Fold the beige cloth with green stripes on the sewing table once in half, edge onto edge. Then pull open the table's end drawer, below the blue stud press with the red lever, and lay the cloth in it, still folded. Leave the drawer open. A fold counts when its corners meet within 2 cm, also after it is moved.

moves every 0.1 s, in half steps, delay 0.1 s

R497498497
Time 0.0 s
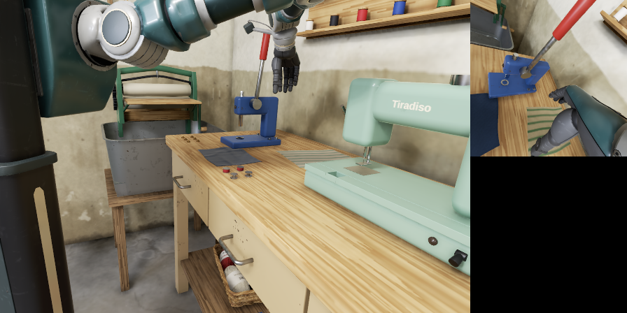C516 R535512480500600500533500595096t515488623i521606624m504606625r487607622l472604602e529459374

R498498499
R503500497500502500500
R509502492500506500500
R517506485499510502500
R525510479500514503500e501514483
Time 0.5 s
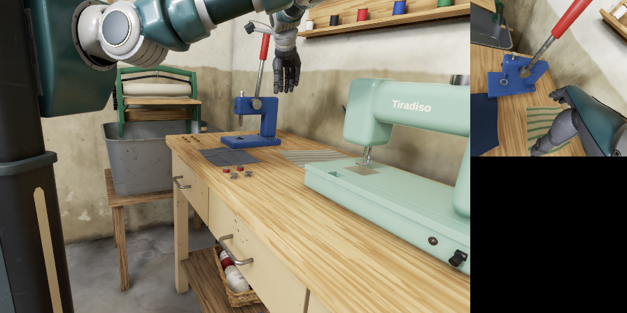C516 R536512480500600500534500594096t515488623i521606624m504606625r487607622l472604602e529460374

R531514474500518503500e501516480
R537516471499522504500e502522478
R539522467499526504500e502526478
R540528466498528506500
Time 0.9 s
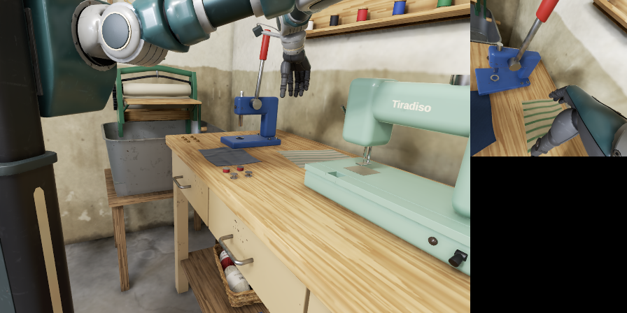C516 R543515475497600500546501589096t515488623i521606624m504606625r487607622l472604602e529463370

R540534463498528506500
R539538465499530507500e504540480
R536544468498530509500e507552485
R531550471498530509500e506550489
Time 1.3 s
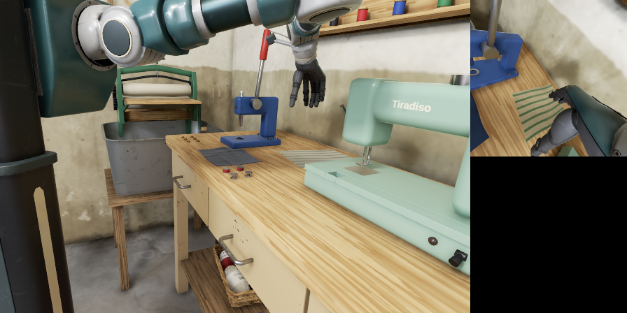C516 R552522467492600501563505577096t515488623i521606624m504606625r487607622l472604602e529469365

R524554476497530507500e505544494
R519554482497530507500e507548503
R514554489497528507500e510550510
R508554496495526506500e507544513
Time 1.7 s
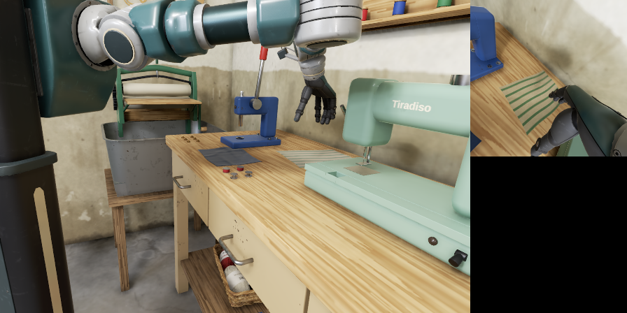C516 R558533462486599501578511561096t515488623i521606624m504606625r487607622l472604602e531479364

R503552503495524503500
R500548510496522502500
R497542516496520502500
R496536520496518499500
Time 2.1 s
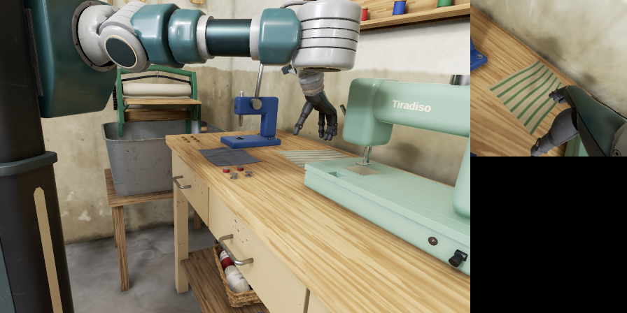C516 R559544463482598502587515546096t515488623i521606624m504606625r487607622l472604602e532488368

R497530523497516495500e507530536
R495522525496516492500e508506538
R497512526498514490500e510488539
R500506526496512489500e508486538
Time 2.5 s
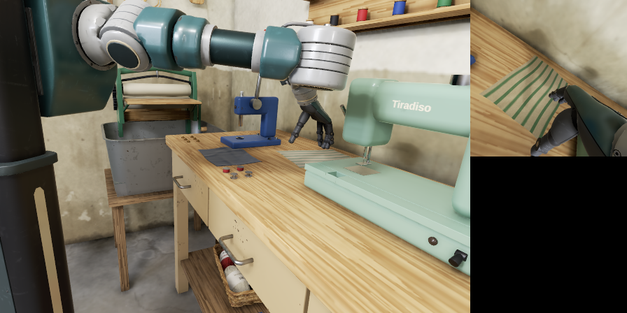C516 R559551468484599501593515534096t515488623i521606624m504606625r487607622l472604602e534494375

R501502524497510487500e505492538
R502498523497510487500e504498534
R502498517499508489500e503496528
R503494515500506490500e502494523
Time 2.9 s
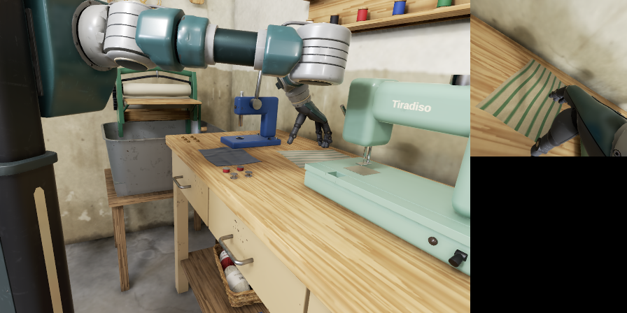C516 R560552473492600500596508526096t515488623i521606624m504606625r487607622l472604602e535493383

R503492513499506492500e502492520
R502492510501504493500
R501492508501504493500
hold
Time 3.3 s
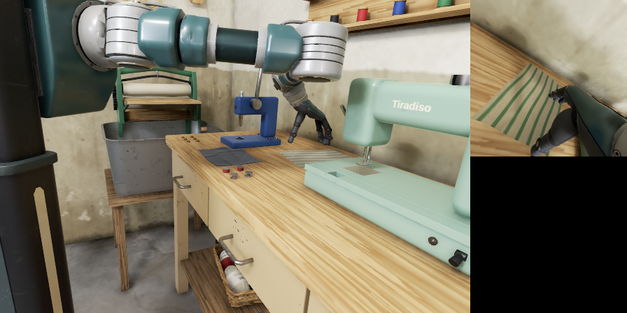C516 R562551476498600500597502522096t515488623i521606624m504606625r487607622l472604602e536491387

hold
hold
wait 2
R496496499
hold
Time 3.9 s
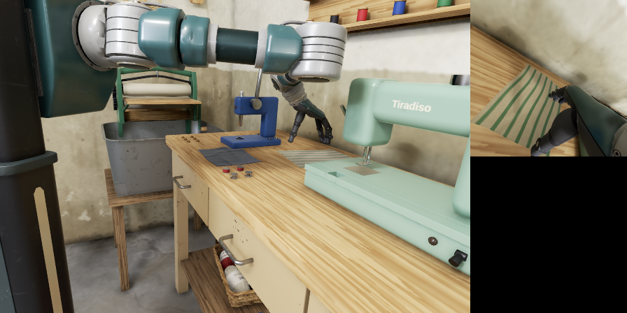C516 R562551477500600500598500521096t515488623i521606624m504606625r487607622l472604602e536491388

R497496497
R497498497
hold
R497500500t500502501i500498501m500498500r500498500l500499501
R496514512500498500500t500505501i500495501m500495500r500495500l500497502
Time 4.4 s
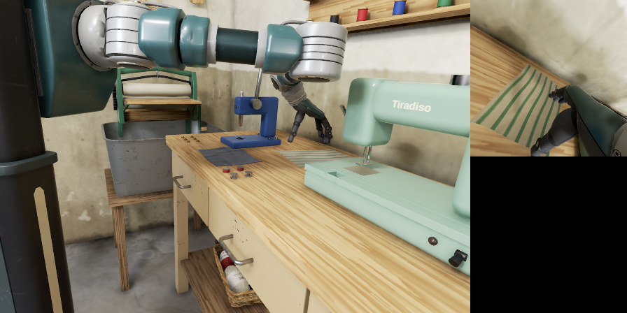C516 R562551476500600500598500521096t515488623i521606624m504606625r487607622l472604602e536491388

R497532526500496500500t500506501i500494501m500493500r500493500l500495503
R495550537500494500500t500510501i500490500m500489500r500490500l500492504
R494558542500494500500t500513500i500488500m500488500r500488500l501491504
R495550529t500512500i500488500m500488500r500488500l501491504e497512536
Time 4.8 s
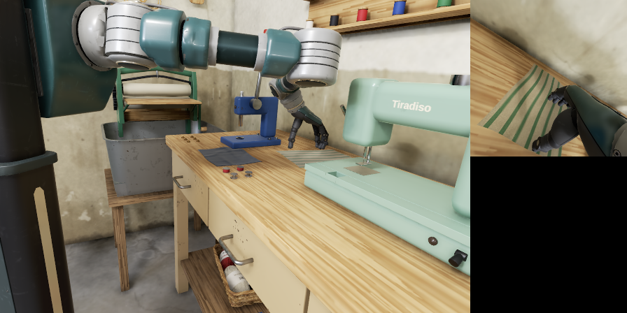C516 R561559483500600500597501524084t515497625i521596625m504596625r488597622l472597606e535493393

R497532510501498498500t500503500i500498500m500499500r500494500
R498520499t501518500i500490500m500494500r500495500l500495501
R498520496t500503500i500498500m500497500l500497501
R498512499t500514499i500493500m500495500r500495500l500497500
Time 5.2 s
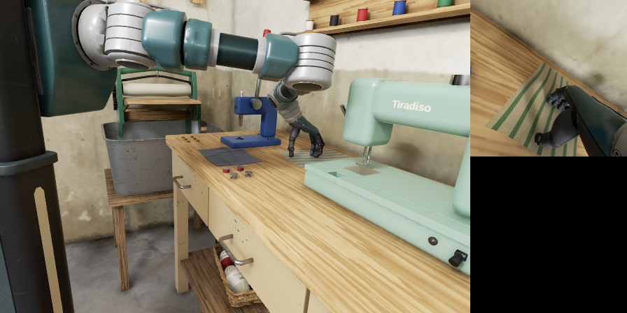C516 R561566485500600500597500525061t515511625i521585626m504589625r488587622l473589609e535495397

Rt501517498i500492500m500493500r500494500l500494500
Rt501512499i500494500m500494500r500494500
Rt500506499i500495499m500494500r500493500l500493500
Ri500495500m500494500r500492500l500493500
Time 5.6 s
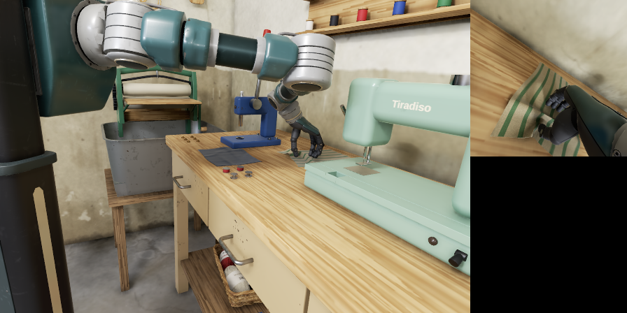C516 R562566486501600501597499525043t516524624i521580625m504583625r488581622l473582609e535496398

Rt499498500i500496500l500494500
Rt499497501l500496500
R494506498r500498500l500498500
R488506496r500498500l500498500
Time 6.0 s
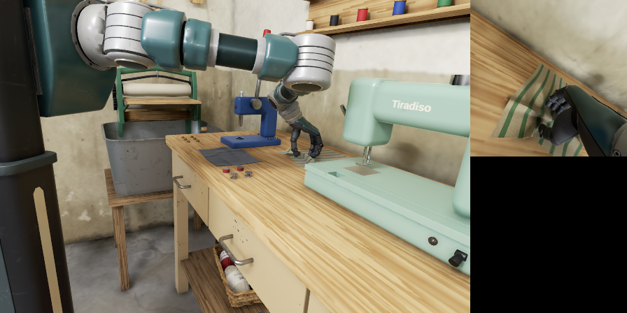C516 R562566486501600501597499525040t515523623i521578625m504578625r488574622l473576609e535496398

R478506492499496502500m500499500r500498500l500498500
R464506487499494502500i500498500
R454506484499492502500r500499500
R453506485499492502500m500499500l500499500
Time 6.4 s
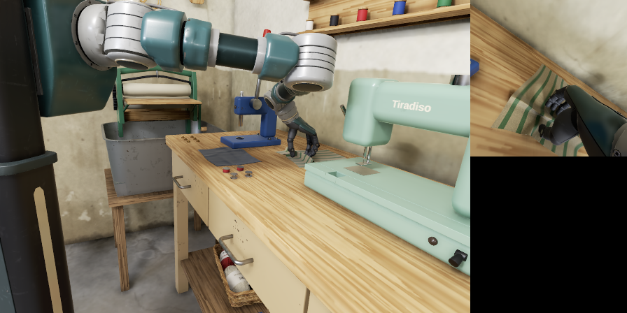C516 R558566484501600501596499528039t515523624i521577625m504577625r488572622l473574609e535495396

R460506489499492502500i500498500r500499500
R473498491
R487486494
R500472500t500497500i501500500r500501500l500501500
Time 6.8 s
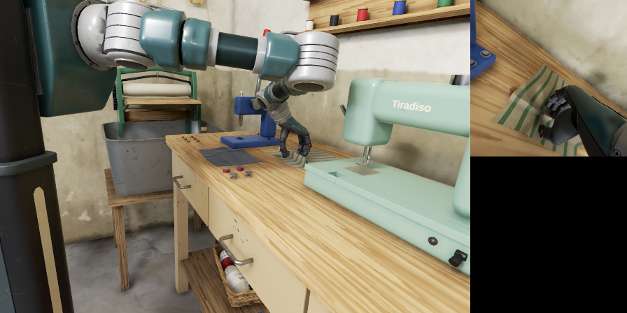C516 R551565483500600500595500532040t515521624i521576625m504577625r488571622l473573609e535495394

R513460503i501500500r500503500l500504500
R538464510t500494500i500504500m500503500r500509500l500508500
R569478520t500498500i500501500m500500501r500505500l500505500
R591490527i499500500m500499500r500502500l500502500e499496530
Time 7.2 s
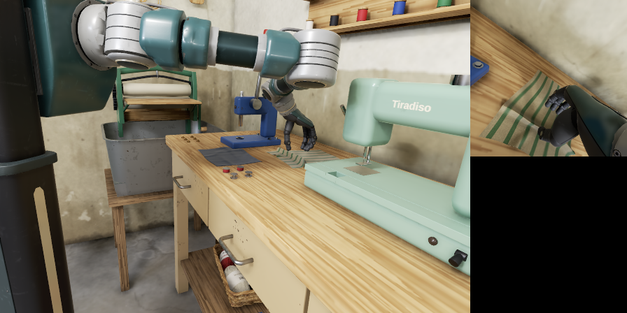C516 R557559484500600500595500532045t515517624i521577625m504578625r488576622l472578609e535494393

R598496528i500499500m500500501l500501500
R600494529t500505500i500495500m500495500r500495500l500496500
R598494528m500495500r500495500
R586494524i500495500m500494499r500495500
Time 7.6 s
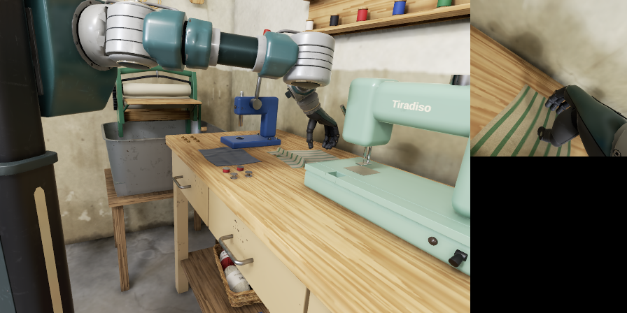C516 R578558490499600500595501532040t515519624i521574625m504575626r488574622l472577609e535494400

R569496517t500504500i500495500m500495500r500496500l500496500
R542496511m500497500l500496500
Rt501504500m500499500
R500498500t501514497i500493498m500496499
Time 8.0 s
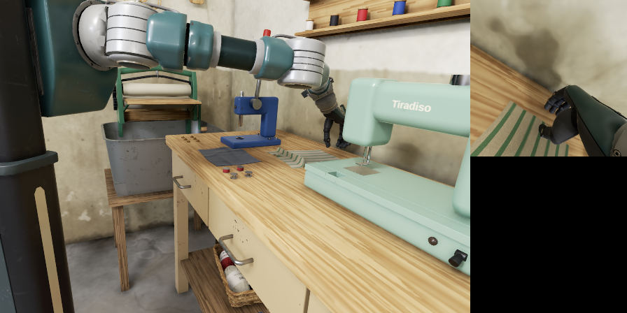C516 R591558494499600500595501532030t515524624i521569625m504569625r488569622l472572609e533495409

Rt500502500i500498500m500499500
Rt500497500i500502500
R493508492498504499500i500504501
R487522484500510500500t500496501m500501500
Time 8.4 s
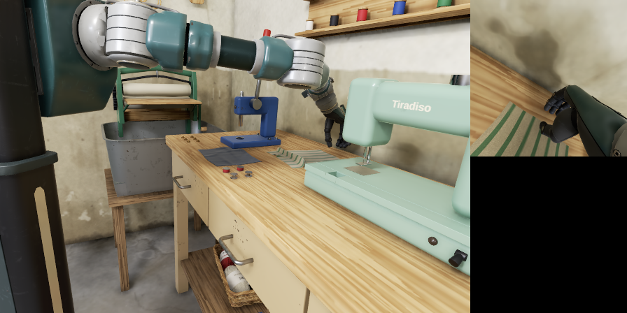C516 R591558494500600500595500532026t515527624i521567625m504568625r488569622l472572609e533495410

R487530481500512500500
R489530486500508500500
R493526492
R495522496
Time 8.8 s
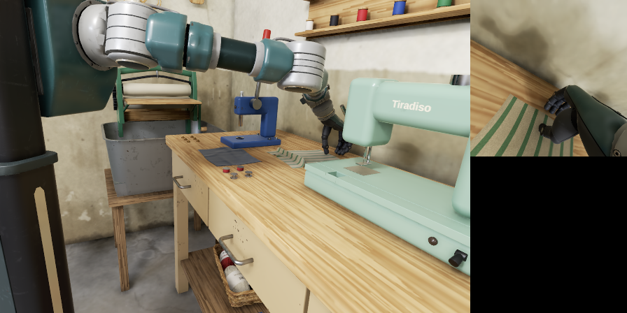C516 R589564491500600500597500526029t515524624i521569625m504569625r488569622l472572609e533497408

R496512499e498500506
R496508499
hold
hold
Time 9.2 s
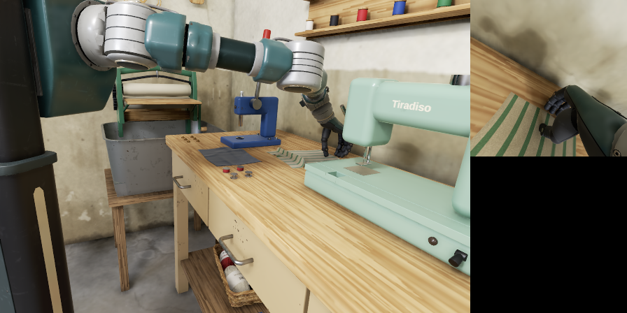C516 R589566491500600500597500525029t515525624i521569625m504569625r488569622l472572609e533497409

Rt501501500r500499500
Rt501505500i500496500m500495500r500495500l500495500
hold
Ri500495500r500495500l500495500
Rt500505500i500495500m500495500r500495500l500494500
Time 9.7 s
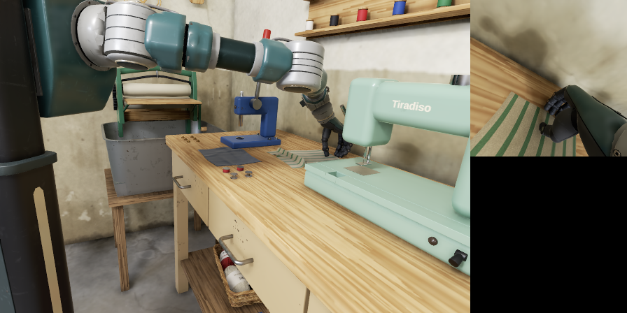C516 R589566491500600500597500525024t515527624i521567625m504564625r488565622l472567609e533497409

Ri500495500m500495500r500495500l500494500
Rt500505500i500495500m500495500r500495500l500494500
Rt500505500i500494500m500495500r500495500l501494500
Rt500505500i500493500m500495500r500495500l501494500
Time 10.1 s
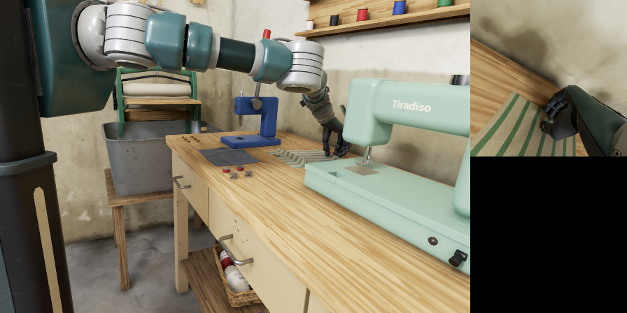C516 R590565491500600501597500525015t515531625i521563626m504559625r488559622l472560609e533497409

Rt500505500i500492499m500495500r500495500l500494500
Rt500505500i500491499m500495500r500495500l500494500
Rt500505500i500491499m500495500r500495500l500494500
Rt500506500i500492499m500495500r500494500l500495500
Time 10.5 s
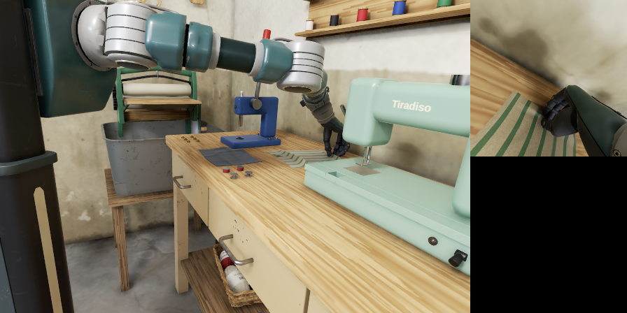C516 R590565491500600501597499525003t515537625i521557626m504553625r488553622l472553610e533497409

R495508496t500506500i500493499m500495500r500495500
Rt501507500i500494499m500496500
Rt501505498i499497499m500499499
Rt501511496i499494497m500497498
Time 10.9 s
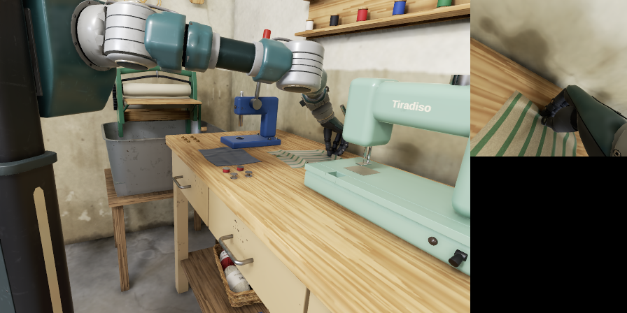C516 R589565491500600500597500526000t515539626i522552626m504549626r488547622l472549610e533497409

Rt501514495i499492497m500496498
hold
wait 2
R498506496
R500500497
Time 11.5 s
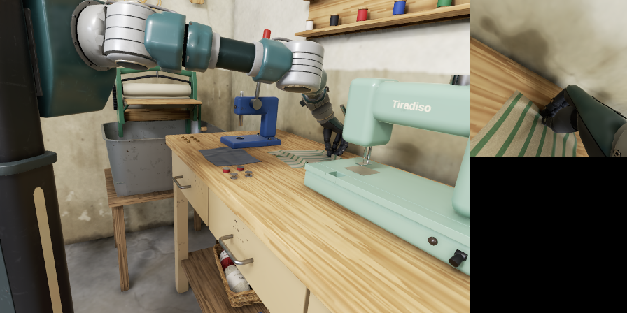C516 R589565491500600500597500526000t514540625i522552626m503549626r488547622l472549610e533497409

R504494498
R507486501
R512484502
R515488504
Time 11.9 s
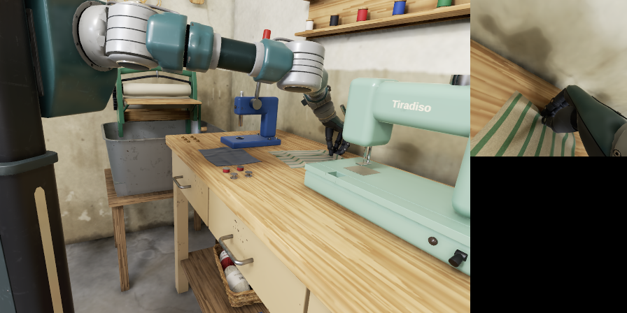C516 R591564491500600500597501525000t514540625i522552626m503549626r488547622l472549610e533497409

R516494505
R515496504
R507498501
R501498498501502498500
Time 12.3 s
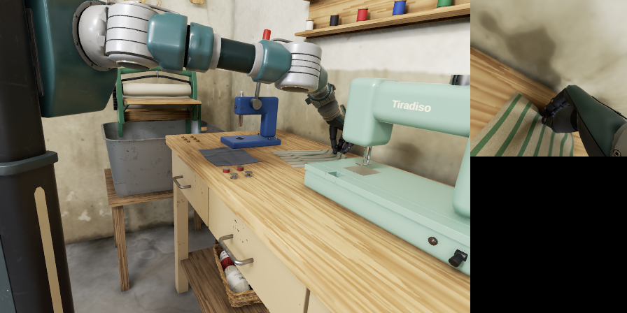C516 R595563492500600500597501526000t514540625i522552626m503549626r488547622l472549610e533497412

hold
hold
R496496499
R491490498
R487484497500498500500
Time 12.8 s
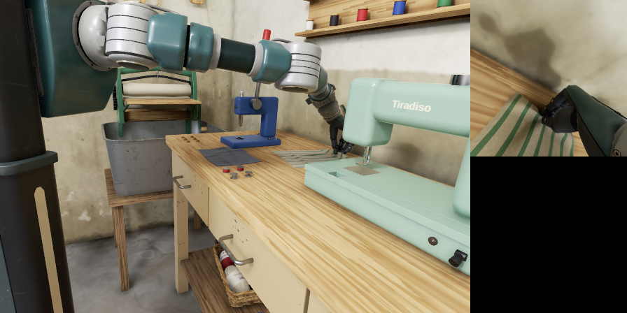C516 R595563492500600500597500525000t514540625i522552626m503549626r488547622l472549610e532497412

R473478491501490496500
R456474488502480491500
R441480481504472488500
R430488479506468487500
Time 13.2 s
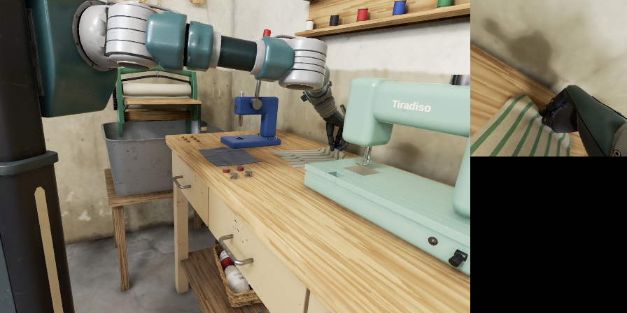C516 R590559491503600501595497532000t514540625i522552626m503549626r488547622l472549610e534495406

R422496478507476485500
R418498480510488485500
R418502480509502482500
R420502479511510480500
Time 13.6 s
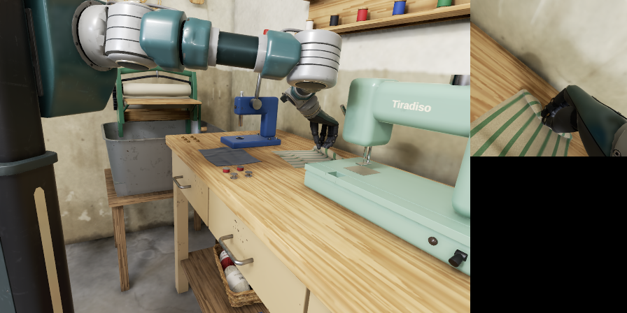C516 R575558487514599507587484546000t514540625i522552626m503549626r488547622l472549610e535494391

R421500480509510482500e500498490
R424498480507510485500
R436498484506508489500
R450502488503506493500
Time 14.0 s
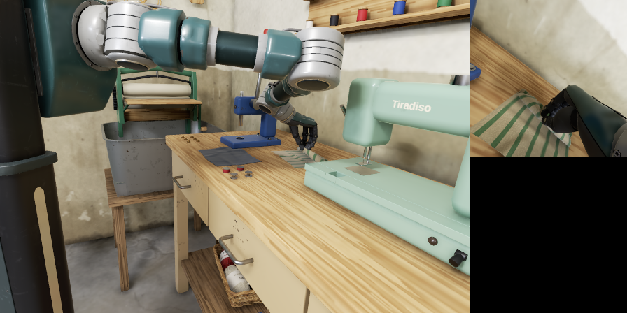C516 R559558483528595512587470539000t514540625i522552626m503549626r488547622l472549610e535494389

R472500493
hold
hold
hold
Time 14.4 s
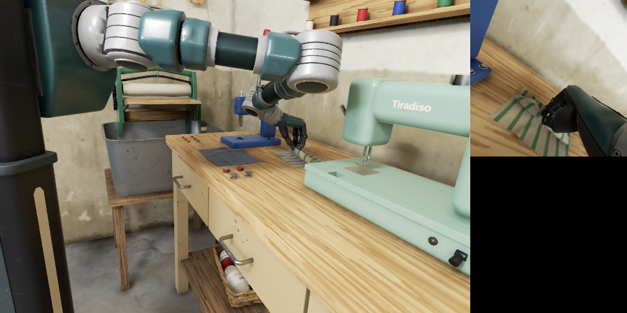C516 R553558482531594513587466536000t514540625i522552626m503549626r488547622l472549610e535495390

hold
R491500495499506502500
R484504495497510503500
R481510495497510503500
R483514496497508503500
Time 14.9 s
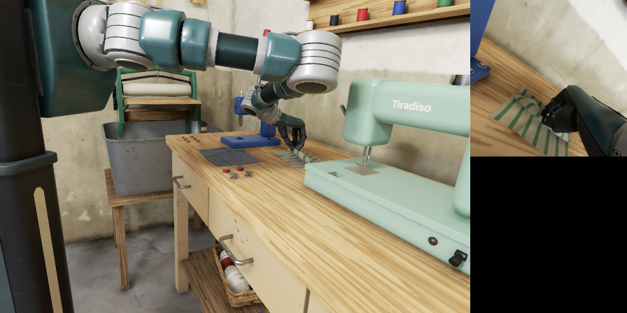C516 R552559481530595511589468533000t514540625i522552626m503549626r488547622l472549610e535496391

R487514494
R491510495t501512496
R494506498t501504499i499500500m500504500r499507501l498506501
Rt501488500i499515501m500513500r499517501l498518501
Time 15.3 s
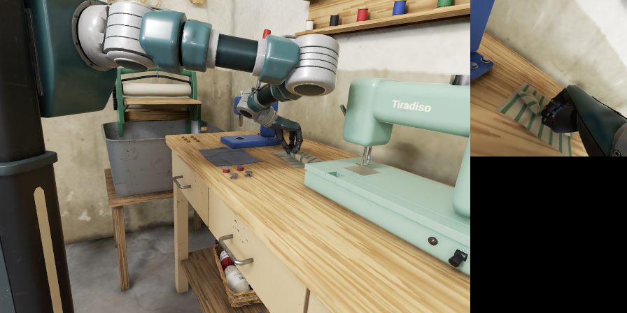C516 R549561481529595509590469530000t514540625i522552626m503549626r488547622l472549610e535497393

Rt501477499i499522500m501525501r499526501l500526500
Rt500476499i499523499m501520500r500525500
Rt500484499m501515499r501515499l501513499
Ri500507499m500508499r501507498l501508499
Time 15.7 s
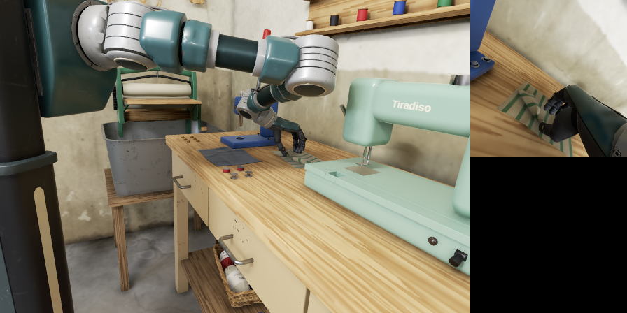C516 R549562481529595509590469530033t515522625i521571626m504570626r487571623l471573610e535497393

Rl501505499
hold
hold
hold
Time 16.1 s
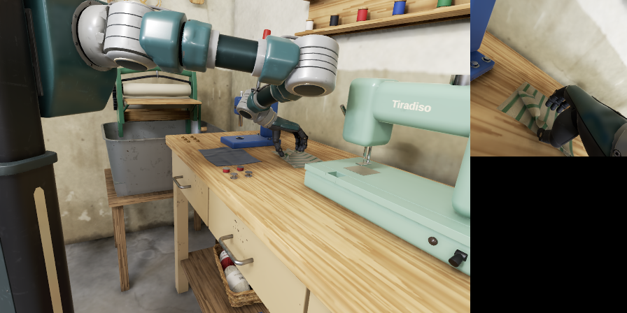C516 R549562481529595509590469530047t515515624i521578625m504578625r488578621l472580609e535497393

hold
R501498498498494506500
R505498497496488512500
R511500493491484518500
R512500492487480523500
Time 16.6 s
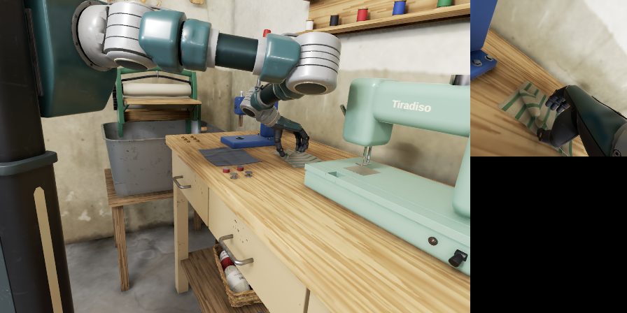C516 R550562480523597508590475536047t515515624i521578625m504578625r488578621l472580609e535496391

R513500493486476524500
R513500493486476524500
R512500494486476524500
R511500496487476526500
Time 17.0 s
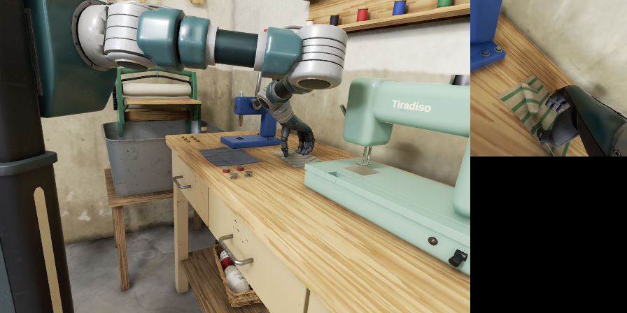C516 R552563479505600500585496552047t515515624i521578625m504578625r488578621l472580609e535493385

R507500498488478524500
R499500504489482520500
R479500516494488511500
R460500527497496503500
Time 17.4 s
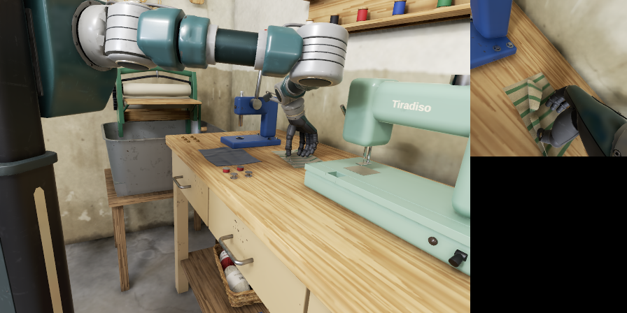C516 R553563479490599491576514564047t515515624i521578625m504578625r488578621l472580609e535493385

R451498532
R449498531
R449498528
R447500527e499500530
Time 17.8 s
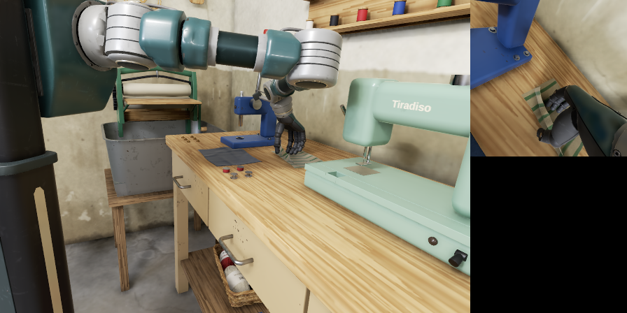C516 R543563486489599491575514564047t515515624i521578625m504578625r488578621l472580609e535494392

R446500523e499498527
R446498518
R453498513
R465494508
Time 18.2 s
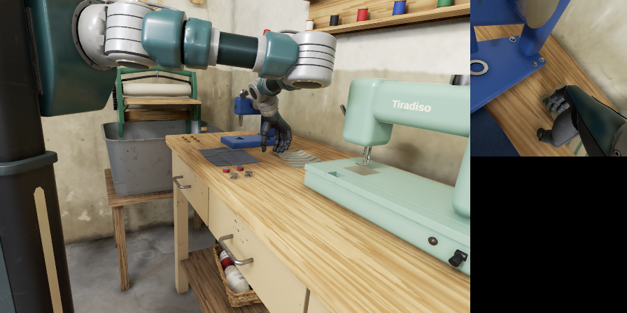C516 R533563491489599491575514564047t515515624i521578625m504578625r488578621l472580609e535494398

R480470502
R492444494501502498500t500499500i500501500m500502500r500501500l500501500
R501436464506506492500
R500444436511510486500t500498500i500502500m500502500r500502500l500502500
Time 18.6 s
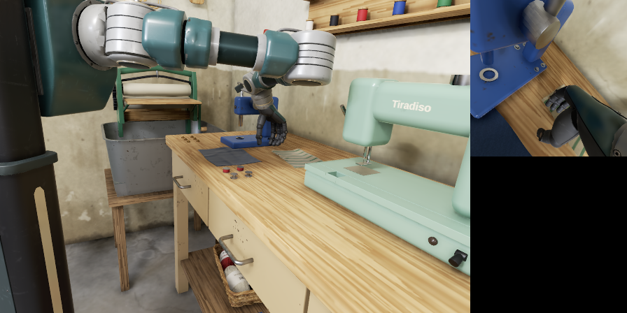C516 R530556491490599492576513563048t515515624i521578625m504579625r487579621l472581609e535493399

R501456429511512486500
R499468440510510488500
R498484468
R497494487
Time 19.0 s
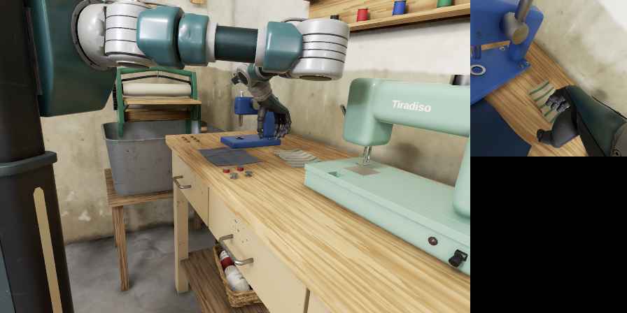C516 R530548478500600500582500558051t515514624i521580625m504580625r487580621l472582609e535491385

hold
hold
R480498499500490500500r500501500l500501500
R457496499500476500500t500499500i500501500m500501500
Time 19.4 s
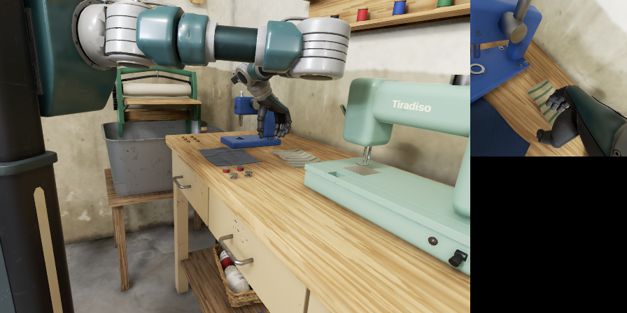C516 R530547477500600500581500558051t515514624i521580625m504580625r487580621l472582609e535490383

R434494498500464500500
R420492500500456500500t500499500i500501500m500501500r500501500l500501500
R413492499500450500500t500499500i500501500m500501500
R413492499500450500500t500499500i500501500m500501500r500501500l500501500
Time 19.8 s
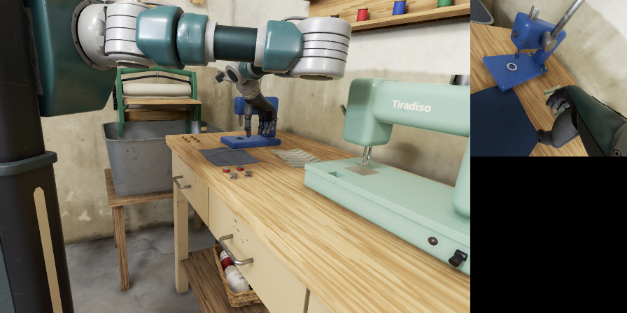C516 R516546478500600500562500578053t515513624i521581625m504581625r487581621l472584609e535490382

R413492499502450501500t500499500i500501500
R413492499502450501500t500499500i500501500m500501500r500501500l500501500
R413492499500450500500t500499500e503494513
R413494499500450500500t500499500i500501500m500501500r500502500l501501500e502494520
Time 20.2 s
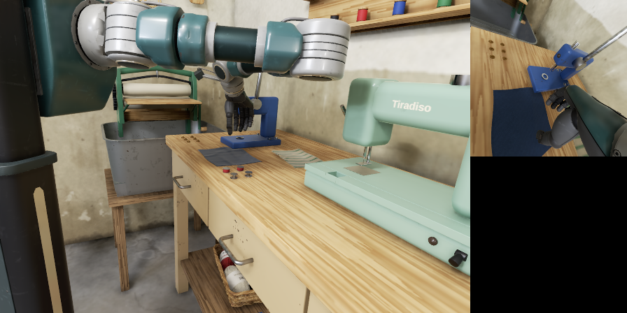C516 R498545478500600500530500595055t515512624i521582625m504582625r487582621l472585609e535491383

R413496499499450502500t500499500i500501500m500501500e502498523
R411502495499450502500t500498500i500502500m500502500l500501500e501504527
R409510491502452501500m500501500l500501500e498504534
R406520489502452501500m500501500r500501500l500501500
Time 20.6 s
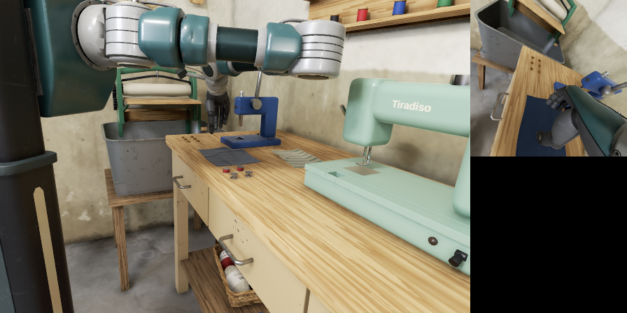C516 R480545478500600500493500600058t515511624i521583625m504583625r487584621l472586609e536490390

R408524487500450500500t500499500m500501500
R408526487499450502500t500499500i500501500r500502500l500501500
R406526486499450502500t500499500m500501500
R406526486500452500500t500499500i500501500m500501500l500501500
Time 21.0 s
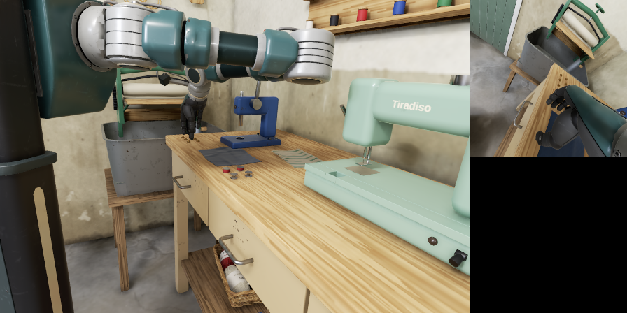C516 R461550476500600500458500591060t515509624i521584625m504584625r487585621l472587609e535493400

R415530488500452497500t500499500i500501500m500501500
R427534495501454493500
R451544504501458483500
R473552511504462473500
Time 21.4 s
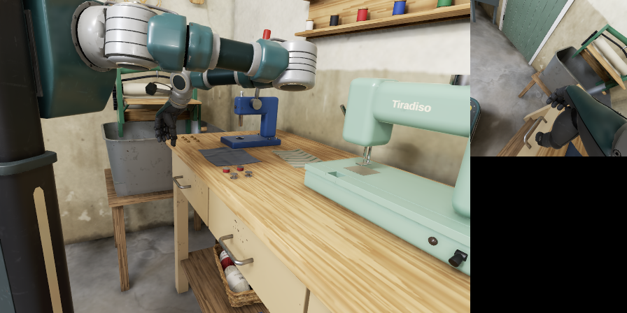C516 R445557474504600500430503571062t515509624i521585625m504585625r487586621l472588609e532497416

R486558517505462468500e470508566
R489560517505462468500e466506565
R489560517505464468500e460508565
R489560517504464467500
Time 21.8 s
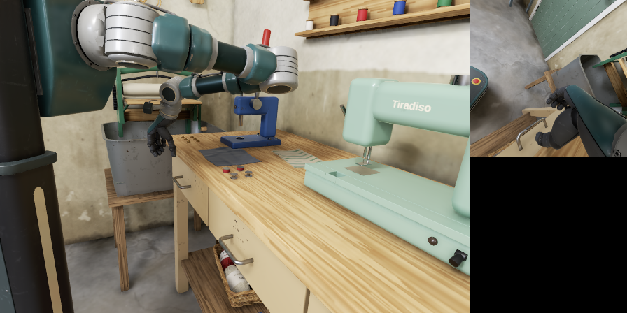C516 R443569478526596507416519550062t515509624i521585625m504585625r487586621l472588609e525499431

R489558517505464465500
R489558517505464468500
R490550512504470473500
R494536508504478480500
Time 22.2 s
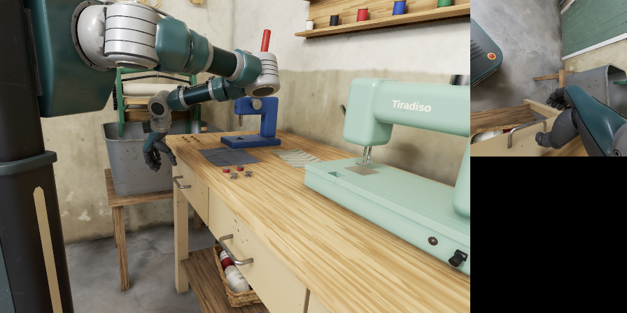C516 R442582483545587519412539528062t515509624i521585625m504585625r487586621l472588609e516502444

R495518503503488490500
R497506500
R498500499
R498500499500500500500
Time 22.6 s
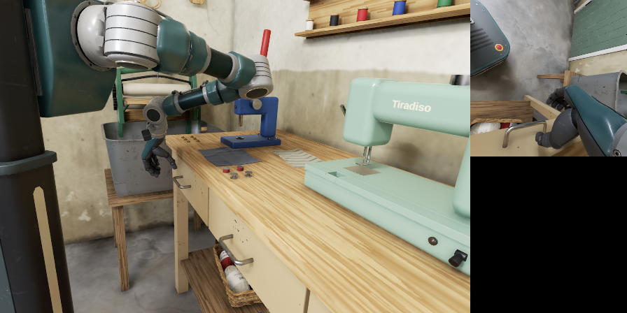C516 R441585484549584524413545522062t515509624i521585625m504585625r487586621l472588609e512504448

R500502500
R506516505
R517534511
R523550516
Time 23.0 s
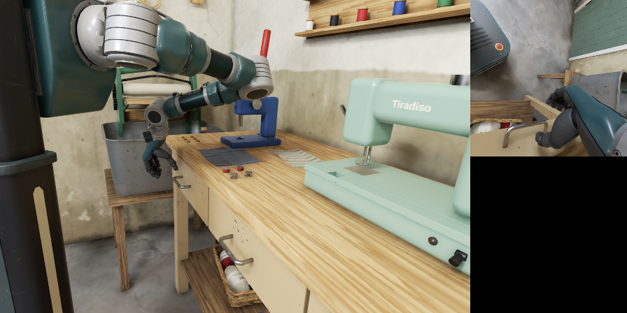C516 R443587485549584524413545522062t515509624i521585625m504585625r487586621l472588609e512504448

R521556515
R512552510
R503544503
R498534499e493514502
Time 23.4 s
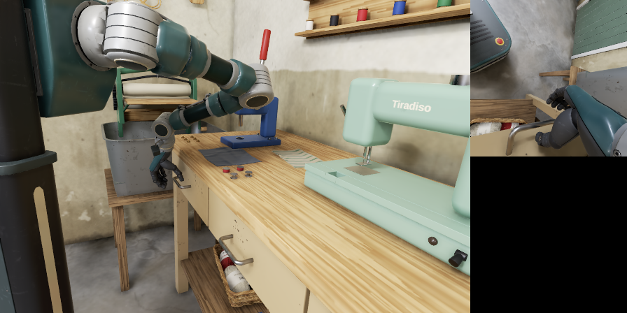C516 R447598487549584523413545522062t515508624i521585625m504585625r487586621l472588609e512510446

R495526496
R485512493
R470504486
R450500475499500502500
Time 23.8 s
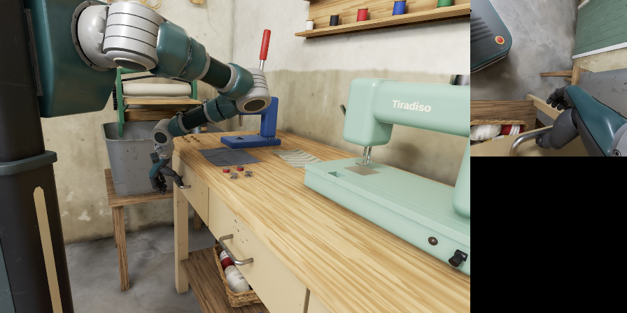C516 R445603487549584524413545522066t512505624i521585625m504585625r487586621l472588609e510512447

R429498463497500503500t505507501
R407496453499500504500t508510501
R395496449499500504500t509512501
R392496446497500503500t510514501
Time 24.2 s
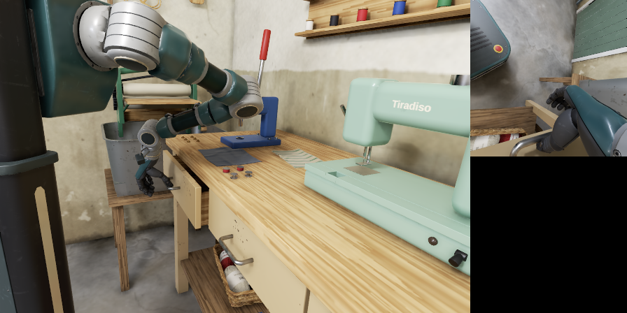C516 R433603481548585523412543522071t509500623i521585625m504585625r487586621l472588609e505517450

R395496446497500503500t511516501
R396496447498502506500t511517501e431538524
R396494447498502506500t511519500
R396494447498502506500t511520500
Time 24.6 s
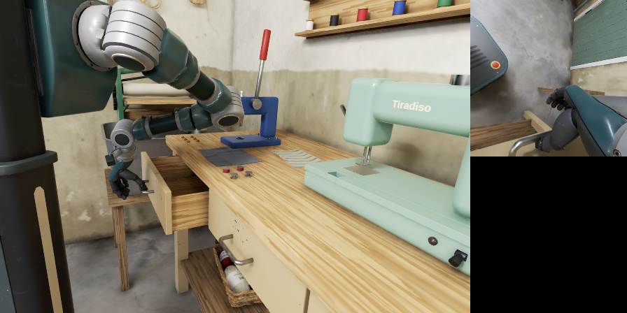C516 R414603472545587522411541521070t512501624i521585625m504585625r487586621l472588609e493525455

R398496445498504509500t511520500
R398496445498504509500t510520500
R396494447498504509500t510520500
R396496447498504509500t510520500
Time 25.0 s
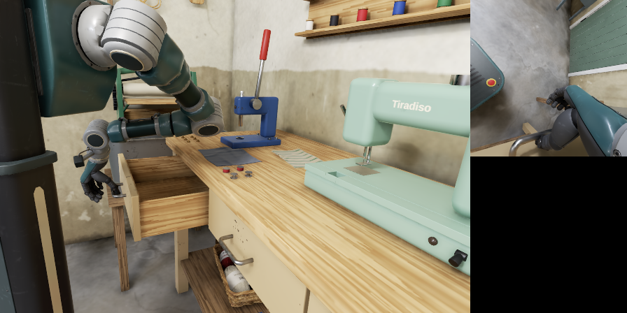C516 R395602463541589520409537521065t514505624i521585625m504585625r487586621l472588609e479533457

R399496449498504509500t510520499e425558475
R414496456497504507500t510520499e439564461
R435494466498504506500e454558458
R467480481t508519499e478540467
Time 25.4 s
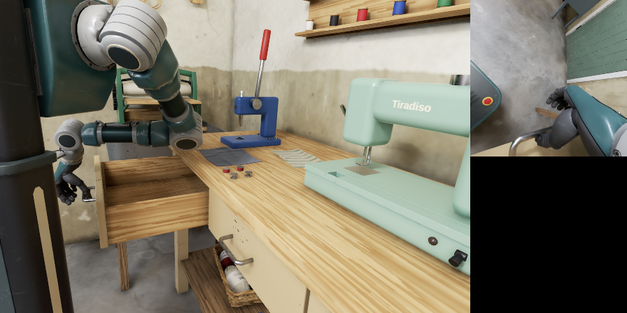C516 R378602455536592517408533522062t516509624i521585625m504585625r487586621l472588609e464544454

R492460494t508517499e499526473
R502426501e502520476
R504400501500504503500t505511499i500499500m500499500r500499500l500499500e497516482
R518390507500510510500t499499500e509506492
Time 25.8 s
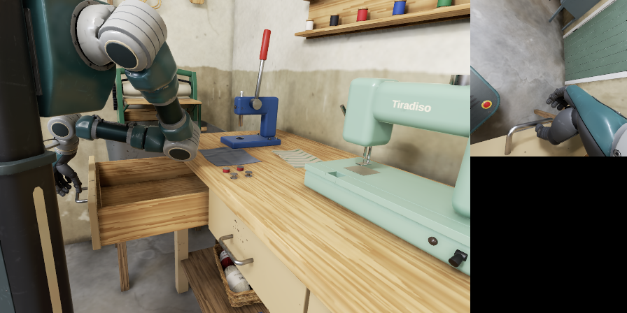C516 R376591454535592517408531522047t523523624i521585625m504585625r487586621l472588609e463550448

R531392512497518516500t493489501i500498500m500498500r500498500l500498500
R541392516496524520500t492486501
R545396518498528522500t494492500i500497500m500497500r500497500l500497500
R545414524499532520500
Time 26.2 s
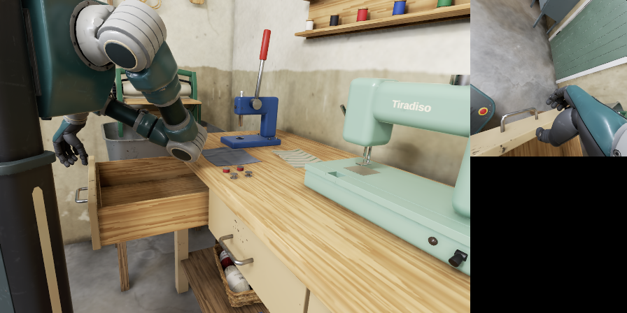C516 R383568456524596511408519535055t517514625i521584625m504583625r487584621l472586609e467550447

R546436532499534517500t499502500i500497500m500498500r500497500l500497500e544482502
R547454541496536515500t500503500i500499500r500497500l500498500e560462515
R549462545497536513500t500507500i500497500m500498500r500495500l500496500e560462512
R549466547498536512500t500503500i500496500m500495500e554470503
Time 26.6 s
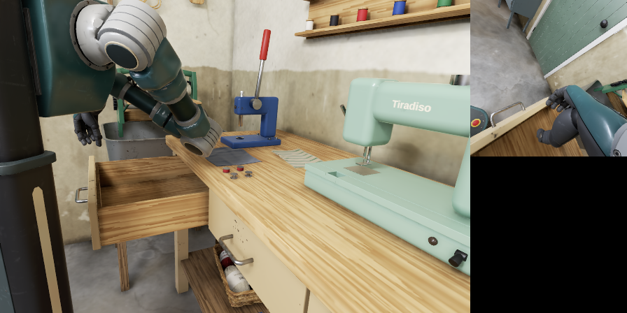C516 R392555463514599505418508556051t515515624i521581625m504581625r487580621l472582609e477546447

R549468545498536512500t500503500i500497500m500498500r500495500l500495500e556468501
R548468546497536513500m500498500r500499500l500497500e551470497
R546468545497536513500t500503500i500495500m500495500r500497500l500497500
R538472539498530509500i500498500m500498500
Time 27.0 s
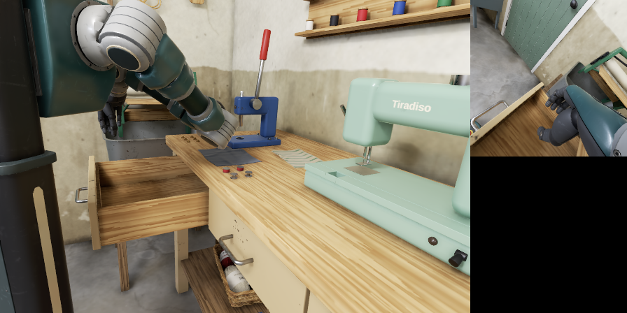C516 R403549473504600501435502576044t515518624i521578625m504578625r487576621l472577609e488539447

R530480527499522507500t500501500m500498500
R514490514500512503500t500501500i500499500m500499500
Rt500505499i500496499m500498499
Rt500501500i500499500m500499500
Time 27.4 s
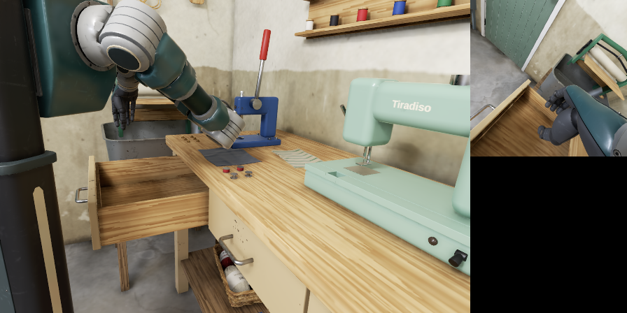C516 R409545478500600500446500584039t515520624i521575625m504575625r487574621l472576609e492538445

R498500499500500500500t500505500i500498500m500498500
R498500499t500498501i500500501m500499501
R503500500t500498500
R523498506500502500500
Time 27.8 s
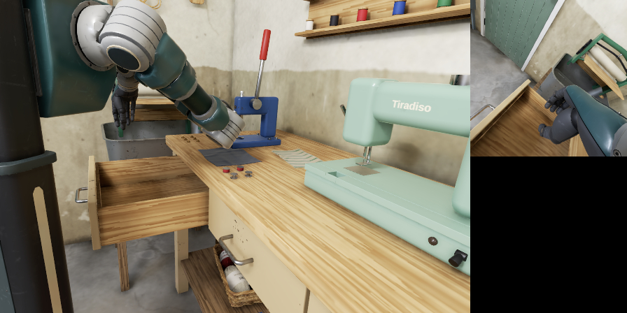C516 R409545478500600500446500584035t515523624i521573626m504573625r487574621l472576609e492538445

R554494513500504500500
R589492520500506500500
R612490527500508500500
R623488530500508500500
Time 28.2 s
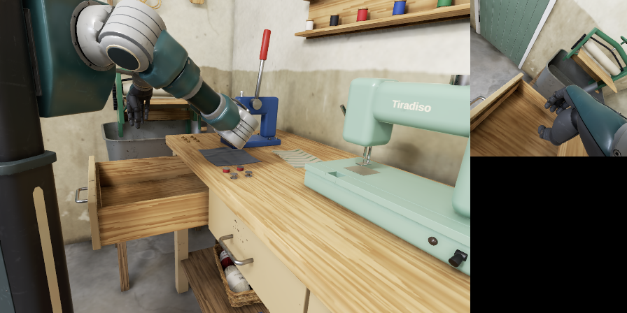C516 R423544481500600500449500586037t515521624i521573626m504573626r487574621l472576609e501536439

R623488530500508500500
R620488530500508500500
R621490528501508498500
R622492524501508498500
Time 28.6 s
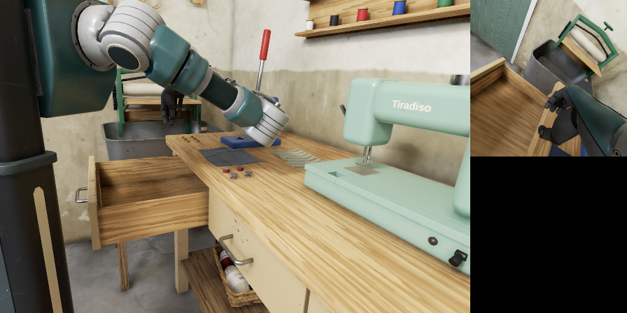C516 R449541487499600500454500589037t515521624i521573626m504573626r487574621l472576609e518529422

R624498518500510500500
R623506510500510500500
R624510503498510499500
R625514498500510497500
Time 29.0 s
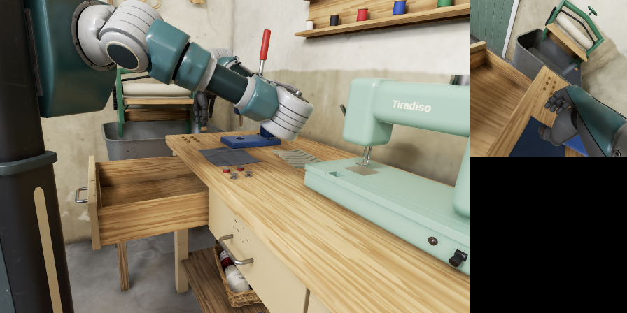C516 R476542490499600500460500592037t515521624i521573626m504573626r487574621l472576609e527522405

R625514498501510498500
R625514495500510500500
R625514495500512500500
R625514498501512498500
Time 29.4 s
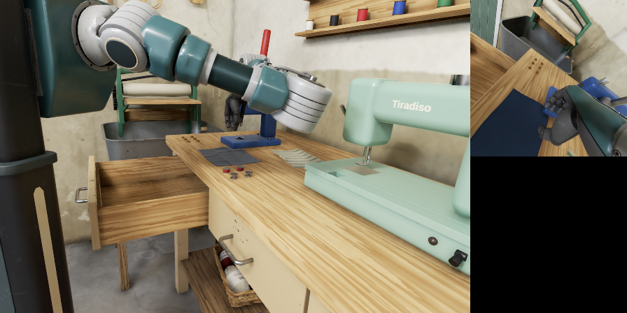C516 R503545489499600500467500594037t515521624i521573626m504573626r487574621l472576609e531514391

R625514498501510498500
R625514498500510500500
R622518501498510499500
R615528513500508497500
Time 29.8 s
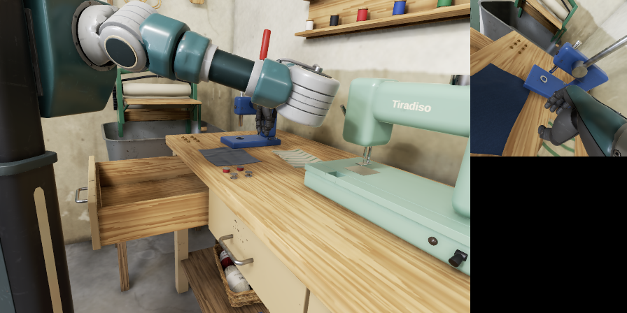C516 R530548488499600500474500597037t515521624i521573626m504573626r487574621l472576609e532510385

R604540525
R581544530
R557536528
R527520517
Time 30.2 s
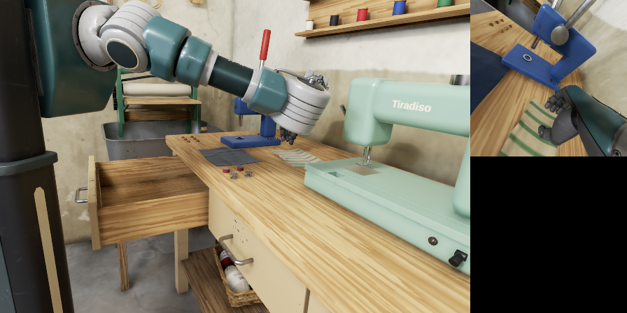C516 R552557494500600500477500597037t515521624i521573626m504573626r487574621l472576609e531516395

hold
hold
R497498497
R498502499
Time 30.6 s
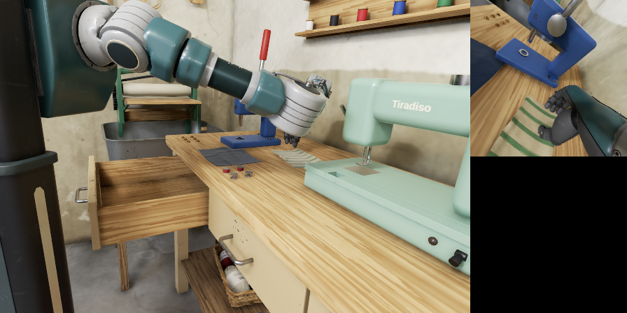C516 R553558495500600500477500597037t515521624i521573626m504573626r487574621l472576609e530517397

R498514496
R496528492
R496530492e498504493
R497526495
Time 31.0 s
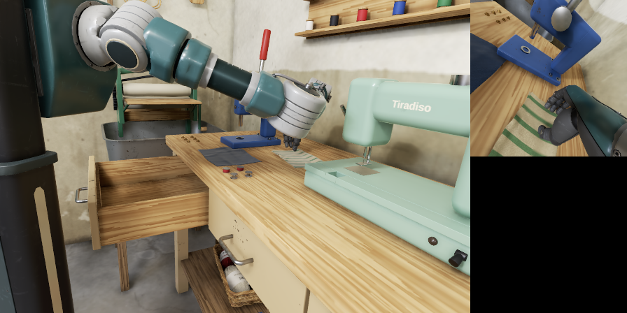C516 R553562494500600500477500597037t515521624i521573626m504573626r487574621l472576609e530518396

R497522497
R496518499
R498510499
Ri500501500m500501500
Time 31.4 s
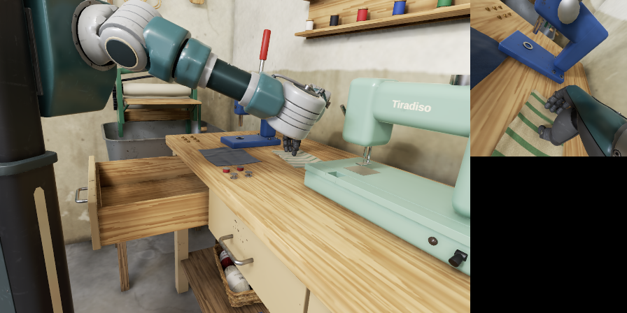C516 R553565494500600501477500597036t515521624i521572626m504572625r487574621l472576609e530518395

hold
Ri500502500m500502500
R497508497t500502500i500497500m500498500r500498500l500497500
Rt500504500i500495500m500496500r500496500l500494500
hold
Rt500504500i500495500m500496500r500496500l500495500
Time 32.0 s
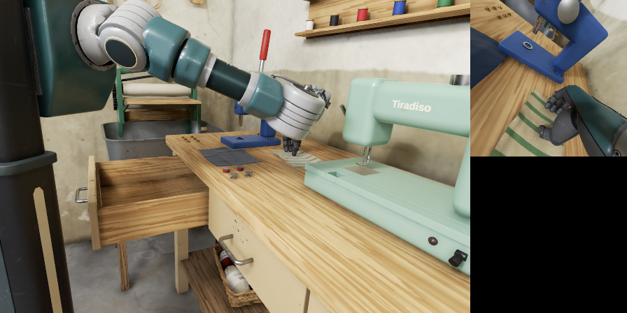C516 R553565494500600501477499597034t515522624i521571625m504571625r487572621l472573609e530519396

Rt500504500i500495500m500496500r500496500l500495500
Ri500495500m500496500r500496500l500495500
Rt500504500i500494500m500496500r500496500l500495500
Rt500504500i500494500m500496500r500496500l500495500
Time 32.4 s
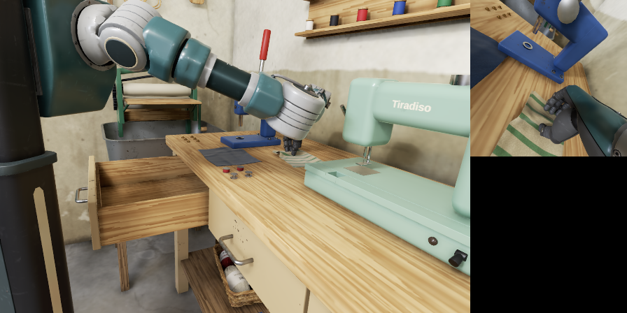C516 R553565494500600501477499597026t515525624i521566626m504566625r487567621l472567609e530519396

Rt500504500i500494500m500496500r500496500l500495500
Rt500505500i500494500m500495500r500496500l500495500
Rt500505500i500494500m500495500r500496500l501495500
Rt500505500i500494500m500495500r500496500l501495500
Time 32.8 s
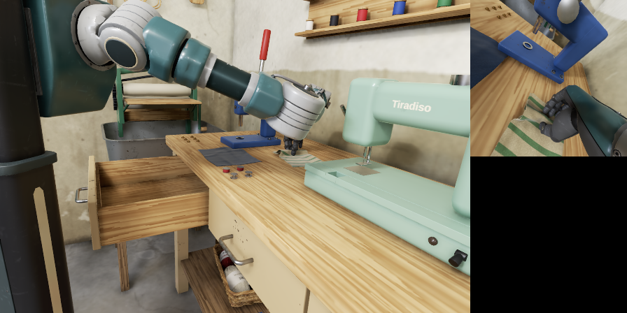C516 R553565494500600501477500597017t515528624i521559626m504561625r487562621l472561609e530519396

Rt500505500i500494500m500495500r500496500l500495500
Rt500505500i500494499m500495500r500496500l500495500
Rt500505500i500493499m500495500r500496500l500495500
Rt500506500m500495500r500496500l500495500
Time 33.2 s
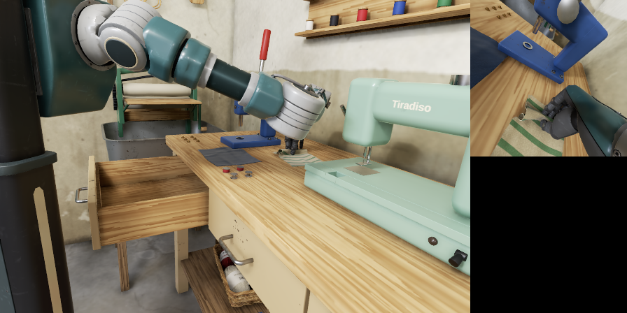C516 R553565494500600500477500597005t515533625i521552626m504555625r487558621l472554609e530519396

Rt500506500m500495500r500496500l500496500
Rt500501500m500495500r500496500
Rt500506498m500499499r500493500
Rt501511497i499494498m500498499
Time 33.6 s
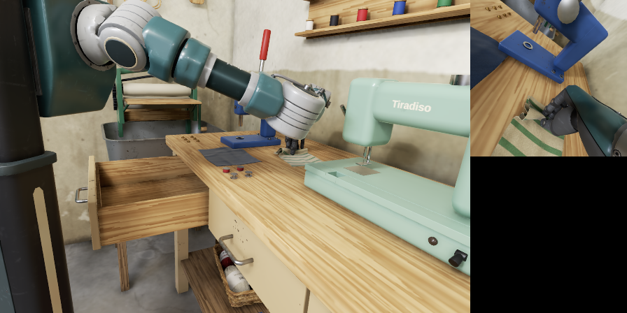C516 R553565493501600500477500597000t515535625i521550626m504550626r487553621l472549609e530518396

Rt501514496i499493497m500498498
hold
hold
Ri499493498
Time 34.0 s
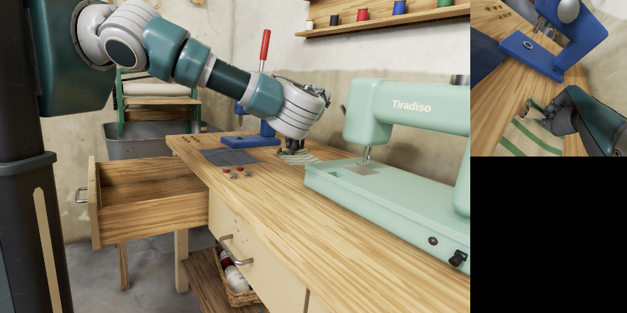C516 R553565493501600500477500597000t515536625i521550626m504550625r487547621l472549609e530518396

R496506499
R497500497
R497490497
R498476496
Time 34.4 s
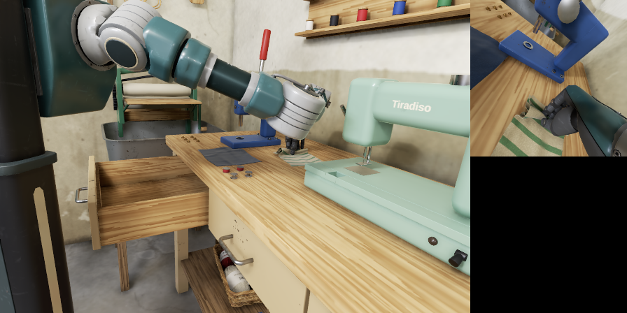C516 R553565493500600500477501597000t515537625i521551626m504550625r487547621l472549609e530518396

R498462493
R498458493
R498460493
R498468496
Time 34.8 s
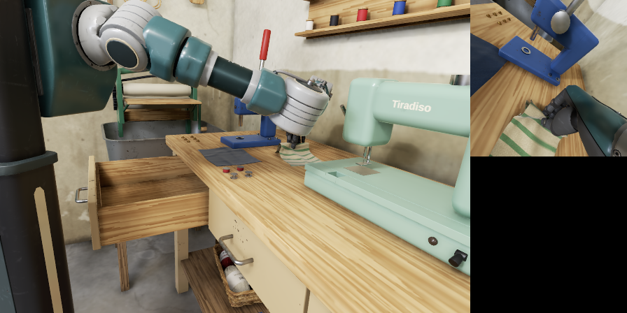C516 R553558492501600500477500597000t515537625i521551626m504550625r487547621l472549609e531516394

R498476496
R497486497
hold
hold
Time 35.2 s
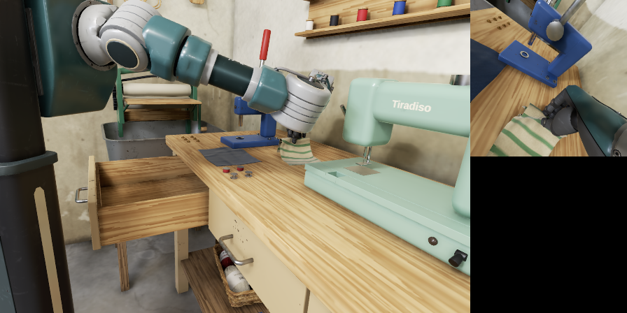C516 R553554492500600500477500597000t515537625i521551626m504550625r487547621l472549609e531514394

R498498499
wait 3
R497496500
R497488500e500490503
R497472497e502474501
R497456497e500462500
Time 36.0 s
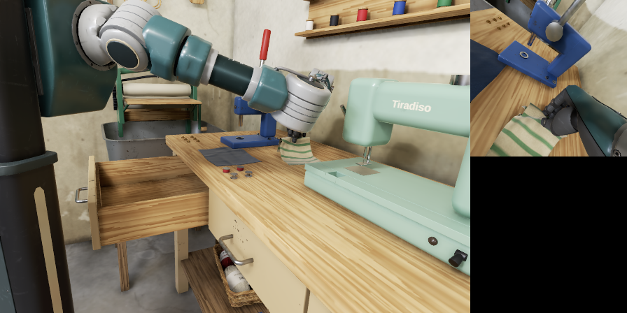C516 R553553492500600500477500597000t515537625i521551626m504550625r487547621l472549609e531514394

R497446497e500456503
R497450500e499458504
R498456499e499460504
R498458499e499460502
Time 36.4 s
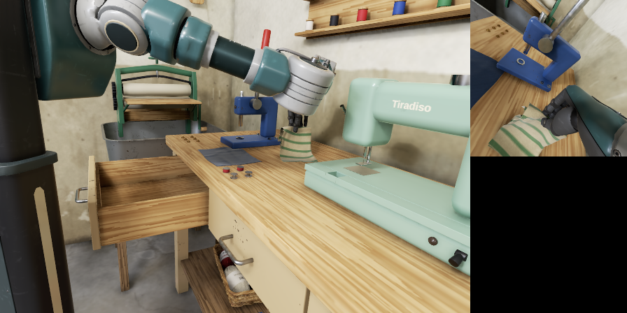C516 R553543492500600500477500597000t515537625i521551626m504550625r487547621l472549609e532505394

R497458497e499460502
R497464497e499462502
R496478499e499470502
Re497488503
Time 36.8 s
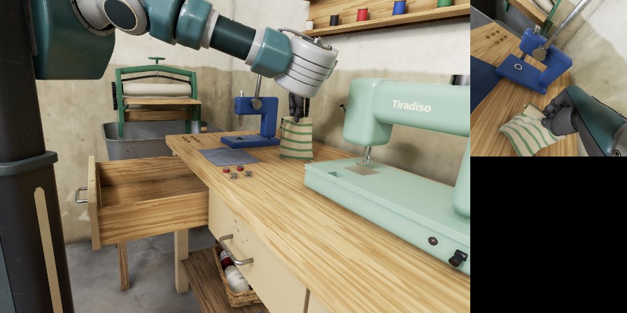C516 R554535492500600500477500597000t515537625i521551626m504550625r487547621l472549609e532496394

hold
hold
hold
hold
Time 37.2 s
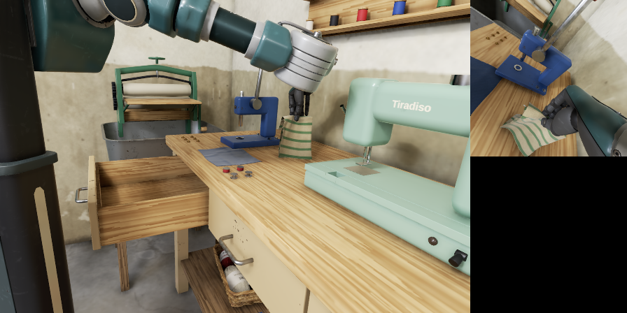C516 R553535492500600500477500597000t515537625i521551626m504550625r487547621l472549609e531494394

hold
hold
hold
hold
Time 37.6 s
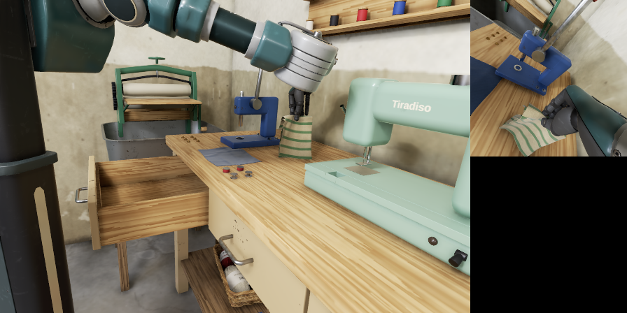C516 R553534492500600500477500597000t515537625i521551626m504550625r487547621l472549609e531494394

hold
R476490488
R452480477
R428470465500502500500
R413466458
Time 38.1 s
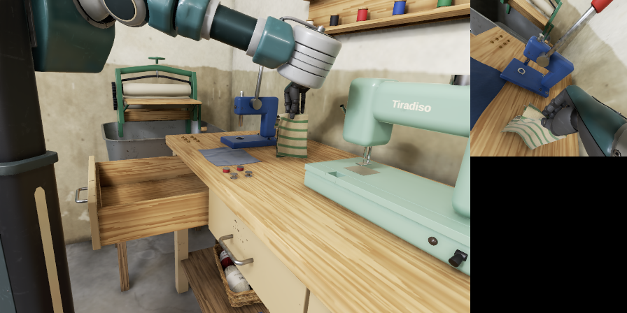C516 R547532489501600500477500597000t515537625i521551626m504550625r487547621l472549609e532493390

R404464456
R403464458
R403464460500500503500
R401468466500498503500
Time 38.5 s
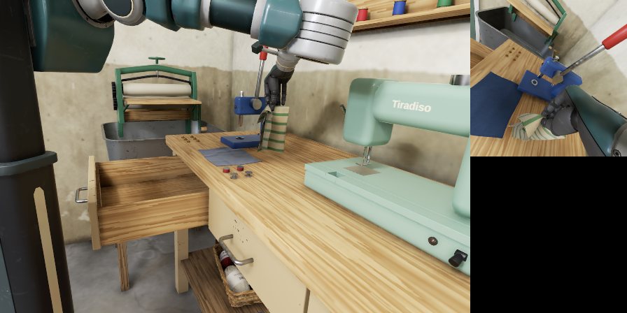C516 R528525481501600500477500597000t515537625i521551626m504550625r487547621l472549609e533483377

R396478488500496503500
R391488514500494500500
R387496532500492500500
R386498539499492502500
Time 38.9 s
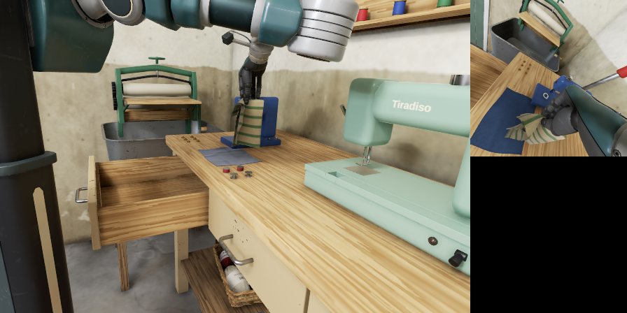C516 R506521480500600500474500597000t515537625i521551626m504550625r487547621l472549609e533482377

R386498539499492502500
R385498538500490500500
R386498536501490498500
R386498536500492500500
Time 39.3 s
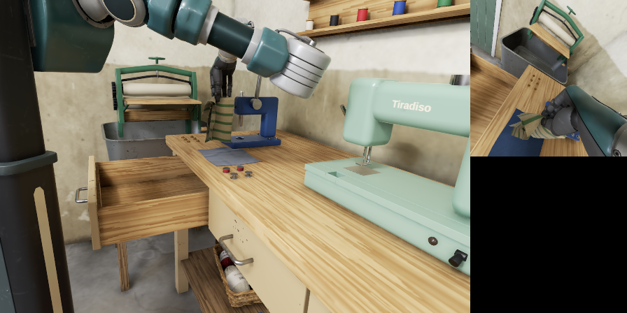C516 R483521489500600500468500595000t515537625i521551626m504550625r487547621l472549609e530498396

R387502532500492500500
R389510523502490501500
R394526497502490501500
R400542471500488500500e470534525
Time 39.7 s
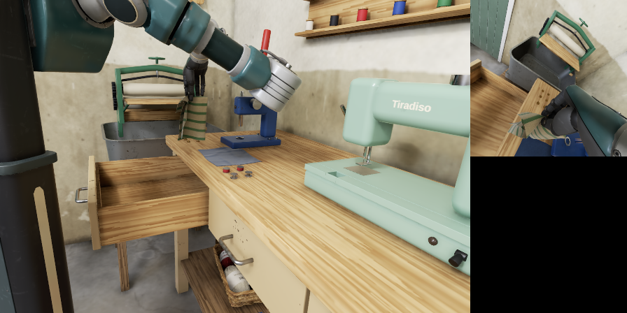C516 R459522495499600500462500593000t515537625i521551626m504550625r487547621l472549609e521507417

R406554455500488500500e471536510
R407556453500488500500
R407558453500488500500
R414558451500488500500
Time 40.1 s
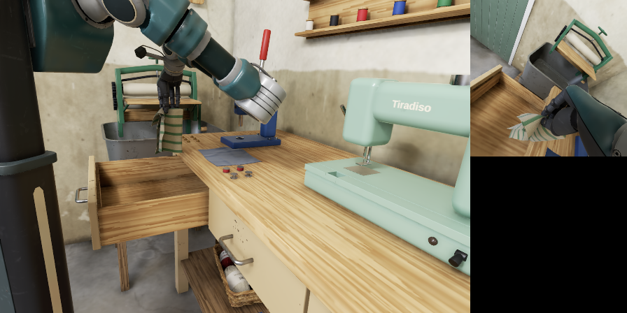C516 R440534487499600500455500589000t515537625i521551626m504550625r487547621l472549609e514515421

R442560448498490499500
R473560445497494497500
R499564440495498496500
R511564439493500497500
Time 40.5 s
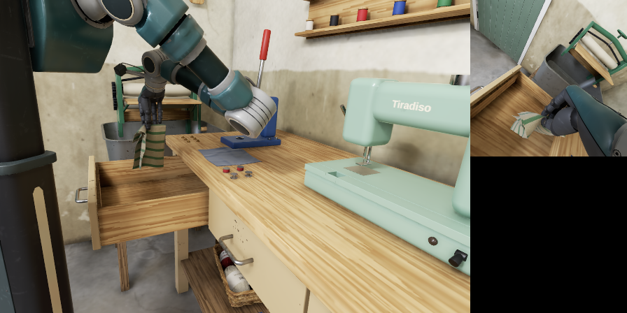C516 R430547476501600498449502586000t515537625i521551626m504550625r487547621l472549609e509524418

R515566440493500497500
R514566442494500495500
R512566443494500495500
R509566454495500496500
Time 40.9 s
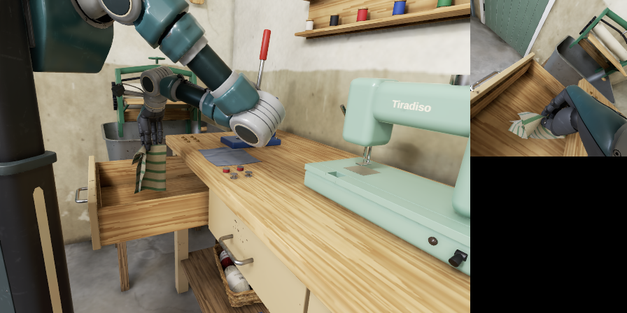C516 R433561464504600493450508586000t515537625i521551626m504550625r487547621l472549609e512525404

R499568479
R489570504498500499500
R481568523
R478564534
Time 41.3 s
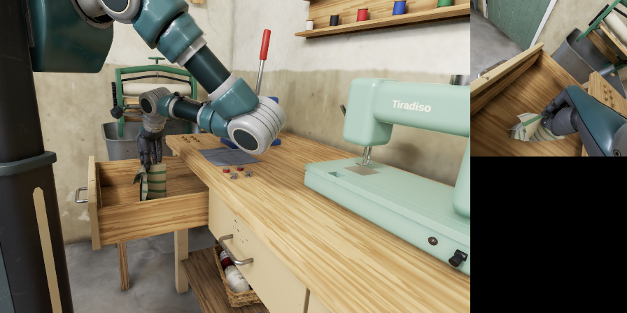C516 R433575461505599491450510586000t515537625i521551626m504550625r487547621l472549609e511527396

R472558541
R468552549
R467548553
R466544555e462520544
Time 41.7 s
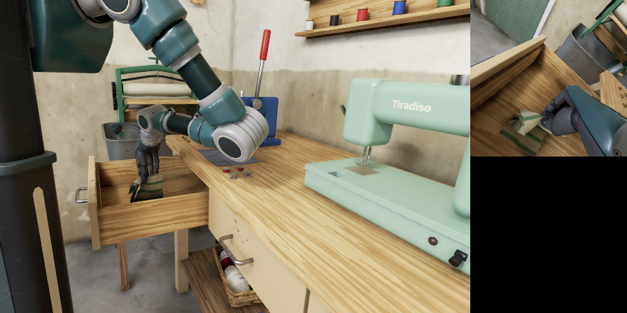C516 R427587470505599491450511586000t515537625i521551626m504550625r487547621l472549609e503534402

R463538555503500500500
R462532559
R461526561506500499500
R461522561507500498500
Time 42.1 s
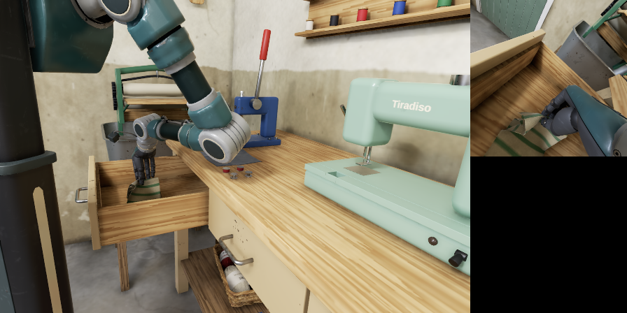C516 R420595483505600492450510586000t515537625i521551626m504550625r487547621l472549609e494538411

R466516552507500498500
R474510538
R486506520
hold
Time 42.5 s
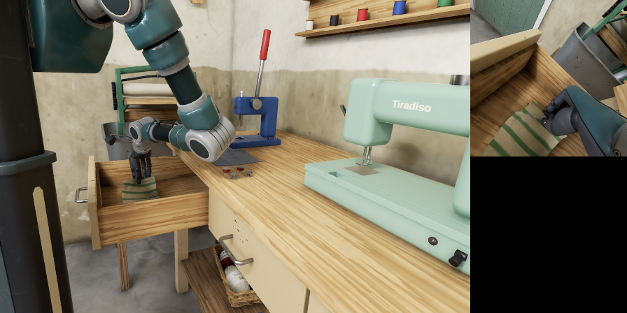C516 R414599493506600495450507586000t515537625i521551626m504550625r487547621l472549609e485540419

hold
R498498499
hold
hold
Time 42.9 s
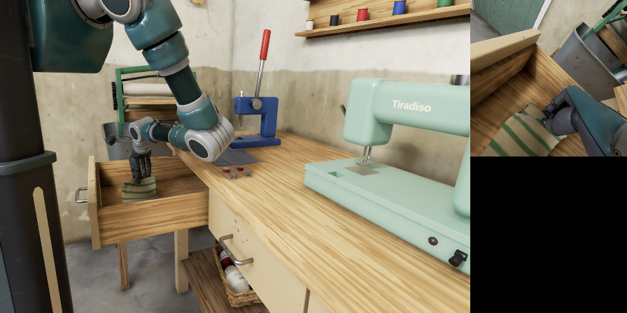C516 R414599493506600495450507586000t515537625i521551626m504550625r487547621l472549609e485540420

hold
hold
R501512493503500503500
R504524488505500507500
R508530483505500507500
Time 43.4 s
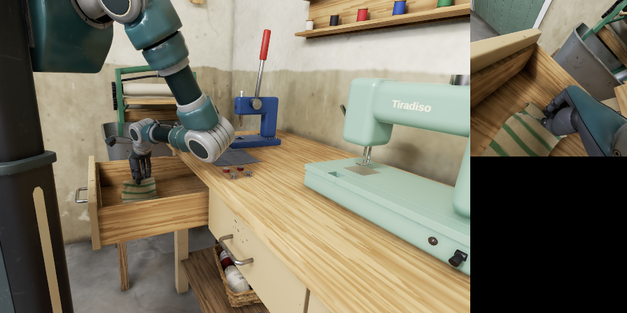C516 R414600493505600497450505586000t515537625i521551626m504550625r487547621l472549609e485540419

R507528485505500507500
R504526488503500505500
R503520490502500504500t501511497
Rt501504498i500499499m500504500r499506501l499506501
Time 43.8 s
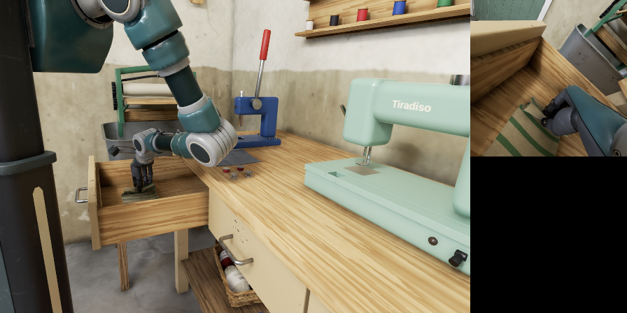C516 R416606490500600499449501586000t515537625i521551626m504550625r487547621l472549609e486541414

Rt500492500i500512501m500514501r499515501l498515501
R498500499t500484500i499520501m500522501r499523500l499522500
Rt500482500i499521500m500517500r500517500l500519500
Rt500489500m500511500r501510499l502512499
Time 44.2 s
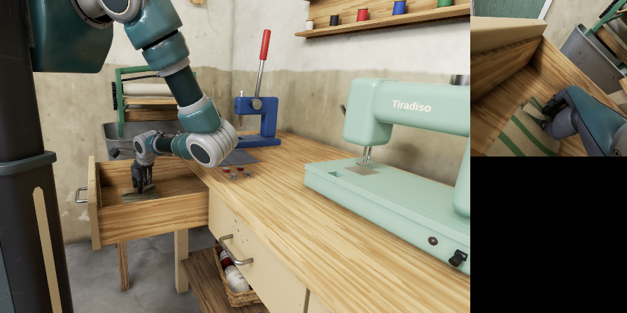C516 R416607490500600500449500586023t515528625i521565627m504566626r486564622l471566610e487542413

Ri500505499r501506500l502506499
Rm500502500
hold
hold
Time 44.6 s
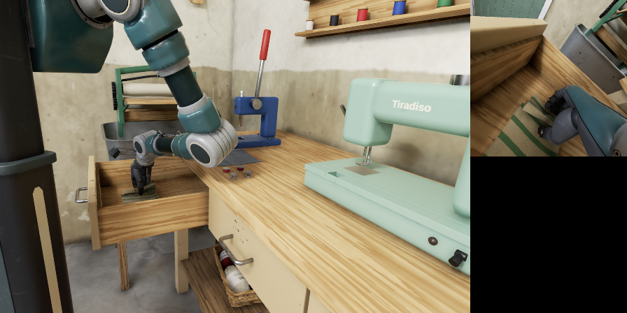C516 R416607490500600500449500586038t515520625i521573626m504573626r487573622l473575609e487542413

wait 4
R499500502
hold
hold
hold
R499498494
R503498490
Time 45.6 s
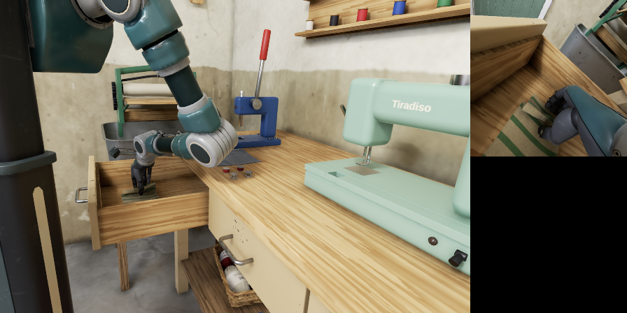C516 R416607490500600500449500586038t515520625i521573626m504573626r487573622l473575609e487542413

R503504490
R501510496
R498516499
R497516500
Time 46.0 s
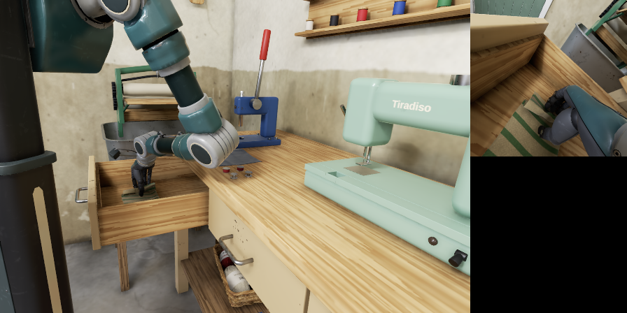C516 R417608488500600500449500586038t515520625i521573626m504573626r487573622l473575609e487542412

hold
hold
R502512494t500499500i500504500m500504500r500502500l500502500
R502510491i501505500
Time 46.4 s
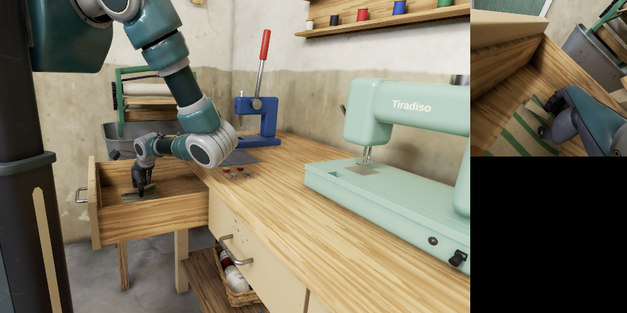C516 R416608489499600500449500586037t515520625i521571625m504572625r487573622l473575609e487542412

R503510490t501492500i501512500m501511501r500508500l500508500
R503510490t501495500i501507500m501506501r500502500l500502500
R506510489t501489500i500511500m501511501r500506500l500506500
R505510491t500493500i500506500m500507501r500501500l500501500
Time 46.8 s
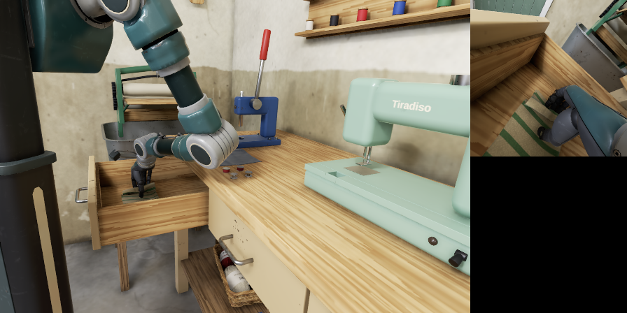C516 R417608488499600500449499586047t515517624i521579625m504578625r487579622l473581609e487542411

R505510491t500487499i500510499m500512500r500507500l500507500
R503510490t500492500i500505500m500509501r500503500l500503500
R503510490t500487499i500510499m500514500r500508500l501504500
R505508491i500507500l500504500
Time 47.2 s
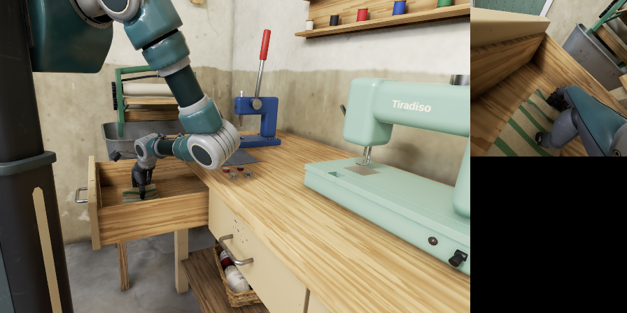C516 R418608487500600501449499586065t515507624i521588625m505586624r487583622l472586609e488542410

R505508491t500489499i500509500m499514500r500508500l500507498
R503508493i500501501m499511501r500506500l500506498
R502508491t500499501i500499501m499511501r500506500l500506498
R503508490t500501501i500499500m500509500r500506500l500505498
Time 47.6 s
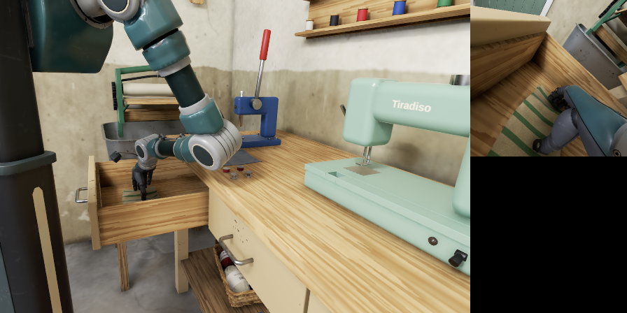C516 R418608486499600501449499586087t515495623i521597625m504598624r487592622l473592608e489542408

R505508491i500501500m500507500l500504498
R503508493t500498501i500504500m500506500r500505500l500503498
R503508493498500499500t500496500r500504500l499504498
R505508491m500501501l499505498
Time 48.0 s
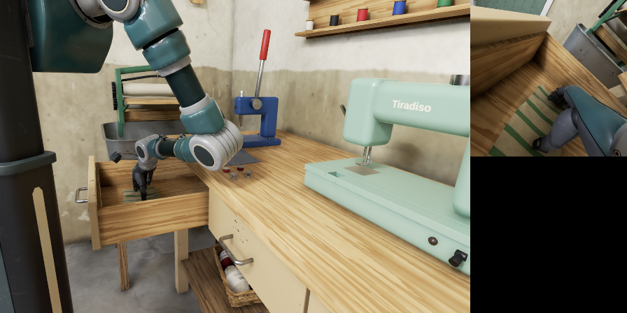C516 R419608484499600501449499586091t515496624i521598625m504606624r487598622l473595607e489541407

R506508489m500498501
R503504490t500501501i500497501m500498501r500496500l499500500
R502488491t500507501i500495501m500495501l500498501e513492500
R502466494t501508502i500494501m500495501
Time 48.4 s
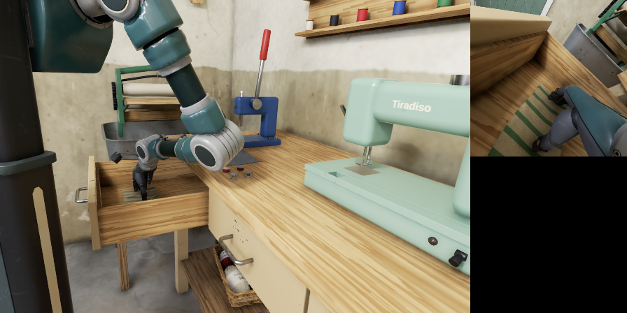C516 R420608483499600501449499586094t515495625i521599625m504608625r487600622l472599605e490541406

R503442500
R504430498t500494499i500505499m500496500r500504500l500503499
R508418496t500492498
R514410496
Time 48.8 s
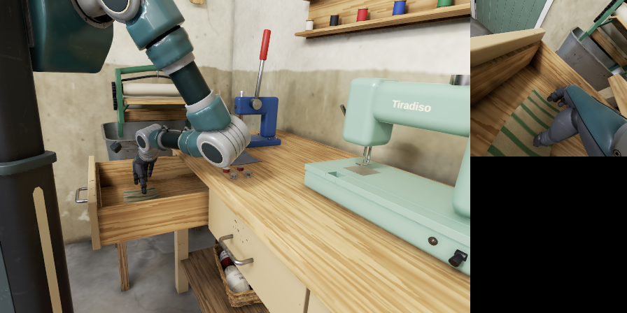C516 R421598483500600500449499586083t515501626i521595626m504603626r487597622l472597606e494539407

R519406495
R525408495
R533410494500496500500
R539412496e552452512
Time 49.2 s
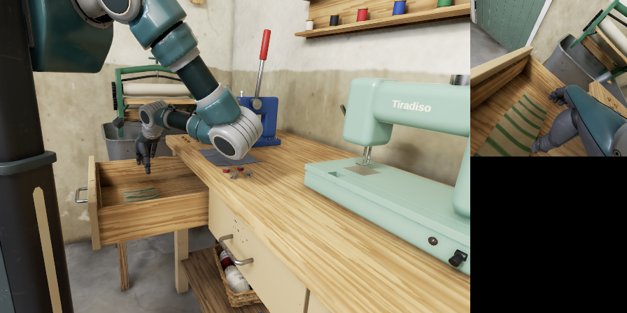C516 R425579481500600500449499586092t515494624i521600625m504601625r487600622l472598605e501534408

R544414497498496499500e552448512
R544416497498494499500
R535430495
R525448497
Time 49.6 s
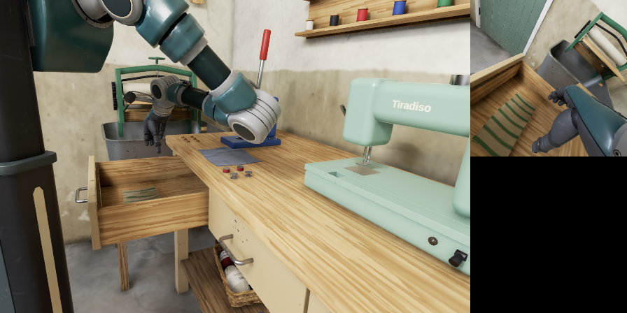C516 R434561481500600500446500584092t515494624i521600625m504601625r487600622l472598605e512524410

R511472499500498500500
R503488500
hold
hold
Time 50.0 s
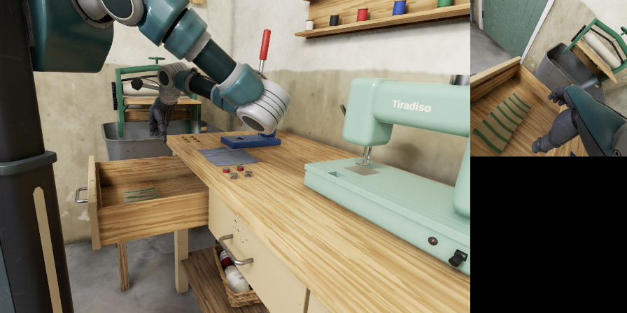C516 R438553480500600500445500583092t515494624i521600625m504601625r487600622l472598605e515519410

hold
hold
hold
hold
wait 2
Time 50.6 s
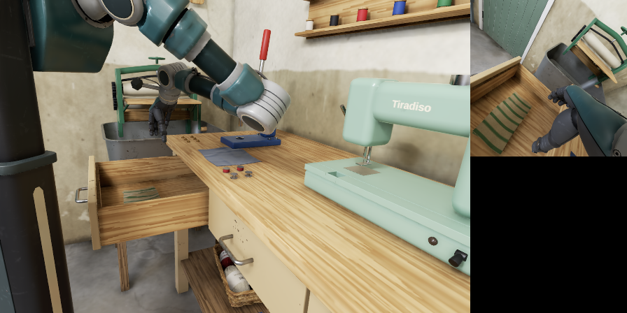C516 R438553480500600500445500584092t515494624i521600625m504601625r487600622l472598605e515519410

hold
hold
hold
hold
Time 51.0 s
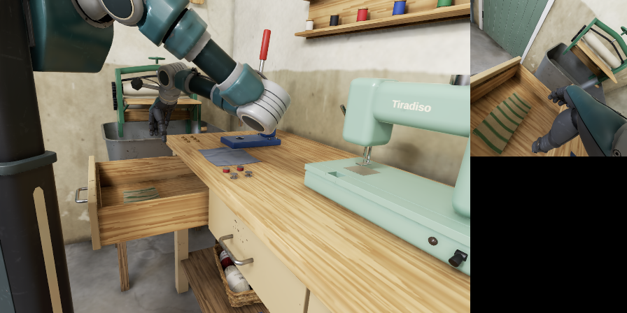C516 R438553480500600500445500584092t515494624i521600625m504601625r487600622l472598605e515519410

hold
hold
hold
hold
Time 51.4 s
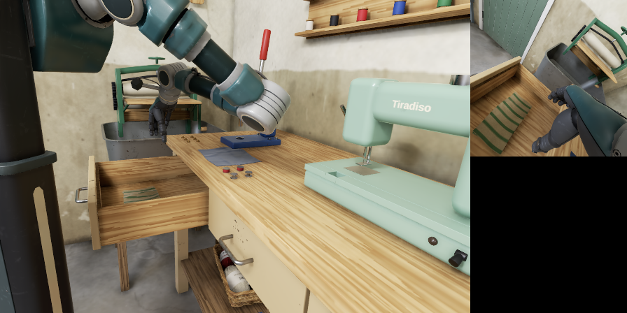C516 R438553480500600500445500584092t515494624i521600625m504601625r487600622l472598605e515519410

done
